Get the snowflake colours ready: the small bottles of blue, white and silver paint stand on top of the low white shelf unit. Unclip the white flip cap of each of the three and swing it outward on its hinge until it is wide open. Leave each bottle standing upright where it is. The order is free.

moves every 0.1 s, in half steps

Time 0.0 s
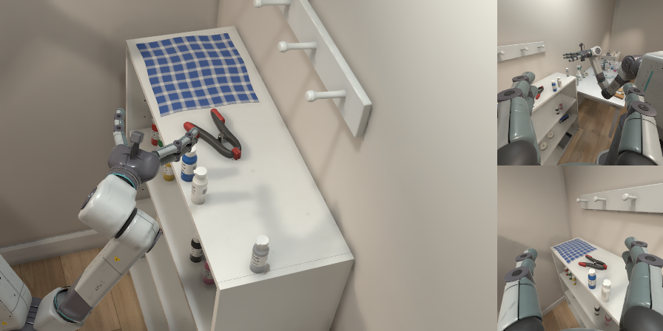C547 R486779527530507595595503470126t500425646i512574647m488574647e431860461 L377759592575507435434508425126t500575645i512426647m488426647e276826601

R496496498 L496498498
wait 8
R500498498 L500498498t500499500i500501500m500501500
R510506488496502500500t500506500i500494500m500494500 L516508497500496504500t500494500i500506500m500506500
R521514477494504502500t500512500i500489500m500489500 L538520493500492510500t500488500i500512500m500512500
R533522467490504504500i500489500m500489500 L558532488502488514500t500488500i500512500m500512500
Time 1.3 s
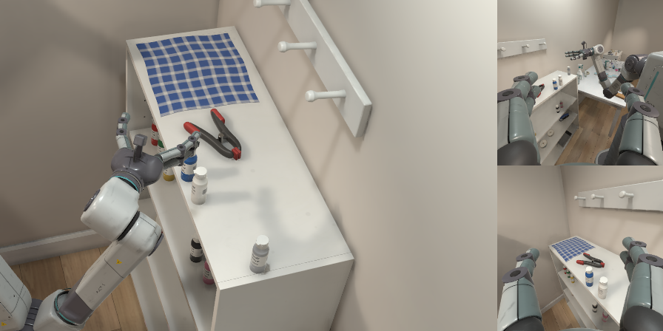C547 R489781525531509595595503469120t500431646i512568647m488568647e431859459 L381761592577510437436505423120t500569646i512432647m488432647e276826601

R543528459486506506500t500510499i500490499m500490499 L572538486501484518500t500490500i500511500m500511500
R550532454484506505500t500507500i500489500m500489500 L580544487501482520500t500493500i500511500m500511500
R552534452484508505500t500506500i500489500m500489500e513488474 L582546487501482520500t500495500i500511500m500511500
R554536450484508507500t500505500i500488500m500488500 L584546487501482520500t500495500i500511500m500511500
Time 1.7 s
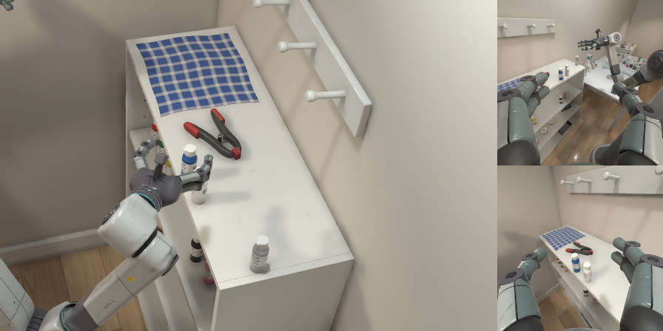C547 R499788516534521592593503464096t500442646i512554647m488554647e434857453 L398771589581521446445498416095t500558646i512446647m488446647e281823603

R554536452484508507500t500506500i500489500m500489500 L584546489501480520500t500494500i500511498m500511498
R554536450482508507500t500507500i500489500m500489500 L584546487501480520500t500493499i500511493m500511493
R554534450482508505500t500508500i500495500m500495500 L584546487501480520500t500492499i500512488m500512488
R554534450484508505500t500509500i500495500m500495500e515482474 L584546487501482520500t500491498i500513486m500513486
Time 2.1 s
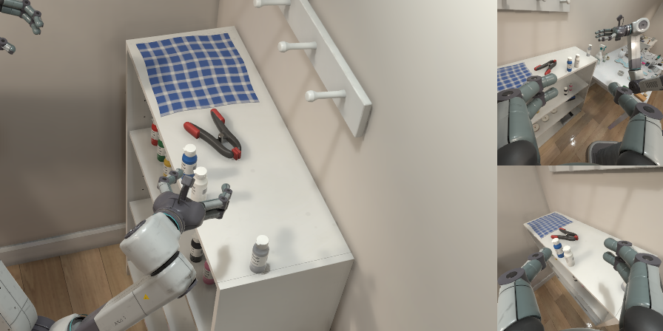C547 R511797505538534586591503459076t500449646i512542647m488542647e436854446 L416781587584534457457491410072t500550645i512461641m488461641e291819604

R554536452484508505500t500509500i500497500m500497500e515482476 L586546487501482522500t500491495i500511490m500511490
R554536452482508505500t500498500i500499500m500499500e515480474 L586548487501480522500t500491492i500504495m500504495
R552534452482508505500t500505499i500493499m500493499e515478472 L584546487501480520500t500490488i500503498m500503498
R550532454484508505500t500501500i500499500m500499500e515478476 L582544487501482520500t500488488i500503499m500503499
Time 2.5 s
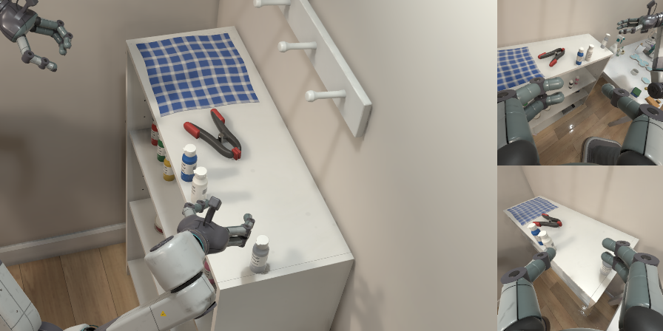C547 R523806495540545580589502454069t500454646i512540647m488540647e439850441 L435792585582547468471486405051t500538638i512470631m488470631e304815603

R547532456486508506500t500504500e515480478 L580544489501482520500t500490492
R541526461486506506500t500505500i500498500m500498500e515482480 L572540490501482518500t500495501i500504499m500504499
R533522467488506504500t500503500i500501500m500501500 L560534490502486514500t500506504i500501500m500501500
R525514475490504502500 L546524492502488510500t500501499
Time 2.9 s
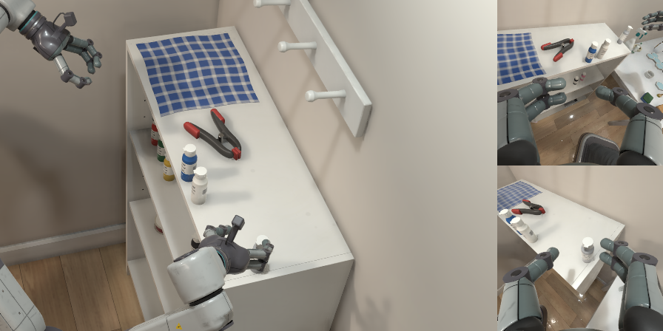C547 R533812487541555573587501450061t500460646i512537647m488537647e442846437 L451801583578558477484484403040t500531633i512474630m488474630e318810599

R519512481494504502500 L534518495502490508500t500499497
R508504488 L516508497
R500498496498502500500 L502500496500498502500t500498498
L496496500t500498499
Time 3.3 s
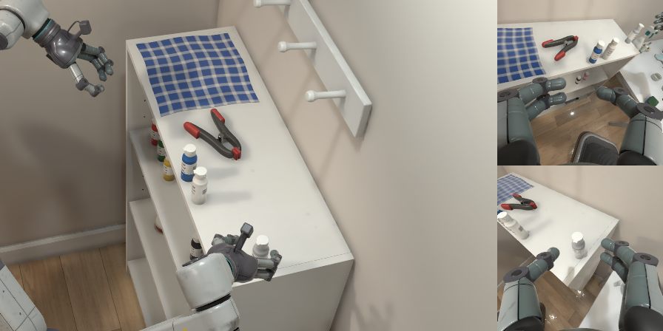C547 R536815484542557571586500449062t500460646i512539647m488539647e443844435 L456804582577561481489484402039t500530630i512474630m488474630e323808597

L496496500
hold
hold
R496496498 L496496498
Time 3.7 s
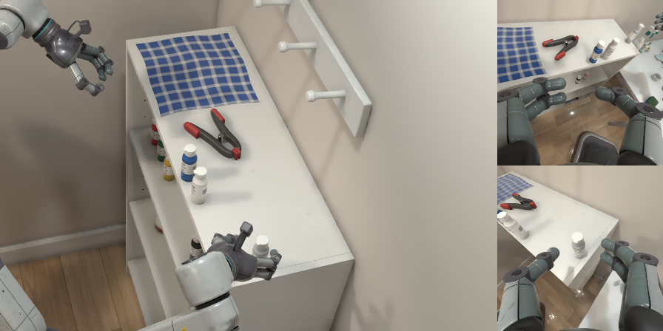C547 R536815484542558570586500448062t500460646i512539647m488539647e443844435 L456804582576562481489484402038t500529629i512474630m488474630e323808597

R494494498 L494494498
L494494498
hold
hold
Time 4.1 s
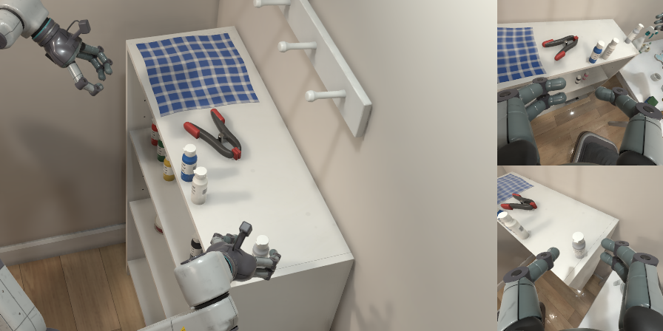C547 R536814484542557570586500448062t500460646i512539647m488539647e443844435 L456804582576562481489484402038t500529629i512474630m488474630e323808597

R502512508
R505530516t500503500i500497500m500497500
R507542522500498500500t500505500i500495500m500495500
R509544526t500505500
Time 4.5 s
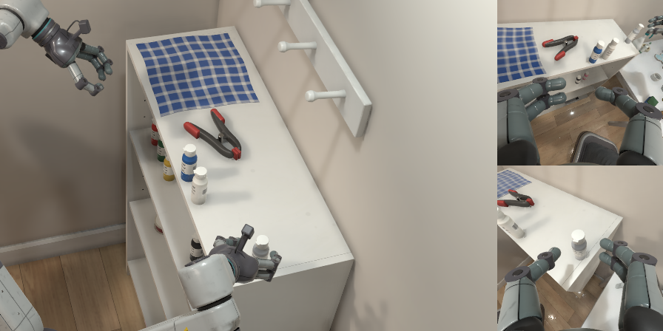C547 R537821488542558570586500449056t500463646i512536647m488536647e441846436 L456804582576562481489484402038t500529629i512474630m488474630e323808597

R511548528t500505500i500495500m500495500e489518520
R511546526t500505500i500495500m500495500e491518522
R509542524t500504499i500497499m500497499
R507534522t500513497i500490498m500490498
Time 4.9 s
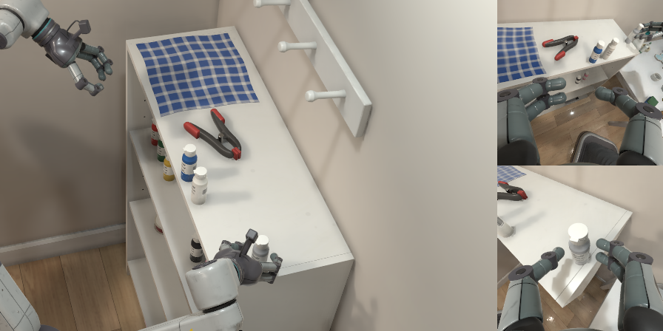C547 R540831494541558570586500449046t500468645i512531646m488531646e439849440 L456804582576562481489484402038t500529629i512474630m488474630e323808597

R505522516t500503500i500498500m500498500
R504514510t500509498i500493499m500493499
R500506504t500495501i500503501m500503501
R498500500t500495501
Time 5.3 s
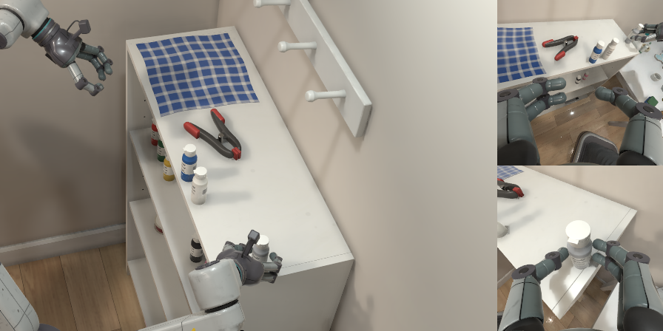C547 R541835496541557571586500449037t500474644i512527646m488527646e439850441 L456804582576562481489484402038t500529629i512474630m488474630e323808597

hold
Rt500502501i500498501m500498501
Rt500510500i500491500m500491500
Rt500512500i500488500m500488500
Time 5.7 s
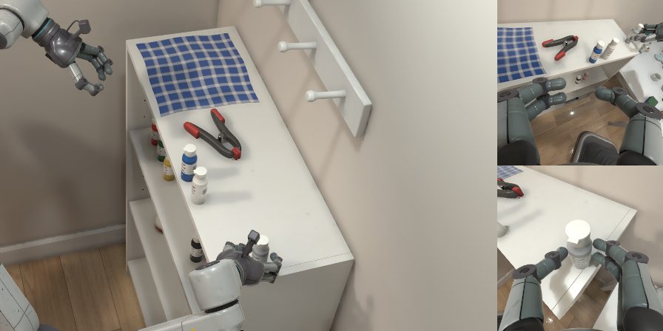C547 R541835496542558570586500449032t500475646i512525647m488525647e439850441 L456804582576562481489484402038t500529629i512474630m488474630e323808597

Ri500491500m500491500
Rt500507497i500494498m500494498
Rt500519492i500487495m500487495
Rt500529486i500479491m500479491
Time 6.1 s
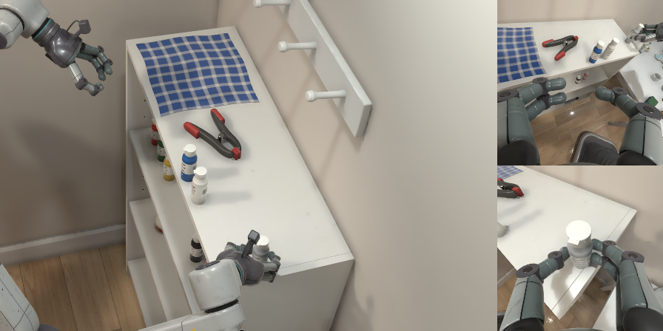C547 R541835496542558570586500449026t500478645i512521646m488522646e439850441 L456804582576562481489484402038t500529629i512474630m488474630e323808597

Rt500528486m500479491
Rt500529486i500478491m500477491
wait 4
R496494500
hold
hold
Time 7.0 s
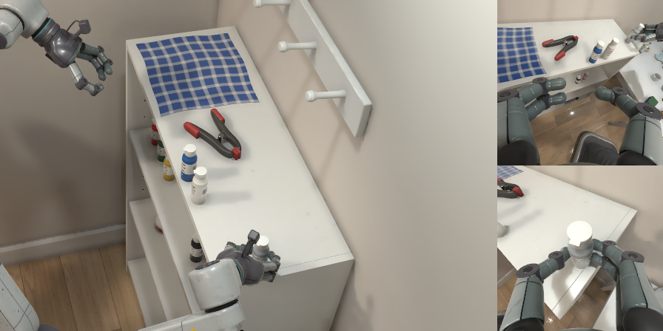C547 R541834496542558570586500449025t500479645i512521646m488521646e439850441 L456804582576562481489484402038t500529629i512474630m488474630e323808597

hold
R492478500
R486460504
R465446517500496500500e508494502
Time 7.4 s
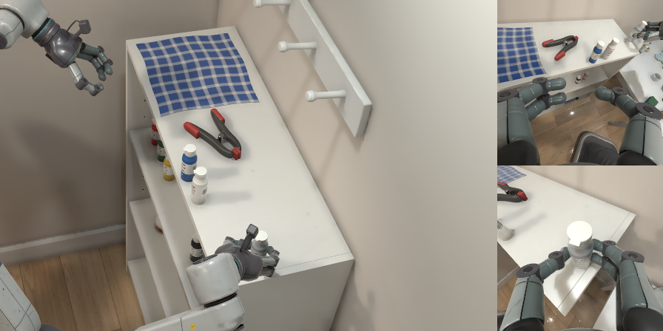C547 R540831496542558570586500449025t500479645i512521646m488521646e439849440 L456804582576562481489484402038t500529629i512474630m488474630e323808597

R441446528500494500500e498502504
R421454539500490500500e486510502
R406468547500488500500e478514501
R400480551502484500500e472518503
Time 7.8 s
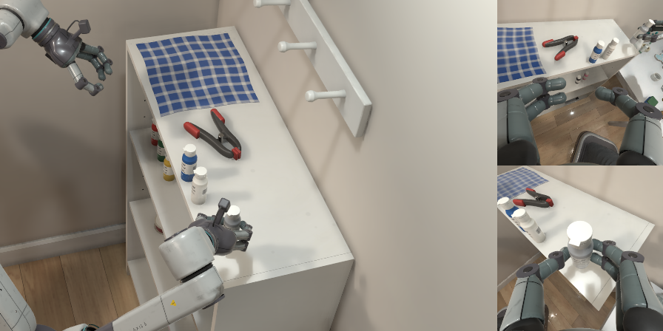C547 R523822505537558573589500455025t500479645i512521646m488521646e437851441 L456804582576562481489484402038t500529629i512474630m488474630e323808597

R398486553502482500500e472518505
R404492557500482500500e476518507
R408494565500480500500e482514509
R414496571500478500500e492510514
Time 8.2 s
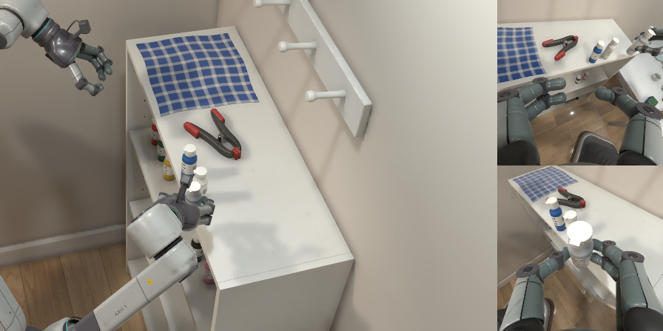C547 R504821518527557577595500468025t500479645i512521646m488521646e431855442 L456804582576562481489484402038t500529629i512474630m488474630e323808597

R417494577500478500500e499506516
R423494582500478500500e509504520
R429494586502478500500e515500525
R435494588502478502500e521498529
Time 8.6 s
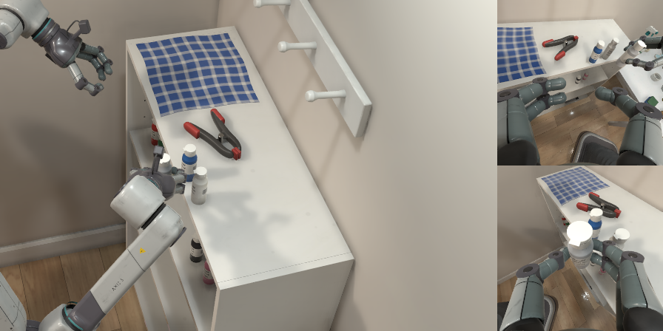C547 R488821536514557581598500483025t500479645i512521646m488521646e432856446 L456804582576562481489484402038t500529629i512474630m488474630e323808597

R437494592500478500500e529494533
R443494592500480500500e531494539
R443494594500482500500e533494545
R447494596502484500500e534492549
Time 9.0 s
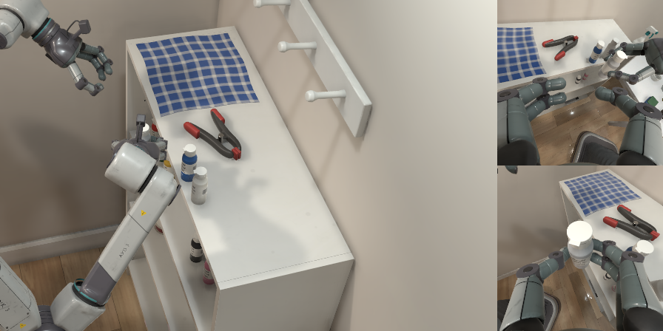C547 R478820554504558582600500495025t500479645i512521646m488521646e439854454 L456804582576562481489484402038t500529629i512474630m488474630e323808597

R451494594502484500500e532492553
R457494587500486500500e528490555
R462494575500490500500e520490551
R470494561502494500500e515494543
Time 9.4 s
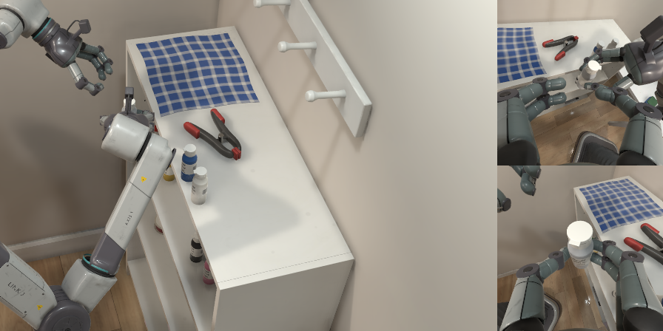C547 R468820574496558582600500505025t500479645i512521646m488521646e445852464 L456804582576562481489484402038t500529629i512474630m488474630e323808597

R477496543502496500500e509498532
R485496524
hold
hold
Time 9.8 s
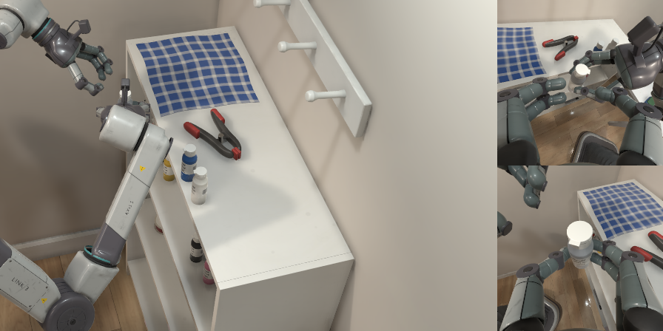C547 R466820579494557582600500507025t500479645i512521646m488521646e446852468 L456804582576562481489484402038t500529629i512474630m488474630e323808597

hold
hold
L516510495500502498500
L534524489502504498500
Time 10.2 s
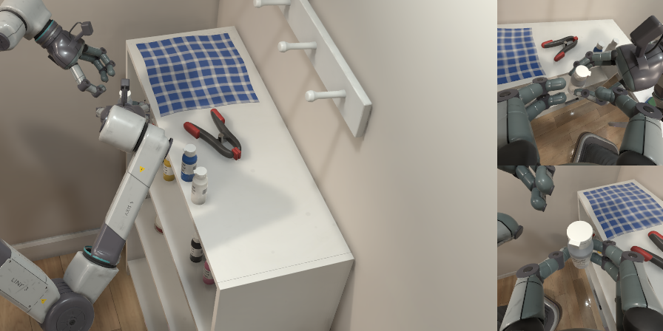C547 R466820579494557582600500507025t500479645i512521646m488521646e446852468 L458806582577561480488484402038t500529629i512474630m488474630e324808596

L543530485t500498500i500502500m500502500
L538528487502502498500
L528524491502502498500i500501500m500501500
L518516493t500496499i500503499m500503499
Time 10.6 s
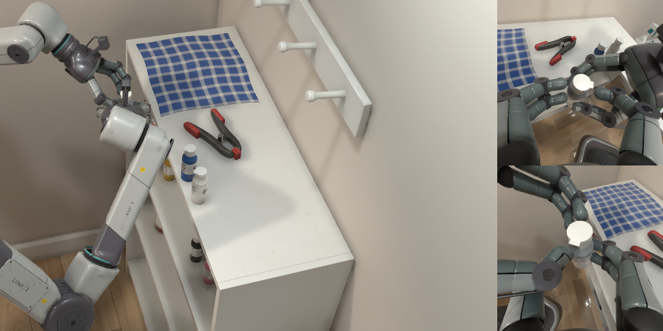C547 R466820579494557582600500507025t500479645i512521646m488521646e446852468 L467812579577561480486485402035t500527629i512475630m488475630e330809592

L508506496t500499500i500501500m500501500
L500500498t500498499i500503499m500503499
Lt500497499i500503499m500504499
Li500503499
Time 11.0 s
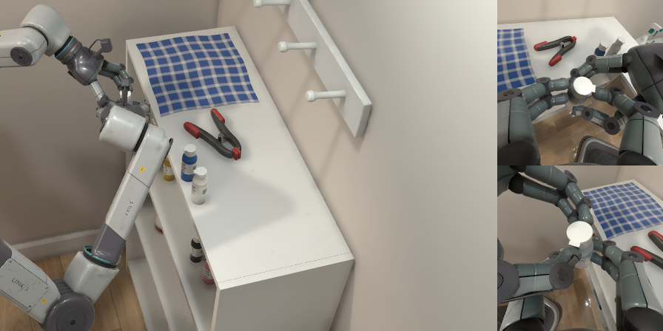C547 R466820579494557582600500507025t500479645i512521646m488521646e446852468 L468813579577561480486485402030t500525628i512478629m488477630e331809591

R498496500 Lt500496499i500503499
Lt500496499i500503500m500504499
Li500503500m500505499
Lt500497499i500503500
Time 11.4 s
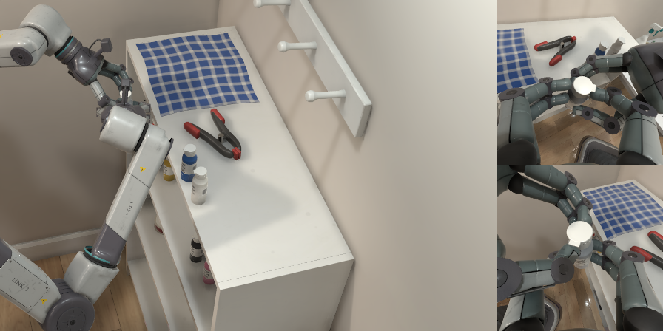C547 R466820579494557582600500507025t500479645i512521646m488521646e446852468 L468813579577561480486486402024t500521628i512481629m488478630e331809591

L496490496t500496499i500503499m500507498
L496484496t500496499i500503499m500508498
L496480498t500495499
L498480498i500503499m500509497
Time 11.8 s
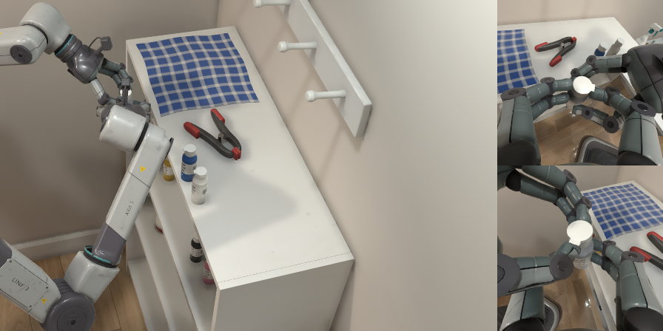C547 R466819579495557582600500507025t500479645i512521646m488521646e446852468 L467811579576561480486486402022t500519629i512483629m488478631e331808591

L498476498t500495498i500504500m500509497
Rt500527487i500477491 L498474500t500496498i500503500m500507498
L500472504t500499499i500501500m500502500
L500480514t500501500i500499499m500496501
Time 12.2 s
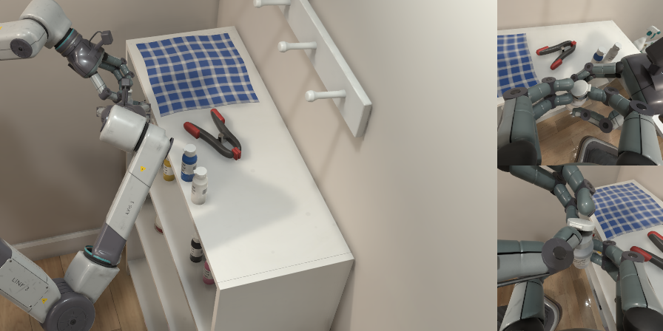C547 R466819579494557582600500507025t500479645i512521646m488521646e446852469 L468807580577561480486486402017t500518628i512484629m488482630e332806591

L503484522t500503500i500497499m500494501
L505488528t500504501i500496500m500494501
L507490530t500504500i500496500m500495500
L507494532t500507502i500493500m500494500
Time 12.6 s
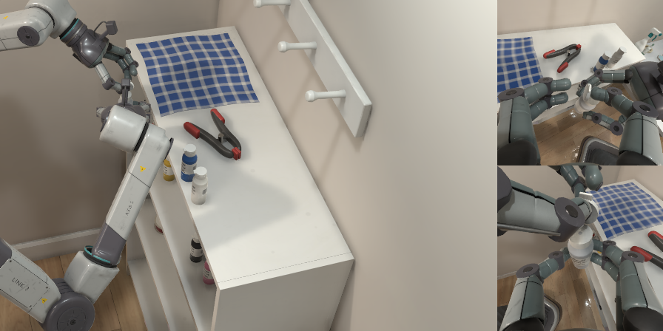C547 R466820579494557582600500507025t500479645i512521646m488521646e446852468 L470805586577561480486485402027t500522629i512480629m488476631e334803590

L505500530t500508502i500493501m500497500
L503504526
L501506518
L500504512t500501499i500498501
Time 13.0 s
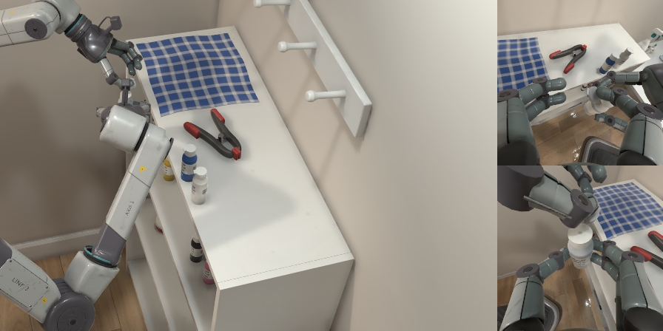C547 R466820579494557582600500507025t500479645i512521646m488521646e446852468 L471807591577561480486485402039t500530631i512474630m488473631e335802590

L494492502e502488502
L486478494
L469466483t500499499
L449466474t500498500
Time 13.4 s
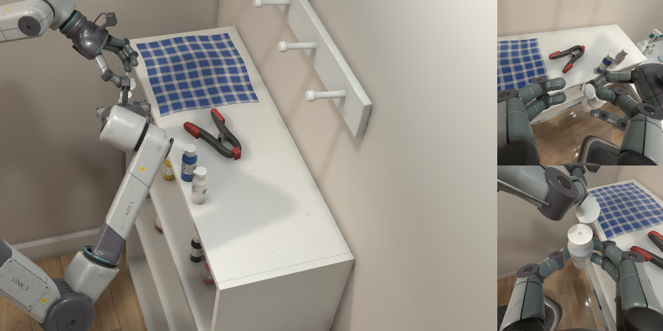C547 R466820579494557582600500507025t500479645i512521646m488521646e446852468 L468803589577561480486486402039t500530629i512473630m488473631e333801591

L439480468498498500500
L441498464498498502500
L455512469498498502500
L469514477498498502500
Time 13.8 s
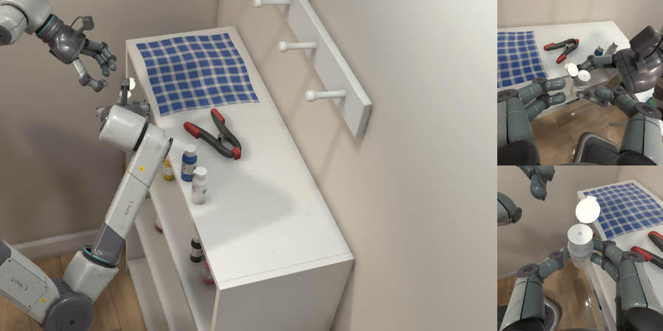C547 R466819579494557582600500507025t500479645i512521646m488521646e446852468 L458803584577561481488485402038t500528630i512473630m488473631e325807596

L484510487
hold
L496498498
hold
R496496494
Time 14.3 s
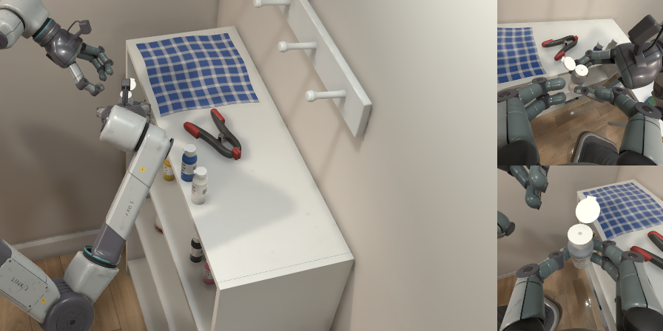C547 R466820579494557582600500507025t500479645i512521646m488521646e446852468 L456804582576562481488484402038t500528630i512473630m488473631e324809596

R505496476500502500500
R516496454500504500500
R526498433500506500500e485508459
R535498415500510500500e478510451
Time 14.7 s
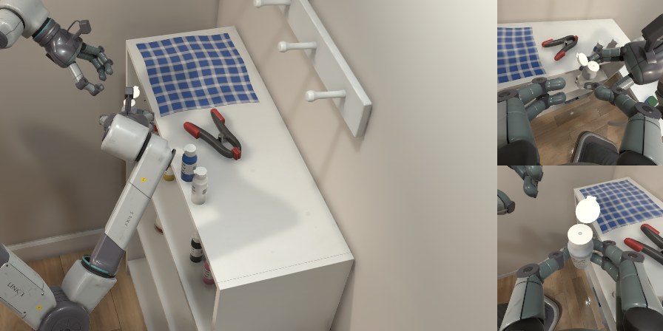C547 R470820571497557582600500504025t500479645i512521646m488521646e444852462 L456804582576562481488484402038t500528630i512473630m488473631e324809596

R539498407500514500500e474510447
R541496405500514498500e474506449
R545498407498516498500e473506455
R547498407498518500500e473504459
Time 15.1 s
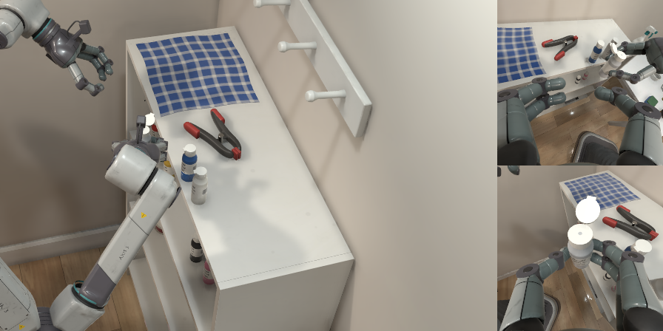C547 R478820553504557582600500495025t500479645i512521646m488521646e438855451 L456804582576562481488484402038t500528630i512473630m488473631e324809596

R549498412498518500500e475502465
R553500410498518500500e477502467
R557498412498520500500e483500471
R559500416498520500500e489498476
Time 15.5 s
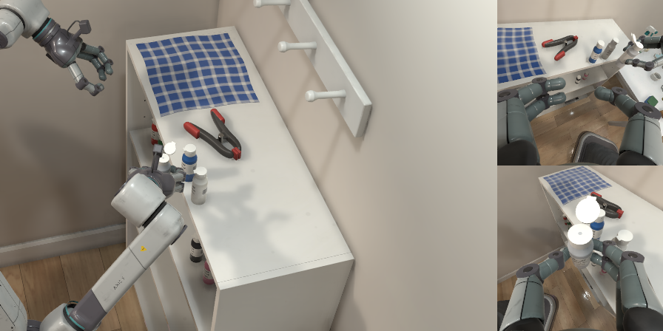C547 R491821532516558580598500480025t500479645i512521646m488521646e432855445 L456804582576562481488484402038t500528630i512473630m488473631e324809596

R565498420498520500500e495496480
R569498424498520500500e503494484
R572498428498520498500e510490486
R578500435498520498500e516488487
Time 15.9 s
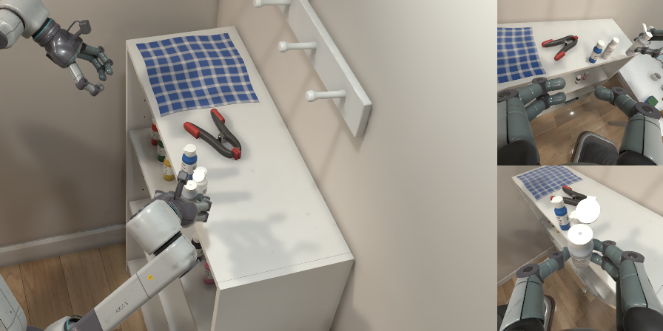C547 R504821518526559577595500468025t500479645i512521646m488521646e432854441 L456804582576562481488484402038t500528630i512473630m488473631e324809596

R584500443498518500500e524482491
R586500447498518500500e530480495
R586506451498516500500e530480497
R586514451498514498500e528482497
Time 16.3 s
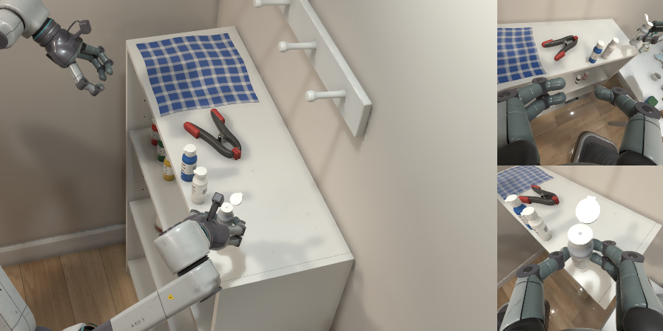C547 R525823505536560572590500455025t500479645i512521646m488521646e438850439 L456804582576562481488484402038t500528630i512473630m488473631e324809596

R577520457498512498500e522484499
R563528464498510500500e514492500
R547536474e504498504
R529538481
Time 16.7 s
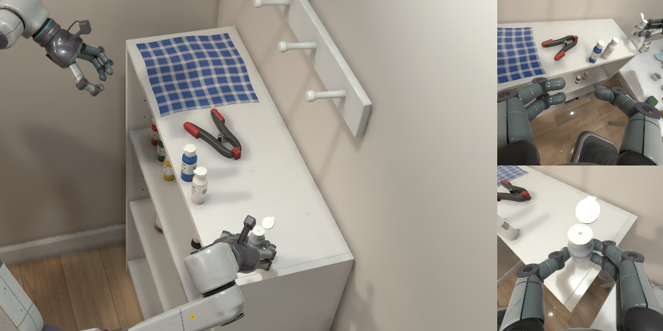C547 R539829497540561569587499450025t500479645i512521646m488521646e441848439 L456804582576562481488484402038t500528630i512473630m488473631e323809596

R512530490
R500520496
R496510498500502498500
hold
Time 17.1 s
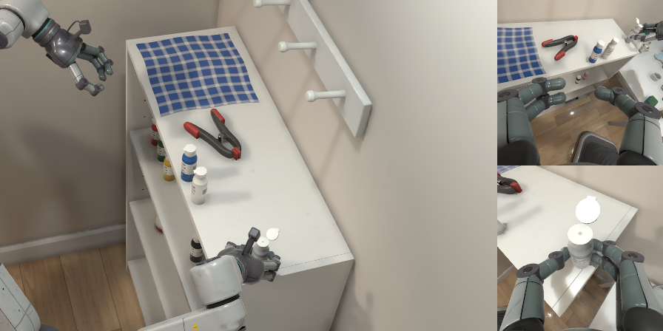C547 R541835496541560568586499449025t500479645i512521646m488521646e439849440 L456804582576562481488484402038t500528630i512473630m488473631e323809596

hold
R498496500t500521492i500482494m500482494
Rt500507498i500494498m500494498
Rt500499500i500501500m500501500
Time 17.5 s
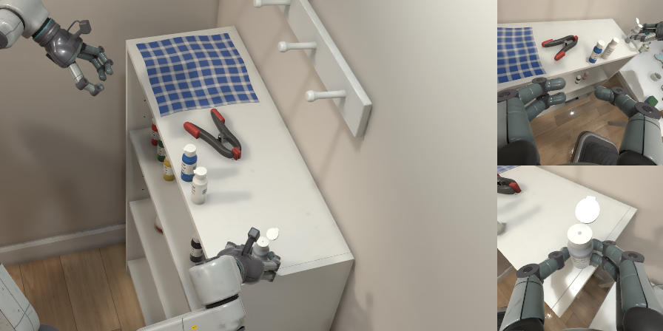C547 R541835496541560568586499449027t500478645i512522646m488522646e439849440 L456804582576562481488484402038t500528630i512473630m488473631e323809596

Rt500499500
Rt500499500i500502500m500502500
Rt500498500i500502500m500502500
Rt500495500i500506500m500506500
Rt500493500
hold
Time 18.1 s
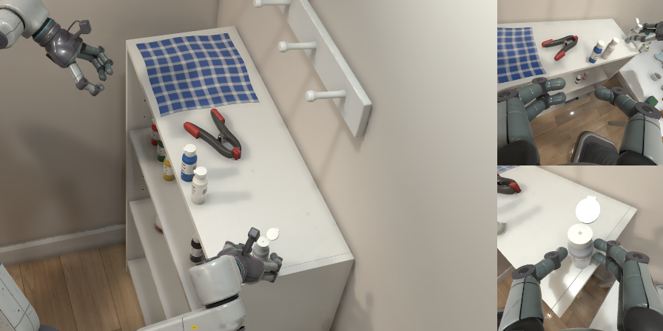C547 R541835496541560568586499449040t500471645i512528647m488528647e439849440 L456804582576562481488484402038t500528630i512473630m488473631e323809596

hold
R496494498t500497500i500503500m500502500
R490478488t500493500i500508500m500507500
R483460475t500491500i500510500m500509500
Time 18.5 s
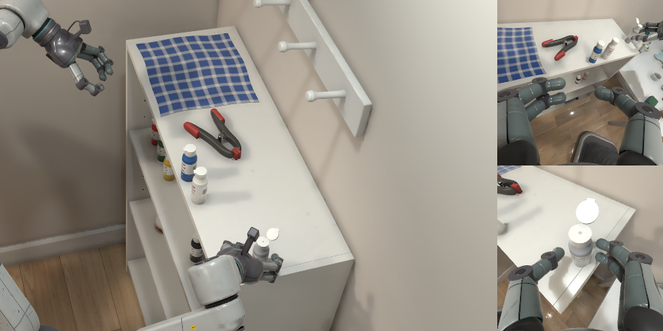C547 R540832494541560568586499449050t500466645i512533647m488532647e439849439 L456804582576562481488484402038t500528630i512473630m488473631e323809596

R475434463i500508500m500508500
R469422465500502500500e514484486
R454420494502508500500e508494496
R437432534502514500500e498506504
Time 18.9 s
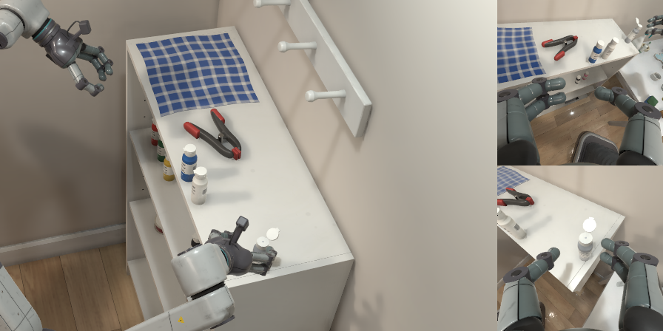C547 R533818491544560567584499446061t500461645i512539647m488538647e441846436 L456804582576562481488484402038t500528630i512473630m488473631e323809596

R428454566502518500500e488514510
R425472582502520500500e481518515
R423486588502522498500e479520517
R423494586502524498500e481520517
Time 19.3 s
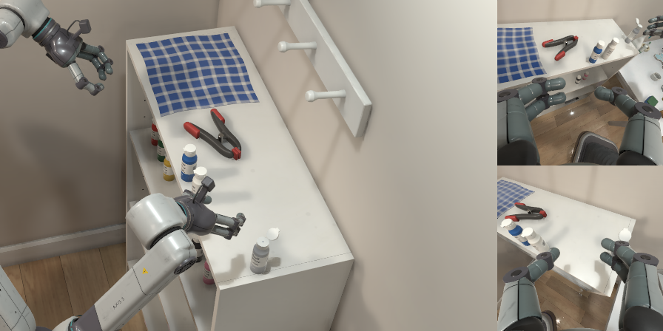C547 R518813508555559560574499433061t500460645i512539647m488539647e437850439 L456804582576562481488484402038t500528630i512473630m488473631e324809596

R425502586504524500500e487518518
R427504584504522500500e495510518
R433506576502518500500e499506518
R440506566502514500500e505504520
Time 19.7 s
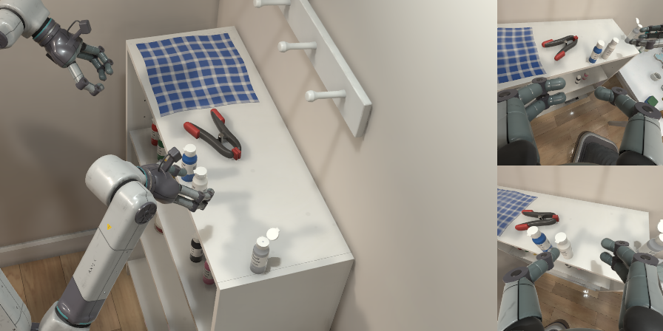C547 R505815525563558552563500422061t500460645i512539647m488539647e435853443 L456804582576562481488484402038t500528630i512473630m488473631e324809596

R454504551502508500500
R465506539500504500500e516492499
R479500519e514488490
hold
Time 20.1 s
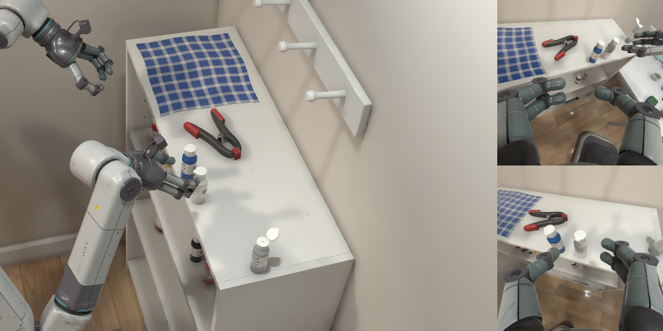C547 R499816531565557550561500420061t500460645i512539647m488539647e438852443 L456804582576562481488484402038t500528630i512473630m488473631e324809596

R496496498500500500500
hold
hold
R508518506t500503500i500497500m500497500
R520538515t500505500i500495500m500495500
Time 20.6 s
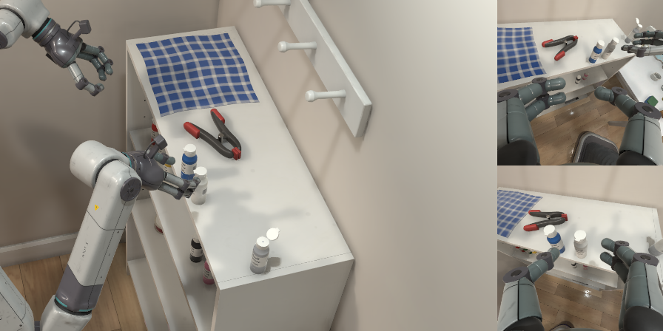C547 R500817532565557550560500420061t500461645i512539647m488538647e437852443 L456804582576562481488484402038t500528630i512473630m488473631e324809596

R525552521
R527552521t500505500i500495500m500495500
R525552521t500505500i500495500m500495500e482512503
R523544519i500497500m500497500
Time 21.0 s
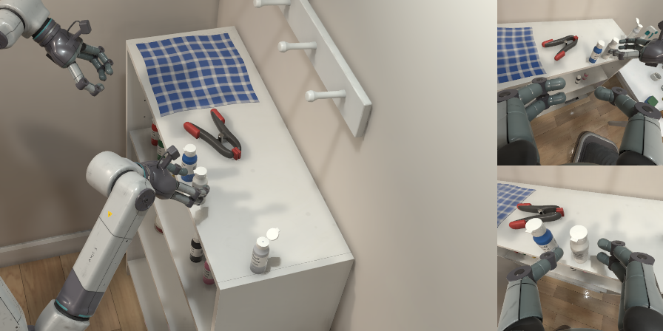C547 R506829536565558549561500420049t500467645i512533647m488533647e434853442 L456804582576562481488484402038t500528630i512473630m488473631e324809596

R518532515t500513497i500490498m500490498
R512520508t500502500i500498500m500498500
R504508504t500498500
R498500500m500503501
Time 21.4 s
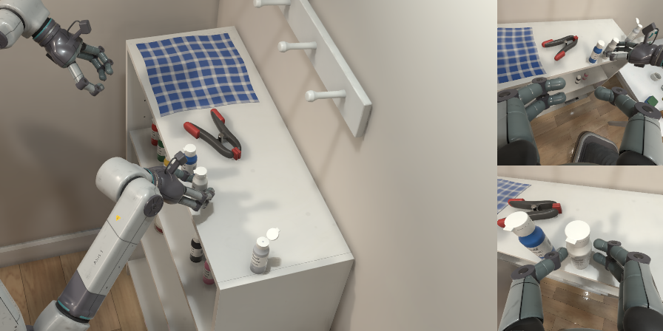C547 R509834539565558550561500420037t500474644i512528646m488527646e433854442 L456804582576562481488484402038t500528630i512473630m488473631e324809596

Rt500497501
Rt500502501i500497500m500497500
Rt500508501i500491500m500491500
Rt500512500i500488500m500488500
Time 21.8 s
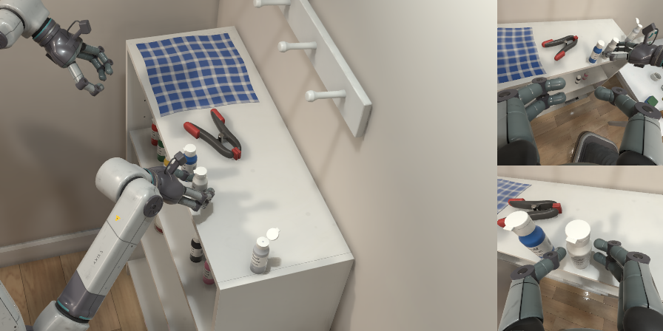C547 R509834539565557550561500420038t500472646i512527647m488527647e432854442 L456804582576562481488484402038t500528630i512473630m488473631e324809596

Rt500512500i500488500m500488500
Rt500507498i500495499m500495499
Rt500518492i500488495m500487495
Rt500528486i500480491m500479491
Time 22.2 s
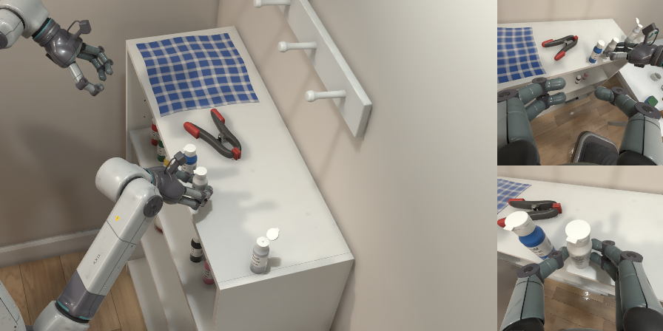C547 R509834539565557550561500420027t500477646i512521647m488521647e432854442 L456804582576562481488484402038t500528630i512473630m488473631e324809596

Rt500529486i500479491m500478491
Rt500529486i500477491m500476490
hold
hold
R496478500
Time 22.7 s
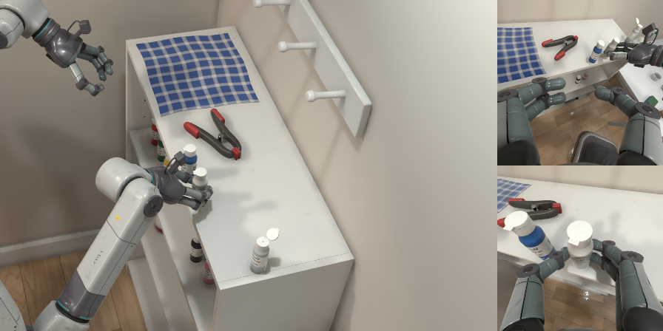C547 R509834539565558550561500420025t500479645i512521646m488521647e432854442 L456804582576562481488484402038t500528630i512473630m488473631e324809596

R492458500
R478440501500488498500e528488511
R462434503500476500500
R442446510500468500500
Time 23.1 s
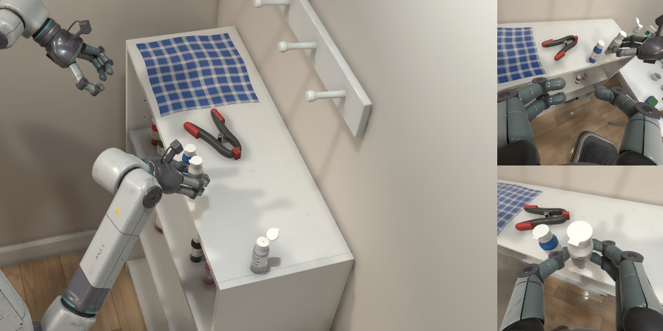C547 R505824540561557555567500426025t500479645i512521646m488521647e437852444 L456804582576562481488484402038t500528630i512473630m488473631e324809596

R433470518500464500500
R435488528500462500500e496500496
R443492538502462500500e502500504
R449494544500462500500e512496508
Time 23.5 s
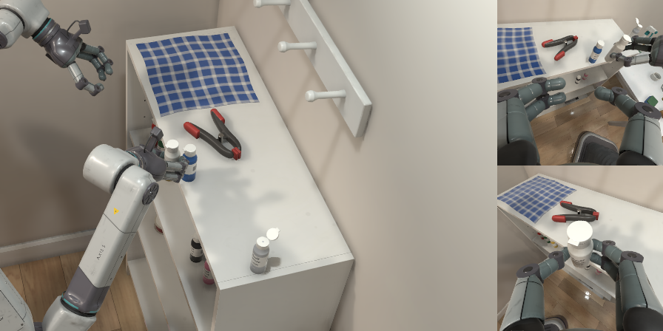C547 R492821546545557569584500446025t500479645i512521646m488521647e438851443 L456804582576562481488484402038t500528630i512473630m488473631e324809596

R454496547500462500500e520494511
R458494547500462500500e522492515
R458496547500460500500e523492519
R458494549500460500500
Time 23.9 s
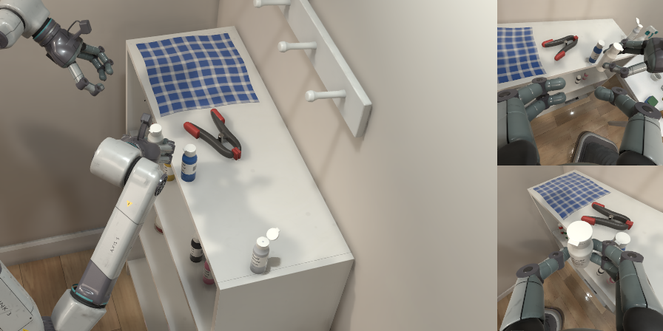C547 R483820556524557578596500471025t500479645i512521646m488521647e443849446 L456804582576562481488484402038t500528630i512473630m488473631e324809596

R458496551500462500500
R458494555502464500500
R456496557502464500500
R456496557500466500500e527490545
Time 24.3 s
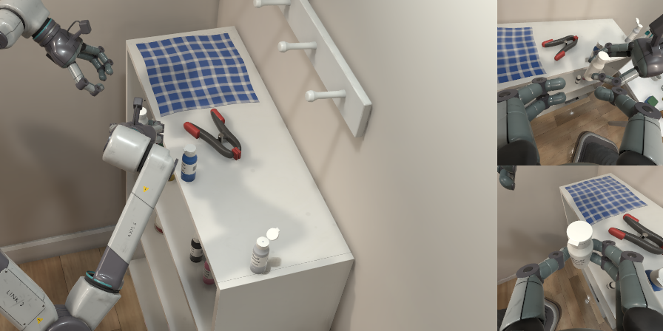C547 R476820566505557582600500494025t500479645i512521646m488521647e449846452 L456804582576562481488484402038t500528630i512473630m488473631e324809596

R458496555500470500500e524492549
R464494547500478500500
R473496535500486500500
R483494519502492500500
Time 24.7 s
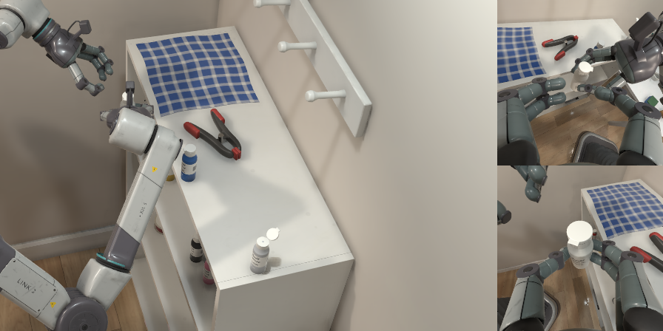C547 R467820578489558581599500514025t500479645i512521646m488521647e454844460 L456804582576562481488484402038t500528630i512473630m488473631e324809596

hold
R496496498
hold
hold
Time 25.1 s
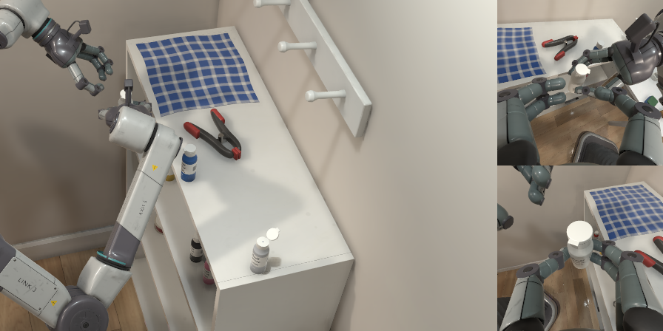C547 R467820579487557581599500516025t500479645i512521646m488521647e454845461 L456804582576562481488484402038t500528630i512473630m488473631e324809596

hold
L516510495
L536524489502500500500
L543530485t500498499i500502499m500502499e533494481
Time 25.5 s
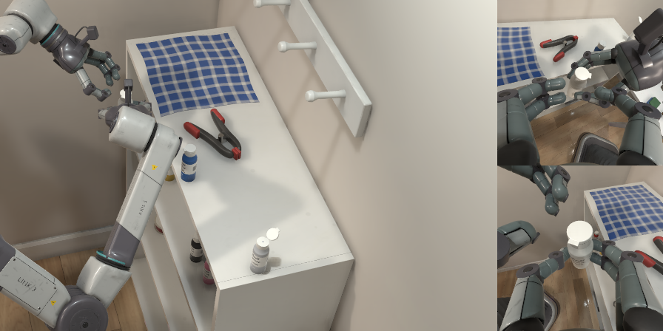C547 R466820579487557581599500516025t500479645i512521646m488521647e454845461 L461808581576562481488484402038t500528630i512473630m488473631e327809594

L538528487502500498500t500498500i500502500m500502500
L528522491t500499500i500501500m500501500
L518514493t500497499i500503500m500503500
L508508496t500501500i500500501m500501500
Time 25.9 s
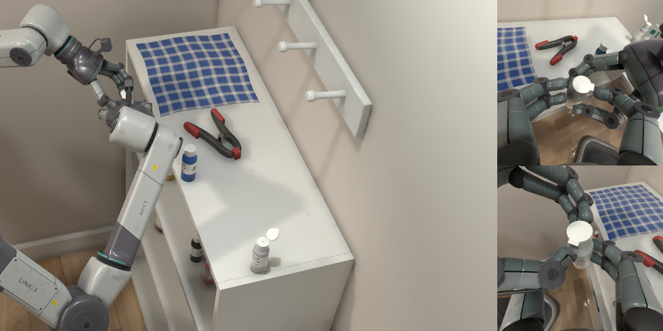C547 R467820579487557581599500516025t500479645i512521646m488521647e454845461 L467812579577561481488485402034t500526629i512475630m488475630e331809591

L500502498t500498499i500502499m500503499
Lt500500501i500500501m500500501
Lt500499500i500502500m500501500
Rt500528487i500477490m500475489 Lt500497499i500503499m500503499
Lt500494498i500506498m500506498
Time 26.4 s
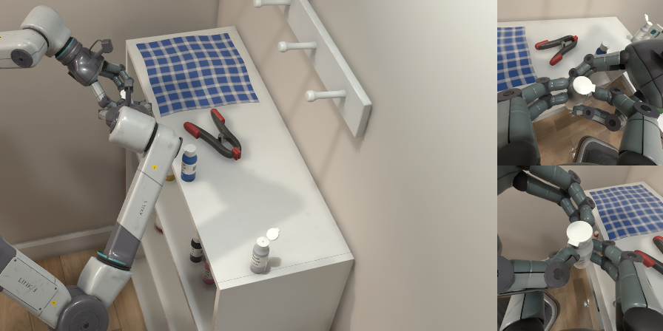C547 R467820579487557581599500516025t500479645i512520646m488521647e454845461 L468813579577561481488485402029t500524629i512478630m488477630e331809591

Lt500493498i500506498m500506498
Lm500506498
Li500503499m500506498
Lt500496499i500502500m500507498
L496490498i500502500m500508498
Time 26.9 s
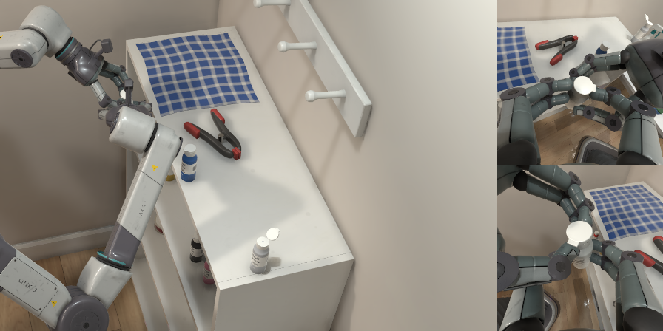C547 R467820579487557581599500516025t500479645i512520646m488521646e454845461 L468813580577561481488485402023t500520628i512483628m488478630e331809591

L496484498t500496499i500503500
L498480498t500495498m500509497
L498478498t500494497i500503499m500509497
L498476500i500503499m500509497
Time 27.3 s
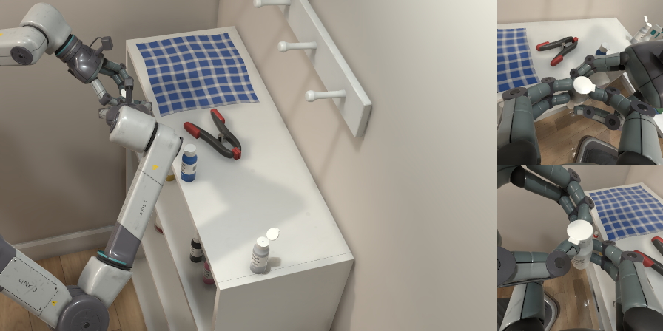C547 R467819579487557581599500515025t500479645i512520646m488521646e454845461 L468811580577562482488485402021t500519629i512483629m488479631e332808591

L498476500t500496498m500507498
L500472504t500499499i500501500m500502499
L502476512t500501500i500499500m500496501
L503484522t500503500m500494501
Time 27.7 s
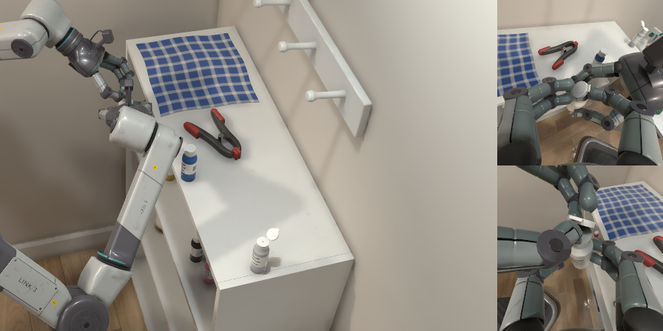C547 R467820579487557581599500516025t500479645i512520646m488521646e454845461 L468807581577561481488485402018t500518628i512484629m488482630e333805591

L503488528t500504501i500496500m500494501
L505492532t500504501i500496500m500495501
L505494532t500506500i500492500m500494500
L505500530t500507501i500493501m500496500
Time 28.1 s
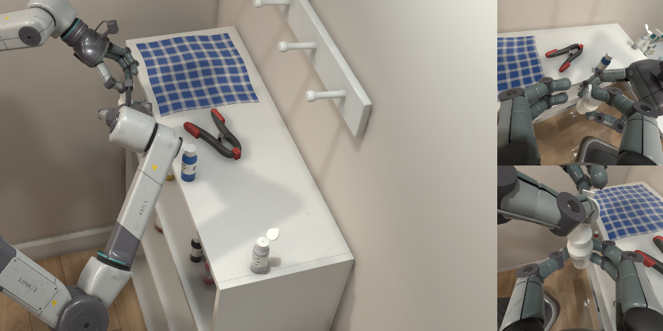C547 R467820579487557581599500516025t500479645i512520646m488521646e454845461 L470806587577561481488485402029t500524629i512479629m488475631e334803590

L503504526t500506500i500494501m500498500
L501506520t500503500
L500504512t500501500
L496492500
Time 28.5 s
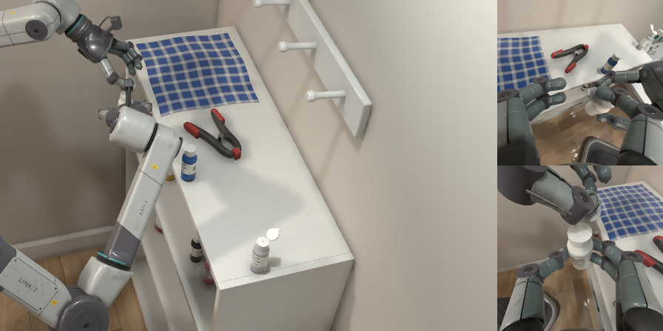C547 R467820579487557581599500516025t500479645i512520646m488521646e454845461 L471807592577561481488485402039t500530629i512474630m488473631e335802590

L488478492t500499500
L469468483e481494515
L449466474t500499500
L439478468t500499500
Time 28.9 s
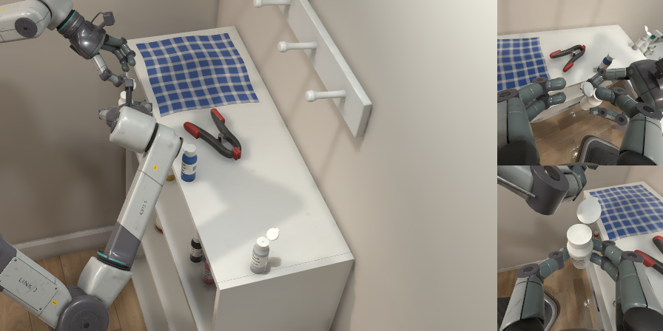C547 R467820579487557581599500516025t500479645i512520646m488521646e454844461 L468803590577561481488485402038t500529629i512474630m488473631e331802593

L443498464
L455512469498500502500
L467514477
L482508487498500500500
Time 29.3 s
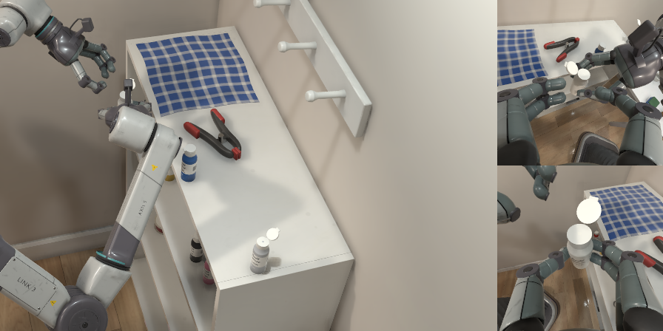C547 R466820579487557581599500516025t500479645i512520646m488521646e454844461 L457804583577562481489484402038t500528629i512474630m488473631e324808596

hold
L496498498
hold
R498496496500502500500
R511496478500508500500
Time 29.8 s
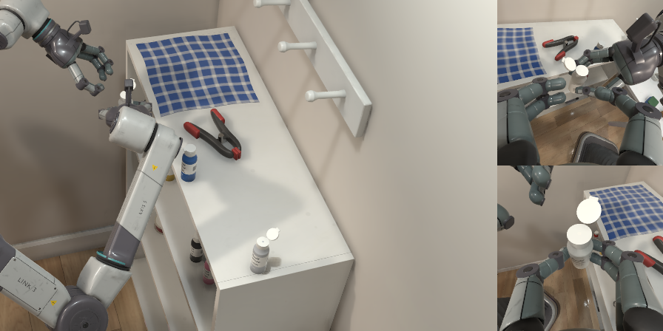C547 R467820579488557581599500515025t500479645i512520646m488521646e454844460 L456805582577561481489484402038t500528629i512474630m488473631e323809596

R525496457500516500500
R536498439500524500500e479512457
R542498429500532500500e472514453
R544498429498538500500e469514455
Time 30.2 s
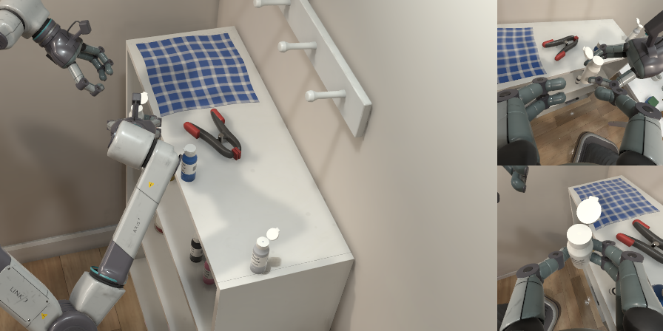C547 R475820568501557582600500499025t500479645i512520646m488521646e449847452 L456805582577561481489484402038t500528629i512474630m488473631e323809596

R542496435498540498500e471508461
R540498441498540500500e471510469
R538498445500540500500
R540496447500540500500
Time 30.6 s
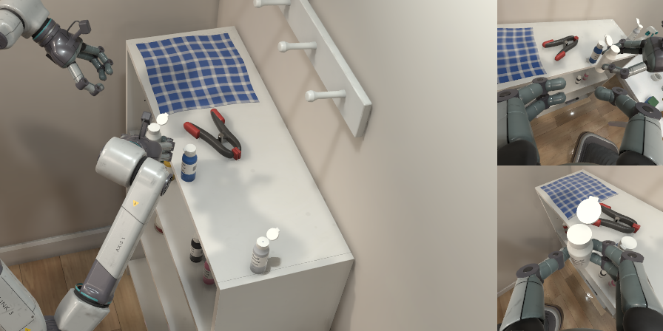C547 R485820555524557578595500470025t500479645i512520646m488521646e443849444 L456804583577561481489484402038t500528629i512474630m488473631e323809596

R540498449498538500500
R542498449498538500500
R546498451498540498500e490504494
R552500454496540500500e498504502 L496496500
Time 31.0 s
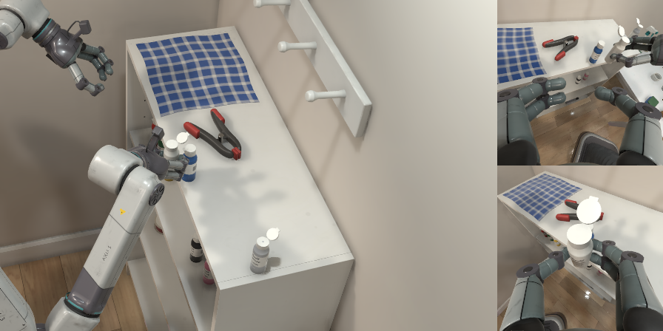C547 R495821544545558568583500445025t500479645i512520646m488521646e439850441 L456805582577561481489484402038t500528629i512474630m488473631e323809596

R559502460496538500500
R563516472496536500500
R561532484498534500500
R542544493498526500500
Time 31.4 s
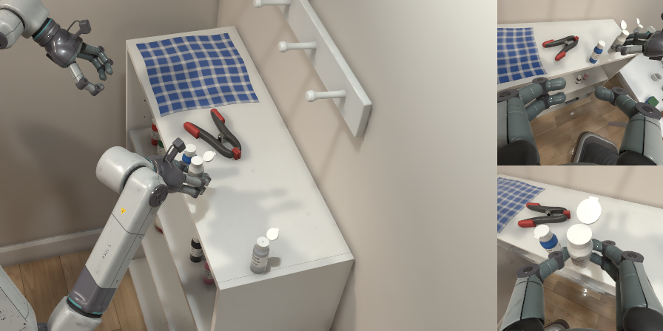C547 R508825537560560552566499425025t500479645i512520646m488521646e440850442 L456804583577561481489484402038t500528629i512474630m488473631e323809596

R522548495500516500500e480514501
R504540498500506500500e476514499
R498526498
R496510498
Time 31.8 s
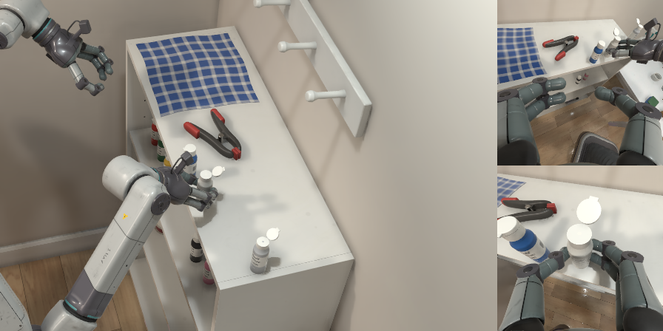C547 R512834537564560548560499420025t500479645i512520646m488521646e436852441 L456804583577561481489484402038t500528629i512474630m488473631e323809596

hold
R498498500
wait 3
Rt500515495i500488496m500487496
Rt500499500i500499500m500499500
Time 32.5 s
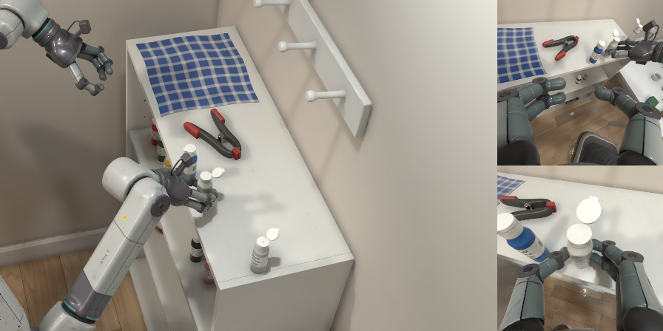C547 R512835537564560548561499420026t500478645i512521646m488521646e436852441 L456804583577561481489484402038t500528629i512474630m488473631e323809596

Ri500501500m500501500
Rt500499500i500502500m500502500
Rt500499500i500502500m500502500
Rt500498500i500502500m500502500
Rt500493500i500506500m500507500
Ri500506500m500506500
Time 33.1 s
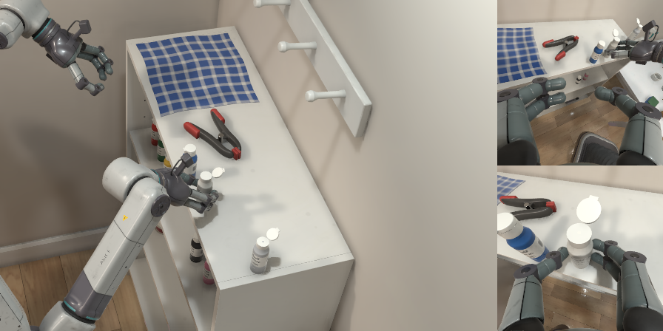C547 R512835537564560548561499420032t500475646i512524647m488524647e436852441 L456804583577561481489484402038t500528629i512474630m488473631e323809596

Rt500496500
hold
R490486494t500496500i500505500m500504500
R480470487t500490500i500510500m500510500
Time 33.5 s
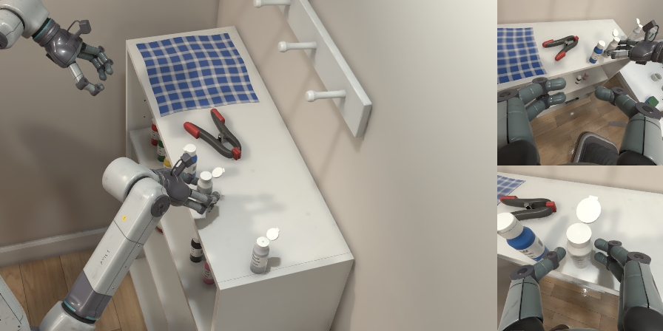C547 R512835537564560548561499420043t500470646i512529647m488530647e436852441 L456804583577561481489484402038t500528629i512474630m488473631e323809596

R471448479500502500500t500499500i500501500m500500499
R461426473502506498500t500503500i500498500m500498500e518492507
R452422488502508498500i500495500m500495500e532486515
R445434522502512498500t500503500e566458508
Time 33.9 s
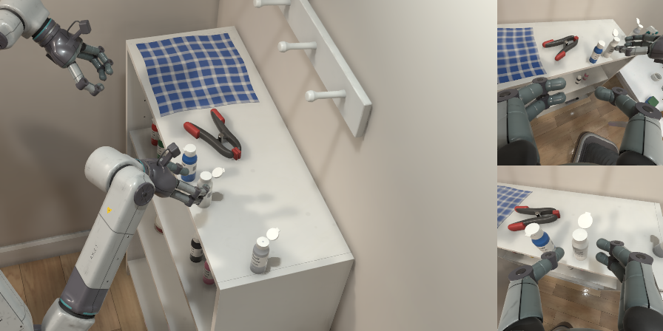C547 R504821533566559546558499418046t500468646i512531647m488531646e439850442 L456804582577561481489484402038t500528629i512474630m488473631e323809596

R444458552502512498500e590428499
R450480566502512498500e596416501
R458492561502508498500e582420511
R464494551502506498500e568428514
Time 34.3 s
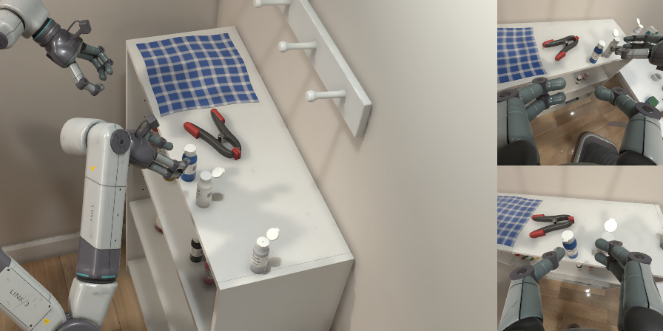C547 R495816543570558542551500414044t500469646i512530647m488530647e458834442 L456805583577561481489484402038t500528629i512474630m488473631e323809596

R475496531e542450511
Re520476507
hold
hold
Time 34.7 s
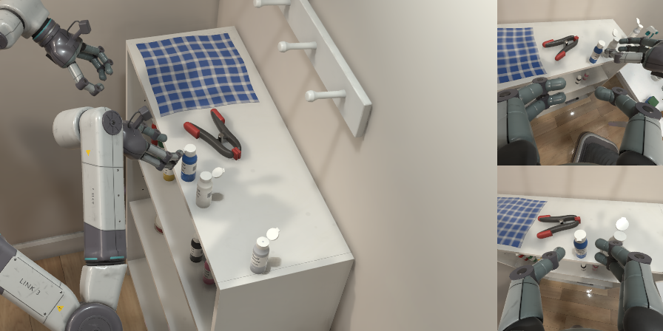C547 R492816549571557541550500413044t500469646i512530647m488530647e463828444 L456805583577561481489484402038t500528629i512474630m488473631e323809596

R498496500
R504508504e500494494
R514526508e503482484
R524542513e503482480
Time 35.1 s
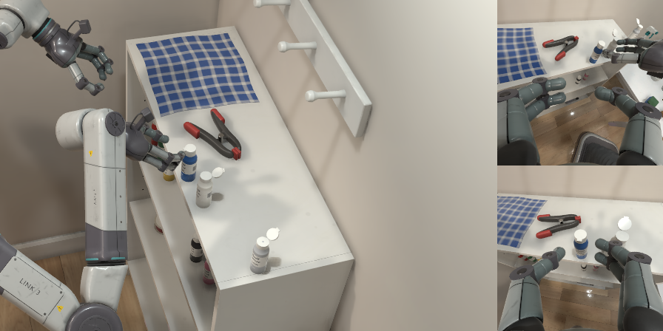C547 R493819550571557541550500413044t500469646i512530647m488530647e463826442 L456804583577561481489484402038t500528629i512474630m488473631e323809596

R530552515
R530552515
R528546515
R522538513
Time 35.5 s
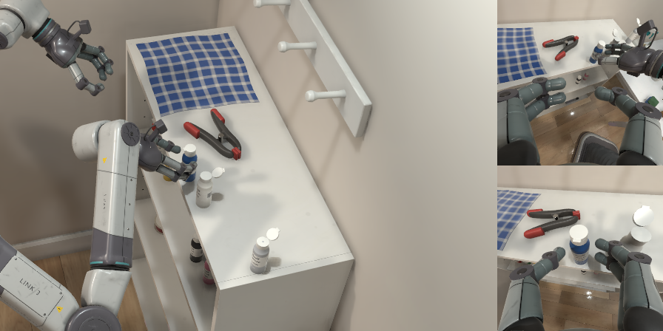C547 R500830554571557541550500413044t500469646i512530647m488530647e463826440 L456805583577561481489484402038t500528629i512474630m488473631e323809596

R516526509
R508514506
hold
hold
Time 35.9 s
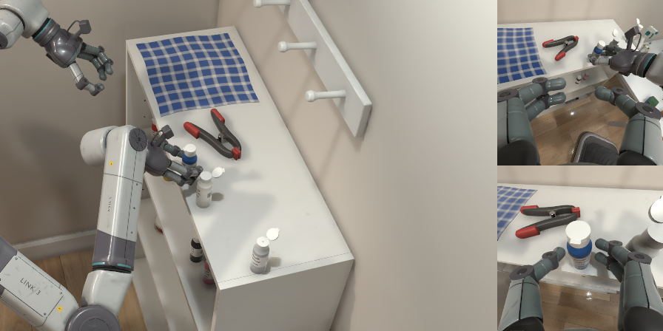C547 R503834555571557541550500413044t500469646i512530647m488530647e462827441 L456804583577561481489484402038t500528629i512474630m488473631e323809596

hold
Rt500506500i500494500m500494500
Rt500512500i500489500m500489500
Rt500512500i500488500m500488500
Rt500503500i500499500m500499500
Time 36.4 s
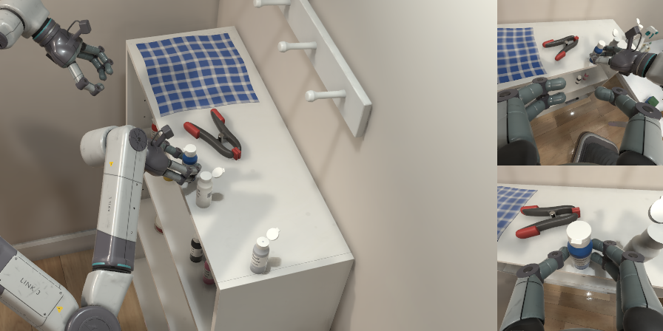C547 R503834555571557541550500413028t500477646i512522647m488523647e462827441 L456804583577561481489484402038t500528629i512474630m488473631e323809596

Rt500508497i500495498m500494498
Rt500519491i500487494m500486494
Rt500528486i500478491m500477491
hold
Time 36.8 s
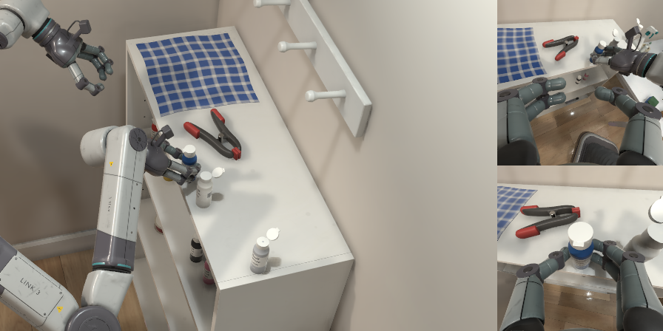C547 R503834555571557541550500413025t500480644i512522646m488522646e462827441 L456804583577561481489484402038t500528629i512474630m488473631e323809596

Rt500527487i500478492m500477491
hold
hold
R496480498
R494462500500496500500
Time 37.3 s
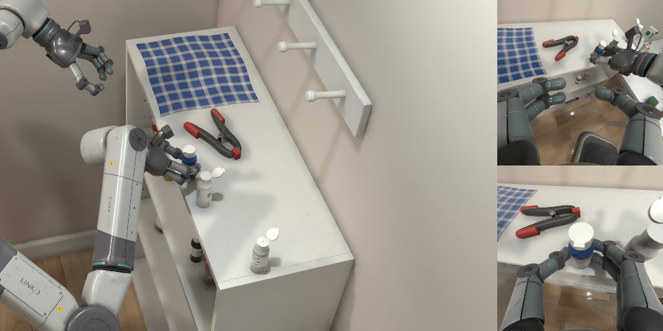C547 R503833555571557541550500413025t500480644i512522646m488522646e462827441 L456804583577561481489484402038t500528629i512474630m488473631e323809596

R484444507500486500500
R474440513500474500500
R461450521500468500500e504490496
R453466526500464500500e500498496
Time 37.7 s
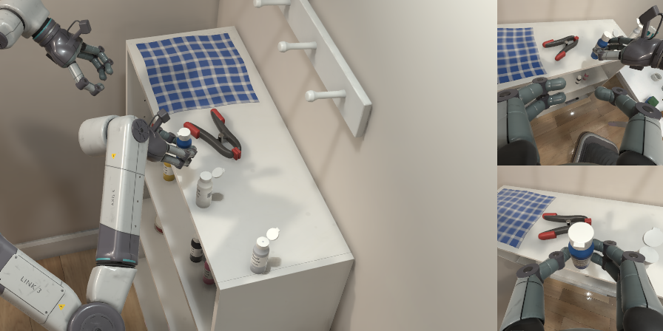C547 R498823558564557551563500422025t500480644i512522646m488522646e464823440 L456804583577561481489484402038t500528629i512474630m488473631e323809596

R451480528502464500500
R451490526502462500500
R453494526500462500500
R455496527500462500500
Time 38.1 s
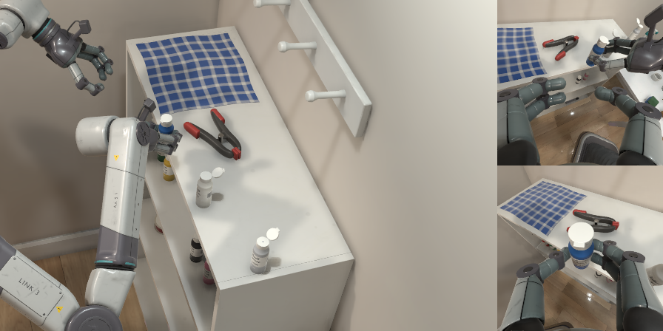C547 R488821565548557567581500442025t500480644i512522646m488522646e464823439 L456805583577561481489484402038t500528629i512474630m488473631e323809596

R455494527500462500500
R453496526500462500500
R453494528500462500500
R451494530500464500500
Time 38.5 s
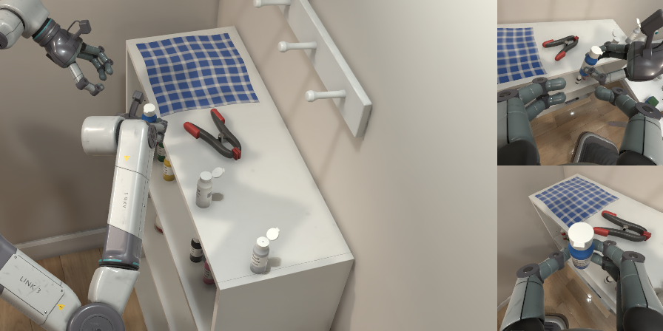C547 R478820571528558577594500466025t500480644i512522646m488522646e465821439 L456804583577561481489484402038t500528629i512474630m488473631e323809596

R453494528502470500500
R453496526502472500500e509496518
R457496525500478500500e509498520
R465496521500484500500e509496520
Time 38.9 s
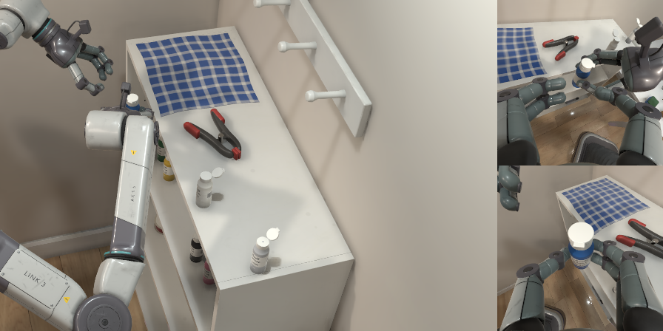C547 R470820577513557581599500484025t500480644i512522646m488522646e467819442 L456805583577561481489484402038t500528629i512474630m488473631e323809596

R478494511
R488498502500496502500
hold
hold
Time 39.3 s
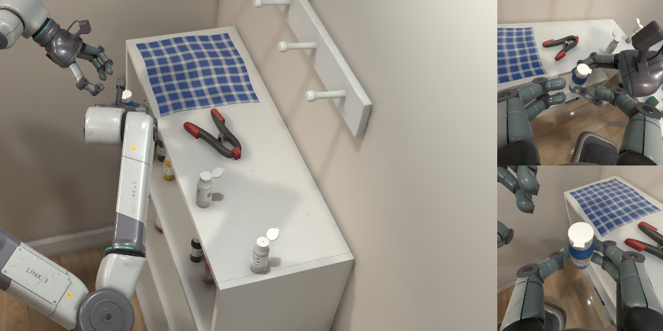C547 R466820579508558581599501490025t500480644i512522646m488522646e468819444 L456804583577561481489484402038t500528629i512474630m488473631e323809596

L518510491502502500500
R498496500 L539522483502502502500
L545530481504502502500t500499500m500501500
L536528487t500497500i500502500m500503500
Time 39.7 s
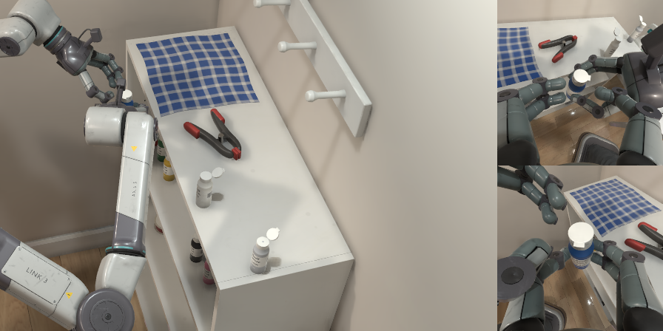C547 R466820579508558581599501490025t500480644i512522646m488522646e468819444 L463809580576563481488485402038t500528629i512474630m488473631e329808593

L528524491t500498500i500501500m500501500
L518516495t500496499i500503499m500503499
L508508496t500501500i500500501m500501500
Lt500498499i500502499m500503499
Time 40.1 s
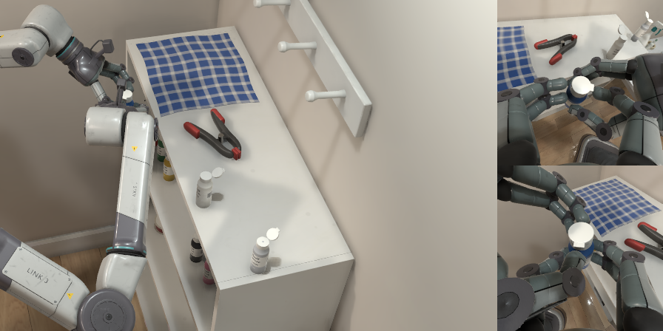C547 R466820579508557581599501490025t500480644i512522646m488522646e468819444 L468813579576563481487486402032t500525629i512476630m488476630e332808590

Lt500500501i500501501m500500501
Lt500499500i500502500m500501500
Lt500497499i500503499m500503499
Rt500526488i500477491m500476490 Lt500495497i500505498m500505498
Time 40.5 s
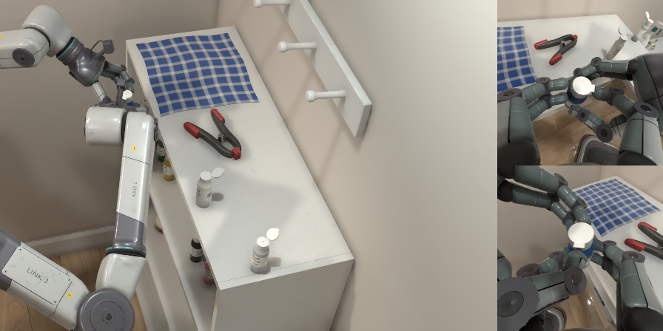C547 R466820579508557581599501490025t500480644i512521646m488522646e468819444 L468813579576563481488486402029t500524629i512478630m488476630e332808590

L496496498t500495498m500505498
Lt500495498i500504499m500506498
Lt500496499m500507498
Lt500496499i500503500
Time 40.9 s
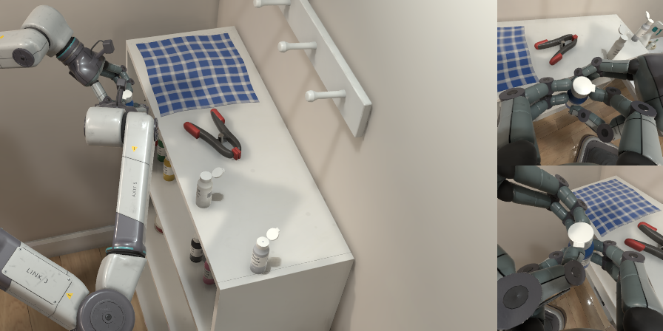C547 R466820579508557581599501490025t500480644i512521646m488522646e468819444 L468813579576563481488486402023t500520627i512482629m488477630e332808590

L496490496m500508498
L496484496t500496499i500503500
L498480498m500509497e506484502
L498478498t500495498i500503499m500510497
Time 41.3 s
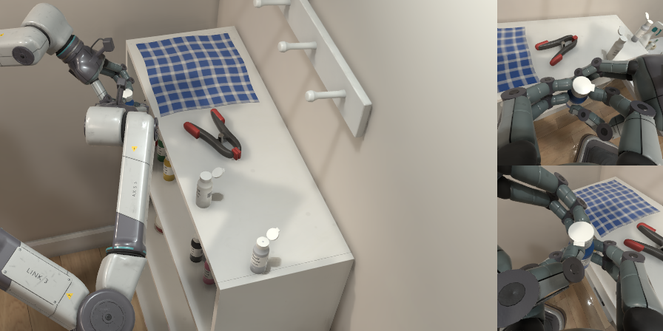C547 R466819579508557582599501489025t500480644i512521646m488522646e468819444 L468812579575563482488486402022t500519628i512483629m488478631e332807590

L498476498i500504499
L498474498t500496498i500503499m500507498
L500472502t500499499i500501499m500502499
R496502500500500498500 L502476512t500501500i500499500m500496501
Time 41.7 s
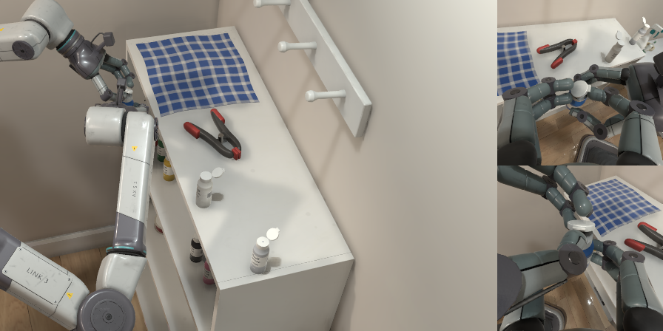C547 R466820579508558581599501490025t500480644i512521646m488522646e468819444 L469808580576563481487486402018t500518628i512484629m488482630e333805591

R496498498 L503482522t500503500i500497500m500494501
L503486528t500504501i500496501m500494501
L503490532t500504500i500496500m500495500
L505494534t500507501i500493500m500494500
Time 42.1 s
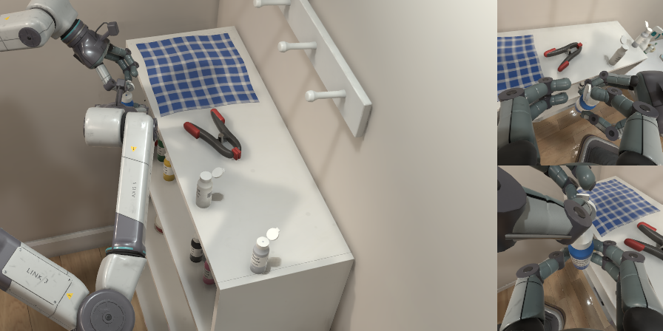C547 R466820579509557581599500489025t500480644i512521646m488522646e468819444 L470806586576563481487486402028t500522628i512480630m488475631e335802590

L505500530t500507501i500493501m500497500
L503504526t500506501
L501506518t500503501
L500504510
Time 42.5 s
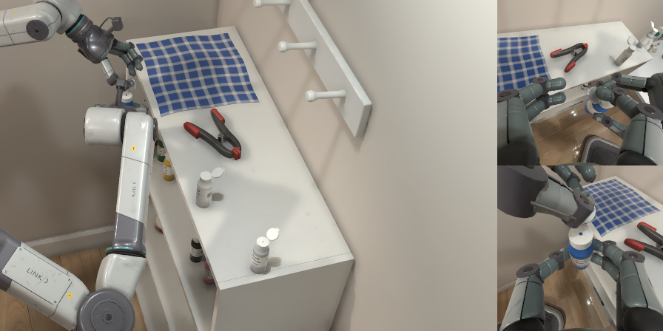C547 R466820579509557581599500489025t500480644i512521646m488522646e468819444 L472807591576563481487486402039t500529630i512474630m488473631e336801590

L494492500
L486478492
L469466483t500499500
L451464474
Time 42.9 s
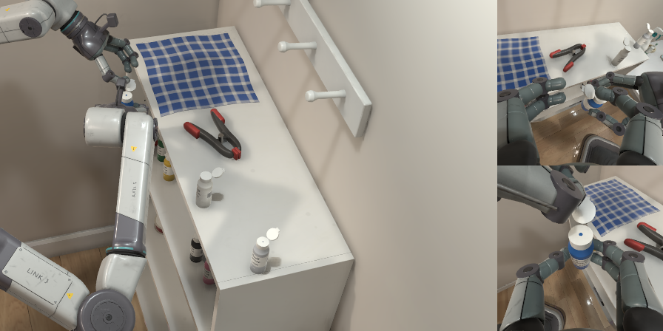C547 R466820579509557581599500489025t500480644i512521646m488522646e468819444 L469804590576563481488486402039t500529630i512474630m488473631e334801591

L441478468e461516527
R496496500 L443496464498500500500t500499500e459524523
L453510468496500500500e465528515
L467514479496498498500
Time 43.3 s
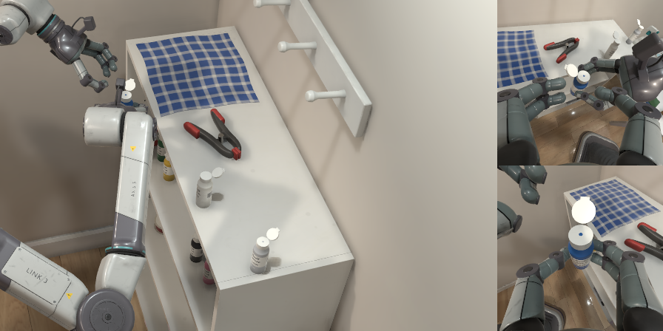C547 R466820579509557582599500489025t500480644i512521646m488522646e468819444 L457803583576562481488485402038t500528630i512474630m488473631e326806596

L480510489
L492502496498500500500
hold
hold
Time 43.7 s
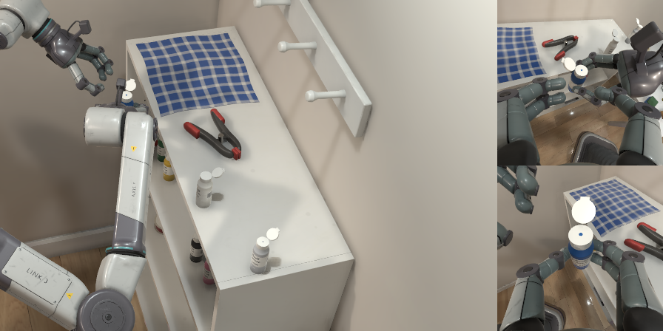C547 R466820579509557581599500489025t500480644i512521646m488522646e468819444 L456804582577561481489483402038t500528630i512474630m488473631e323808597

R514496486500508500500 L474496505t500505500i500494501m500495501
R533496473500518500500 L452496510t500509505i500488508m500489508
R543498465500526500500 L436496514t500513513i500484516m500484516
R545498463498532500500 L434496514t500516515i500487513m500487513
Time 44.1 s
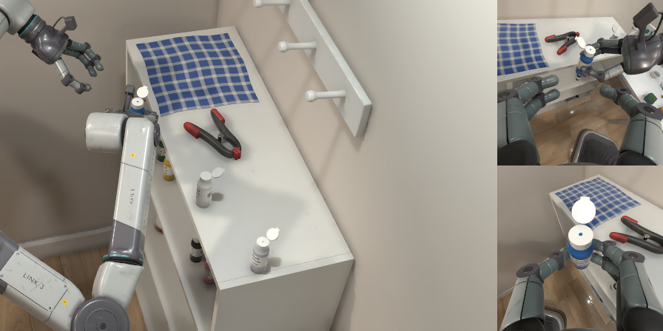C547 R474820574520557580597500476025t500480644i512521646m488522646e466820440 L447804585577561481489484402062t500539638i512459642m488459642e317811599

R547498466498538500500 L440498514t500512510
R547498468498540498500 L454498510i500495502m500495502
R545500469498540498500 L474498505i500496501m500496501
R543500469498538500500 L490498500i500497501
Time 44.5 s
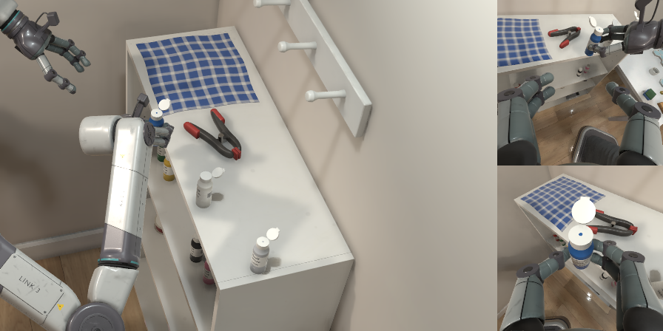C547 R484821568539558572588500453025t500480644i512521646m488522646e465821438 L439804587577561481489483402078t500548646i512453646m488453646e309814602

R541498469498538500500 Lt500501500
R541498469496538500500 Lt500501500
R541500469496538500500e510494514
R541506469496538500500
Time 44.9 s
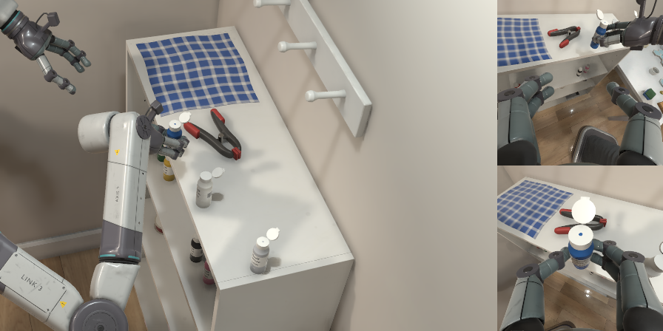C547 R495822560558560555570499428025t500480644i512521646m488522646e466820440 L439804587576562481489483402080t500549646i512452647m488452646e309814602

R539520471498536500500
R535530475498534498500
R525542483498526500500
R514544488500520500500
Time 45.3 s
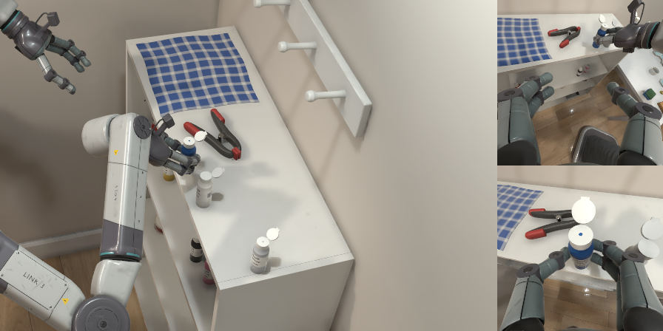C547 R502829556568561541553498415025t500480644i512521646m488522646e467820441 L439804587576562481489483402080t500549646i512452647m488452646e309814602

R504538494
R498524496
R496510498
hold
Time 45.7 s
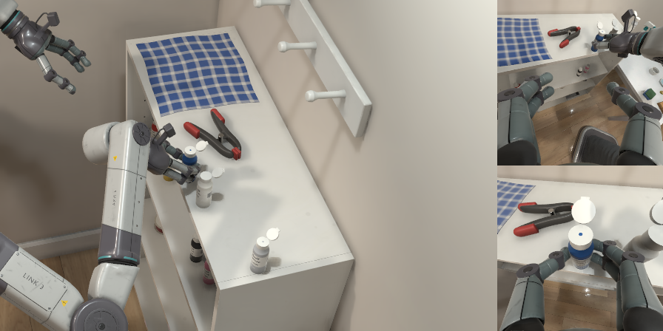C547 R503834555570560539550498413025t500480644i512521646m488522646e465822441 L439804587576562481489483402080t500549646i512452647m488452646e309814602

R496498498
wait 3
Rt500513495i500488496m500487496
Rt500501500i500499500m500499500
Rt500499500i500501500m500501500
Rt500499500i500502500m500502500
Rt500499500i500502500m500502500
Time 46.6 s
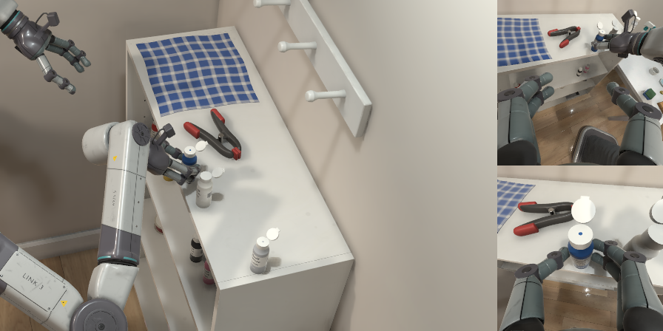C547 R503834555569560539550498414030t500477645i512524646m488524646e465822441 L439804587576562481489483402080t500549646i512452647m488452646e309814602

Rt500498500i500502500m500502500
Rt500493500i500505500m500506500
Rt500493500i500505500
Rm500503500
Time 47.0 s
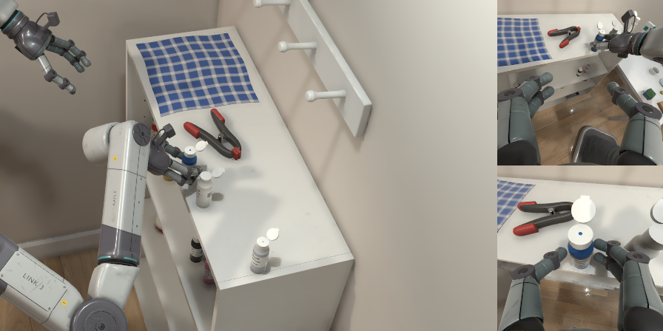C547 R503834555569560539550498414039t500472645i512527646m488528646e465822441 L439804587576562481489483402080t500549646i512452647m488452646e309814602

hold
R492488496i500501500m500501500
R480472489i500501500e500500504
R469448483t500494500i500506500m500506500e502494504
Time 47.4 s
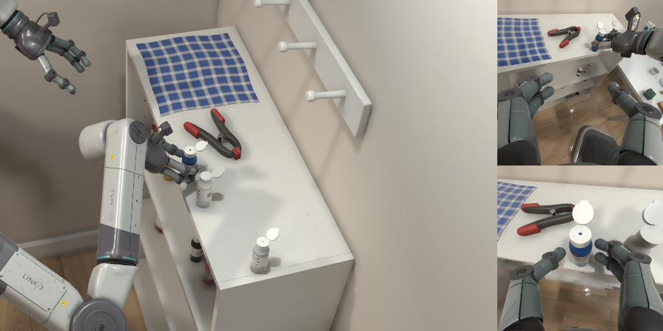C547 R500831554569560539550498414043t500469645i512529646m488530646e465822440 L439804587576562481489483402080t500549646i512452647m488452646e309814602

R459430479t500488500i500512500m500511500e508486506
R449416472t500484500i500516500m500516500e516472505
R441418468t500486500i500514500m500514500e526442497
R439428466e528420487
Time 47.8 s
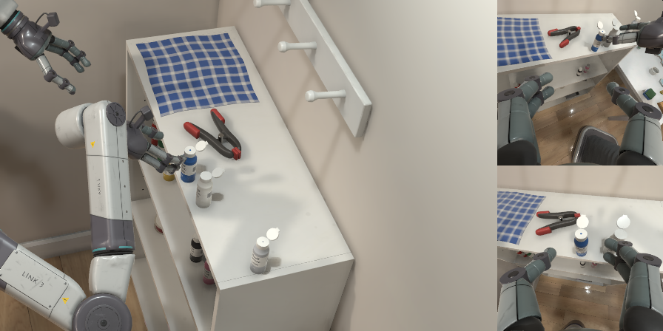C547 R490815548570560539550498414075t500453645i512545647m488545646e468816440 L439804587576562481489483402080t500549646i512452647m488452646e309814602

R437444466e520432489
R443460468e510450494
R453470474e508462496
R469478481e506474498
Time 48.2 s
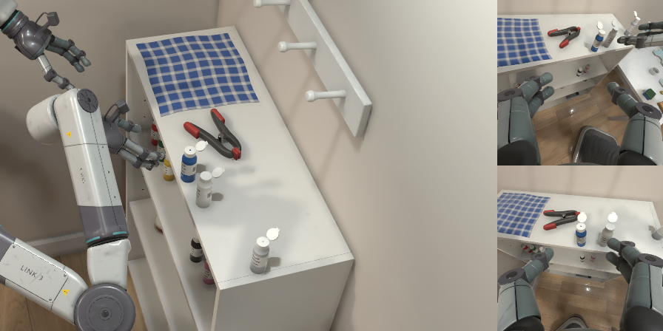C547 R479807542570560539550498414079t500451645i512547646m488547646e471805438 L439804587576561481489483402080t500549646i512452647m488452646e309813602

R484490491e504490502 Le500494502
Re500496504
hold
hold
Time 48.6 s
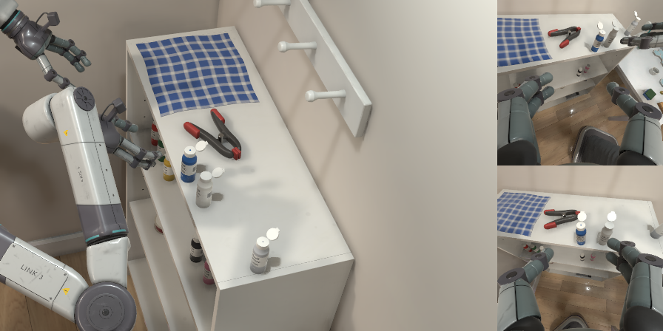C547 R479807542570560539550498413079t500451645i512547646m488548646e472803438 L439804587576561481489483402080t500549646i512452647m488452646e309813602

hold
hold
hold
hold
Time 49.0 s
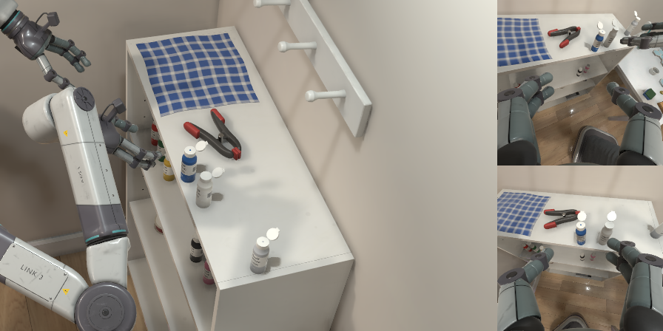C547 R479807542570560539550498413079t500451645i512547646m488548646e472803438 L439804587576562481489483402080t500549646i512452647m488452646e309813602

hold
hold
hold
hold
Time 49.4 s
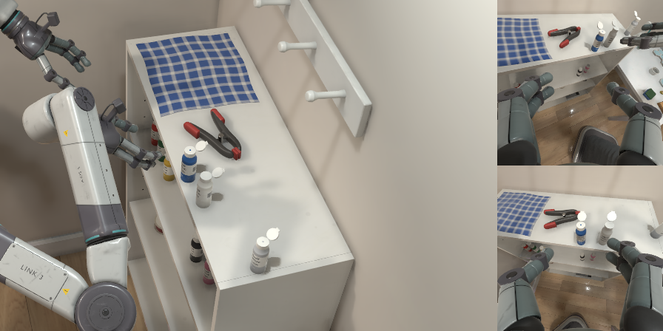C547 R479807542570560539550498413079t500451645i512547646m488548646e472803438 L439804587576562481489483402080t500549646i512452647m488452646e309813602

done
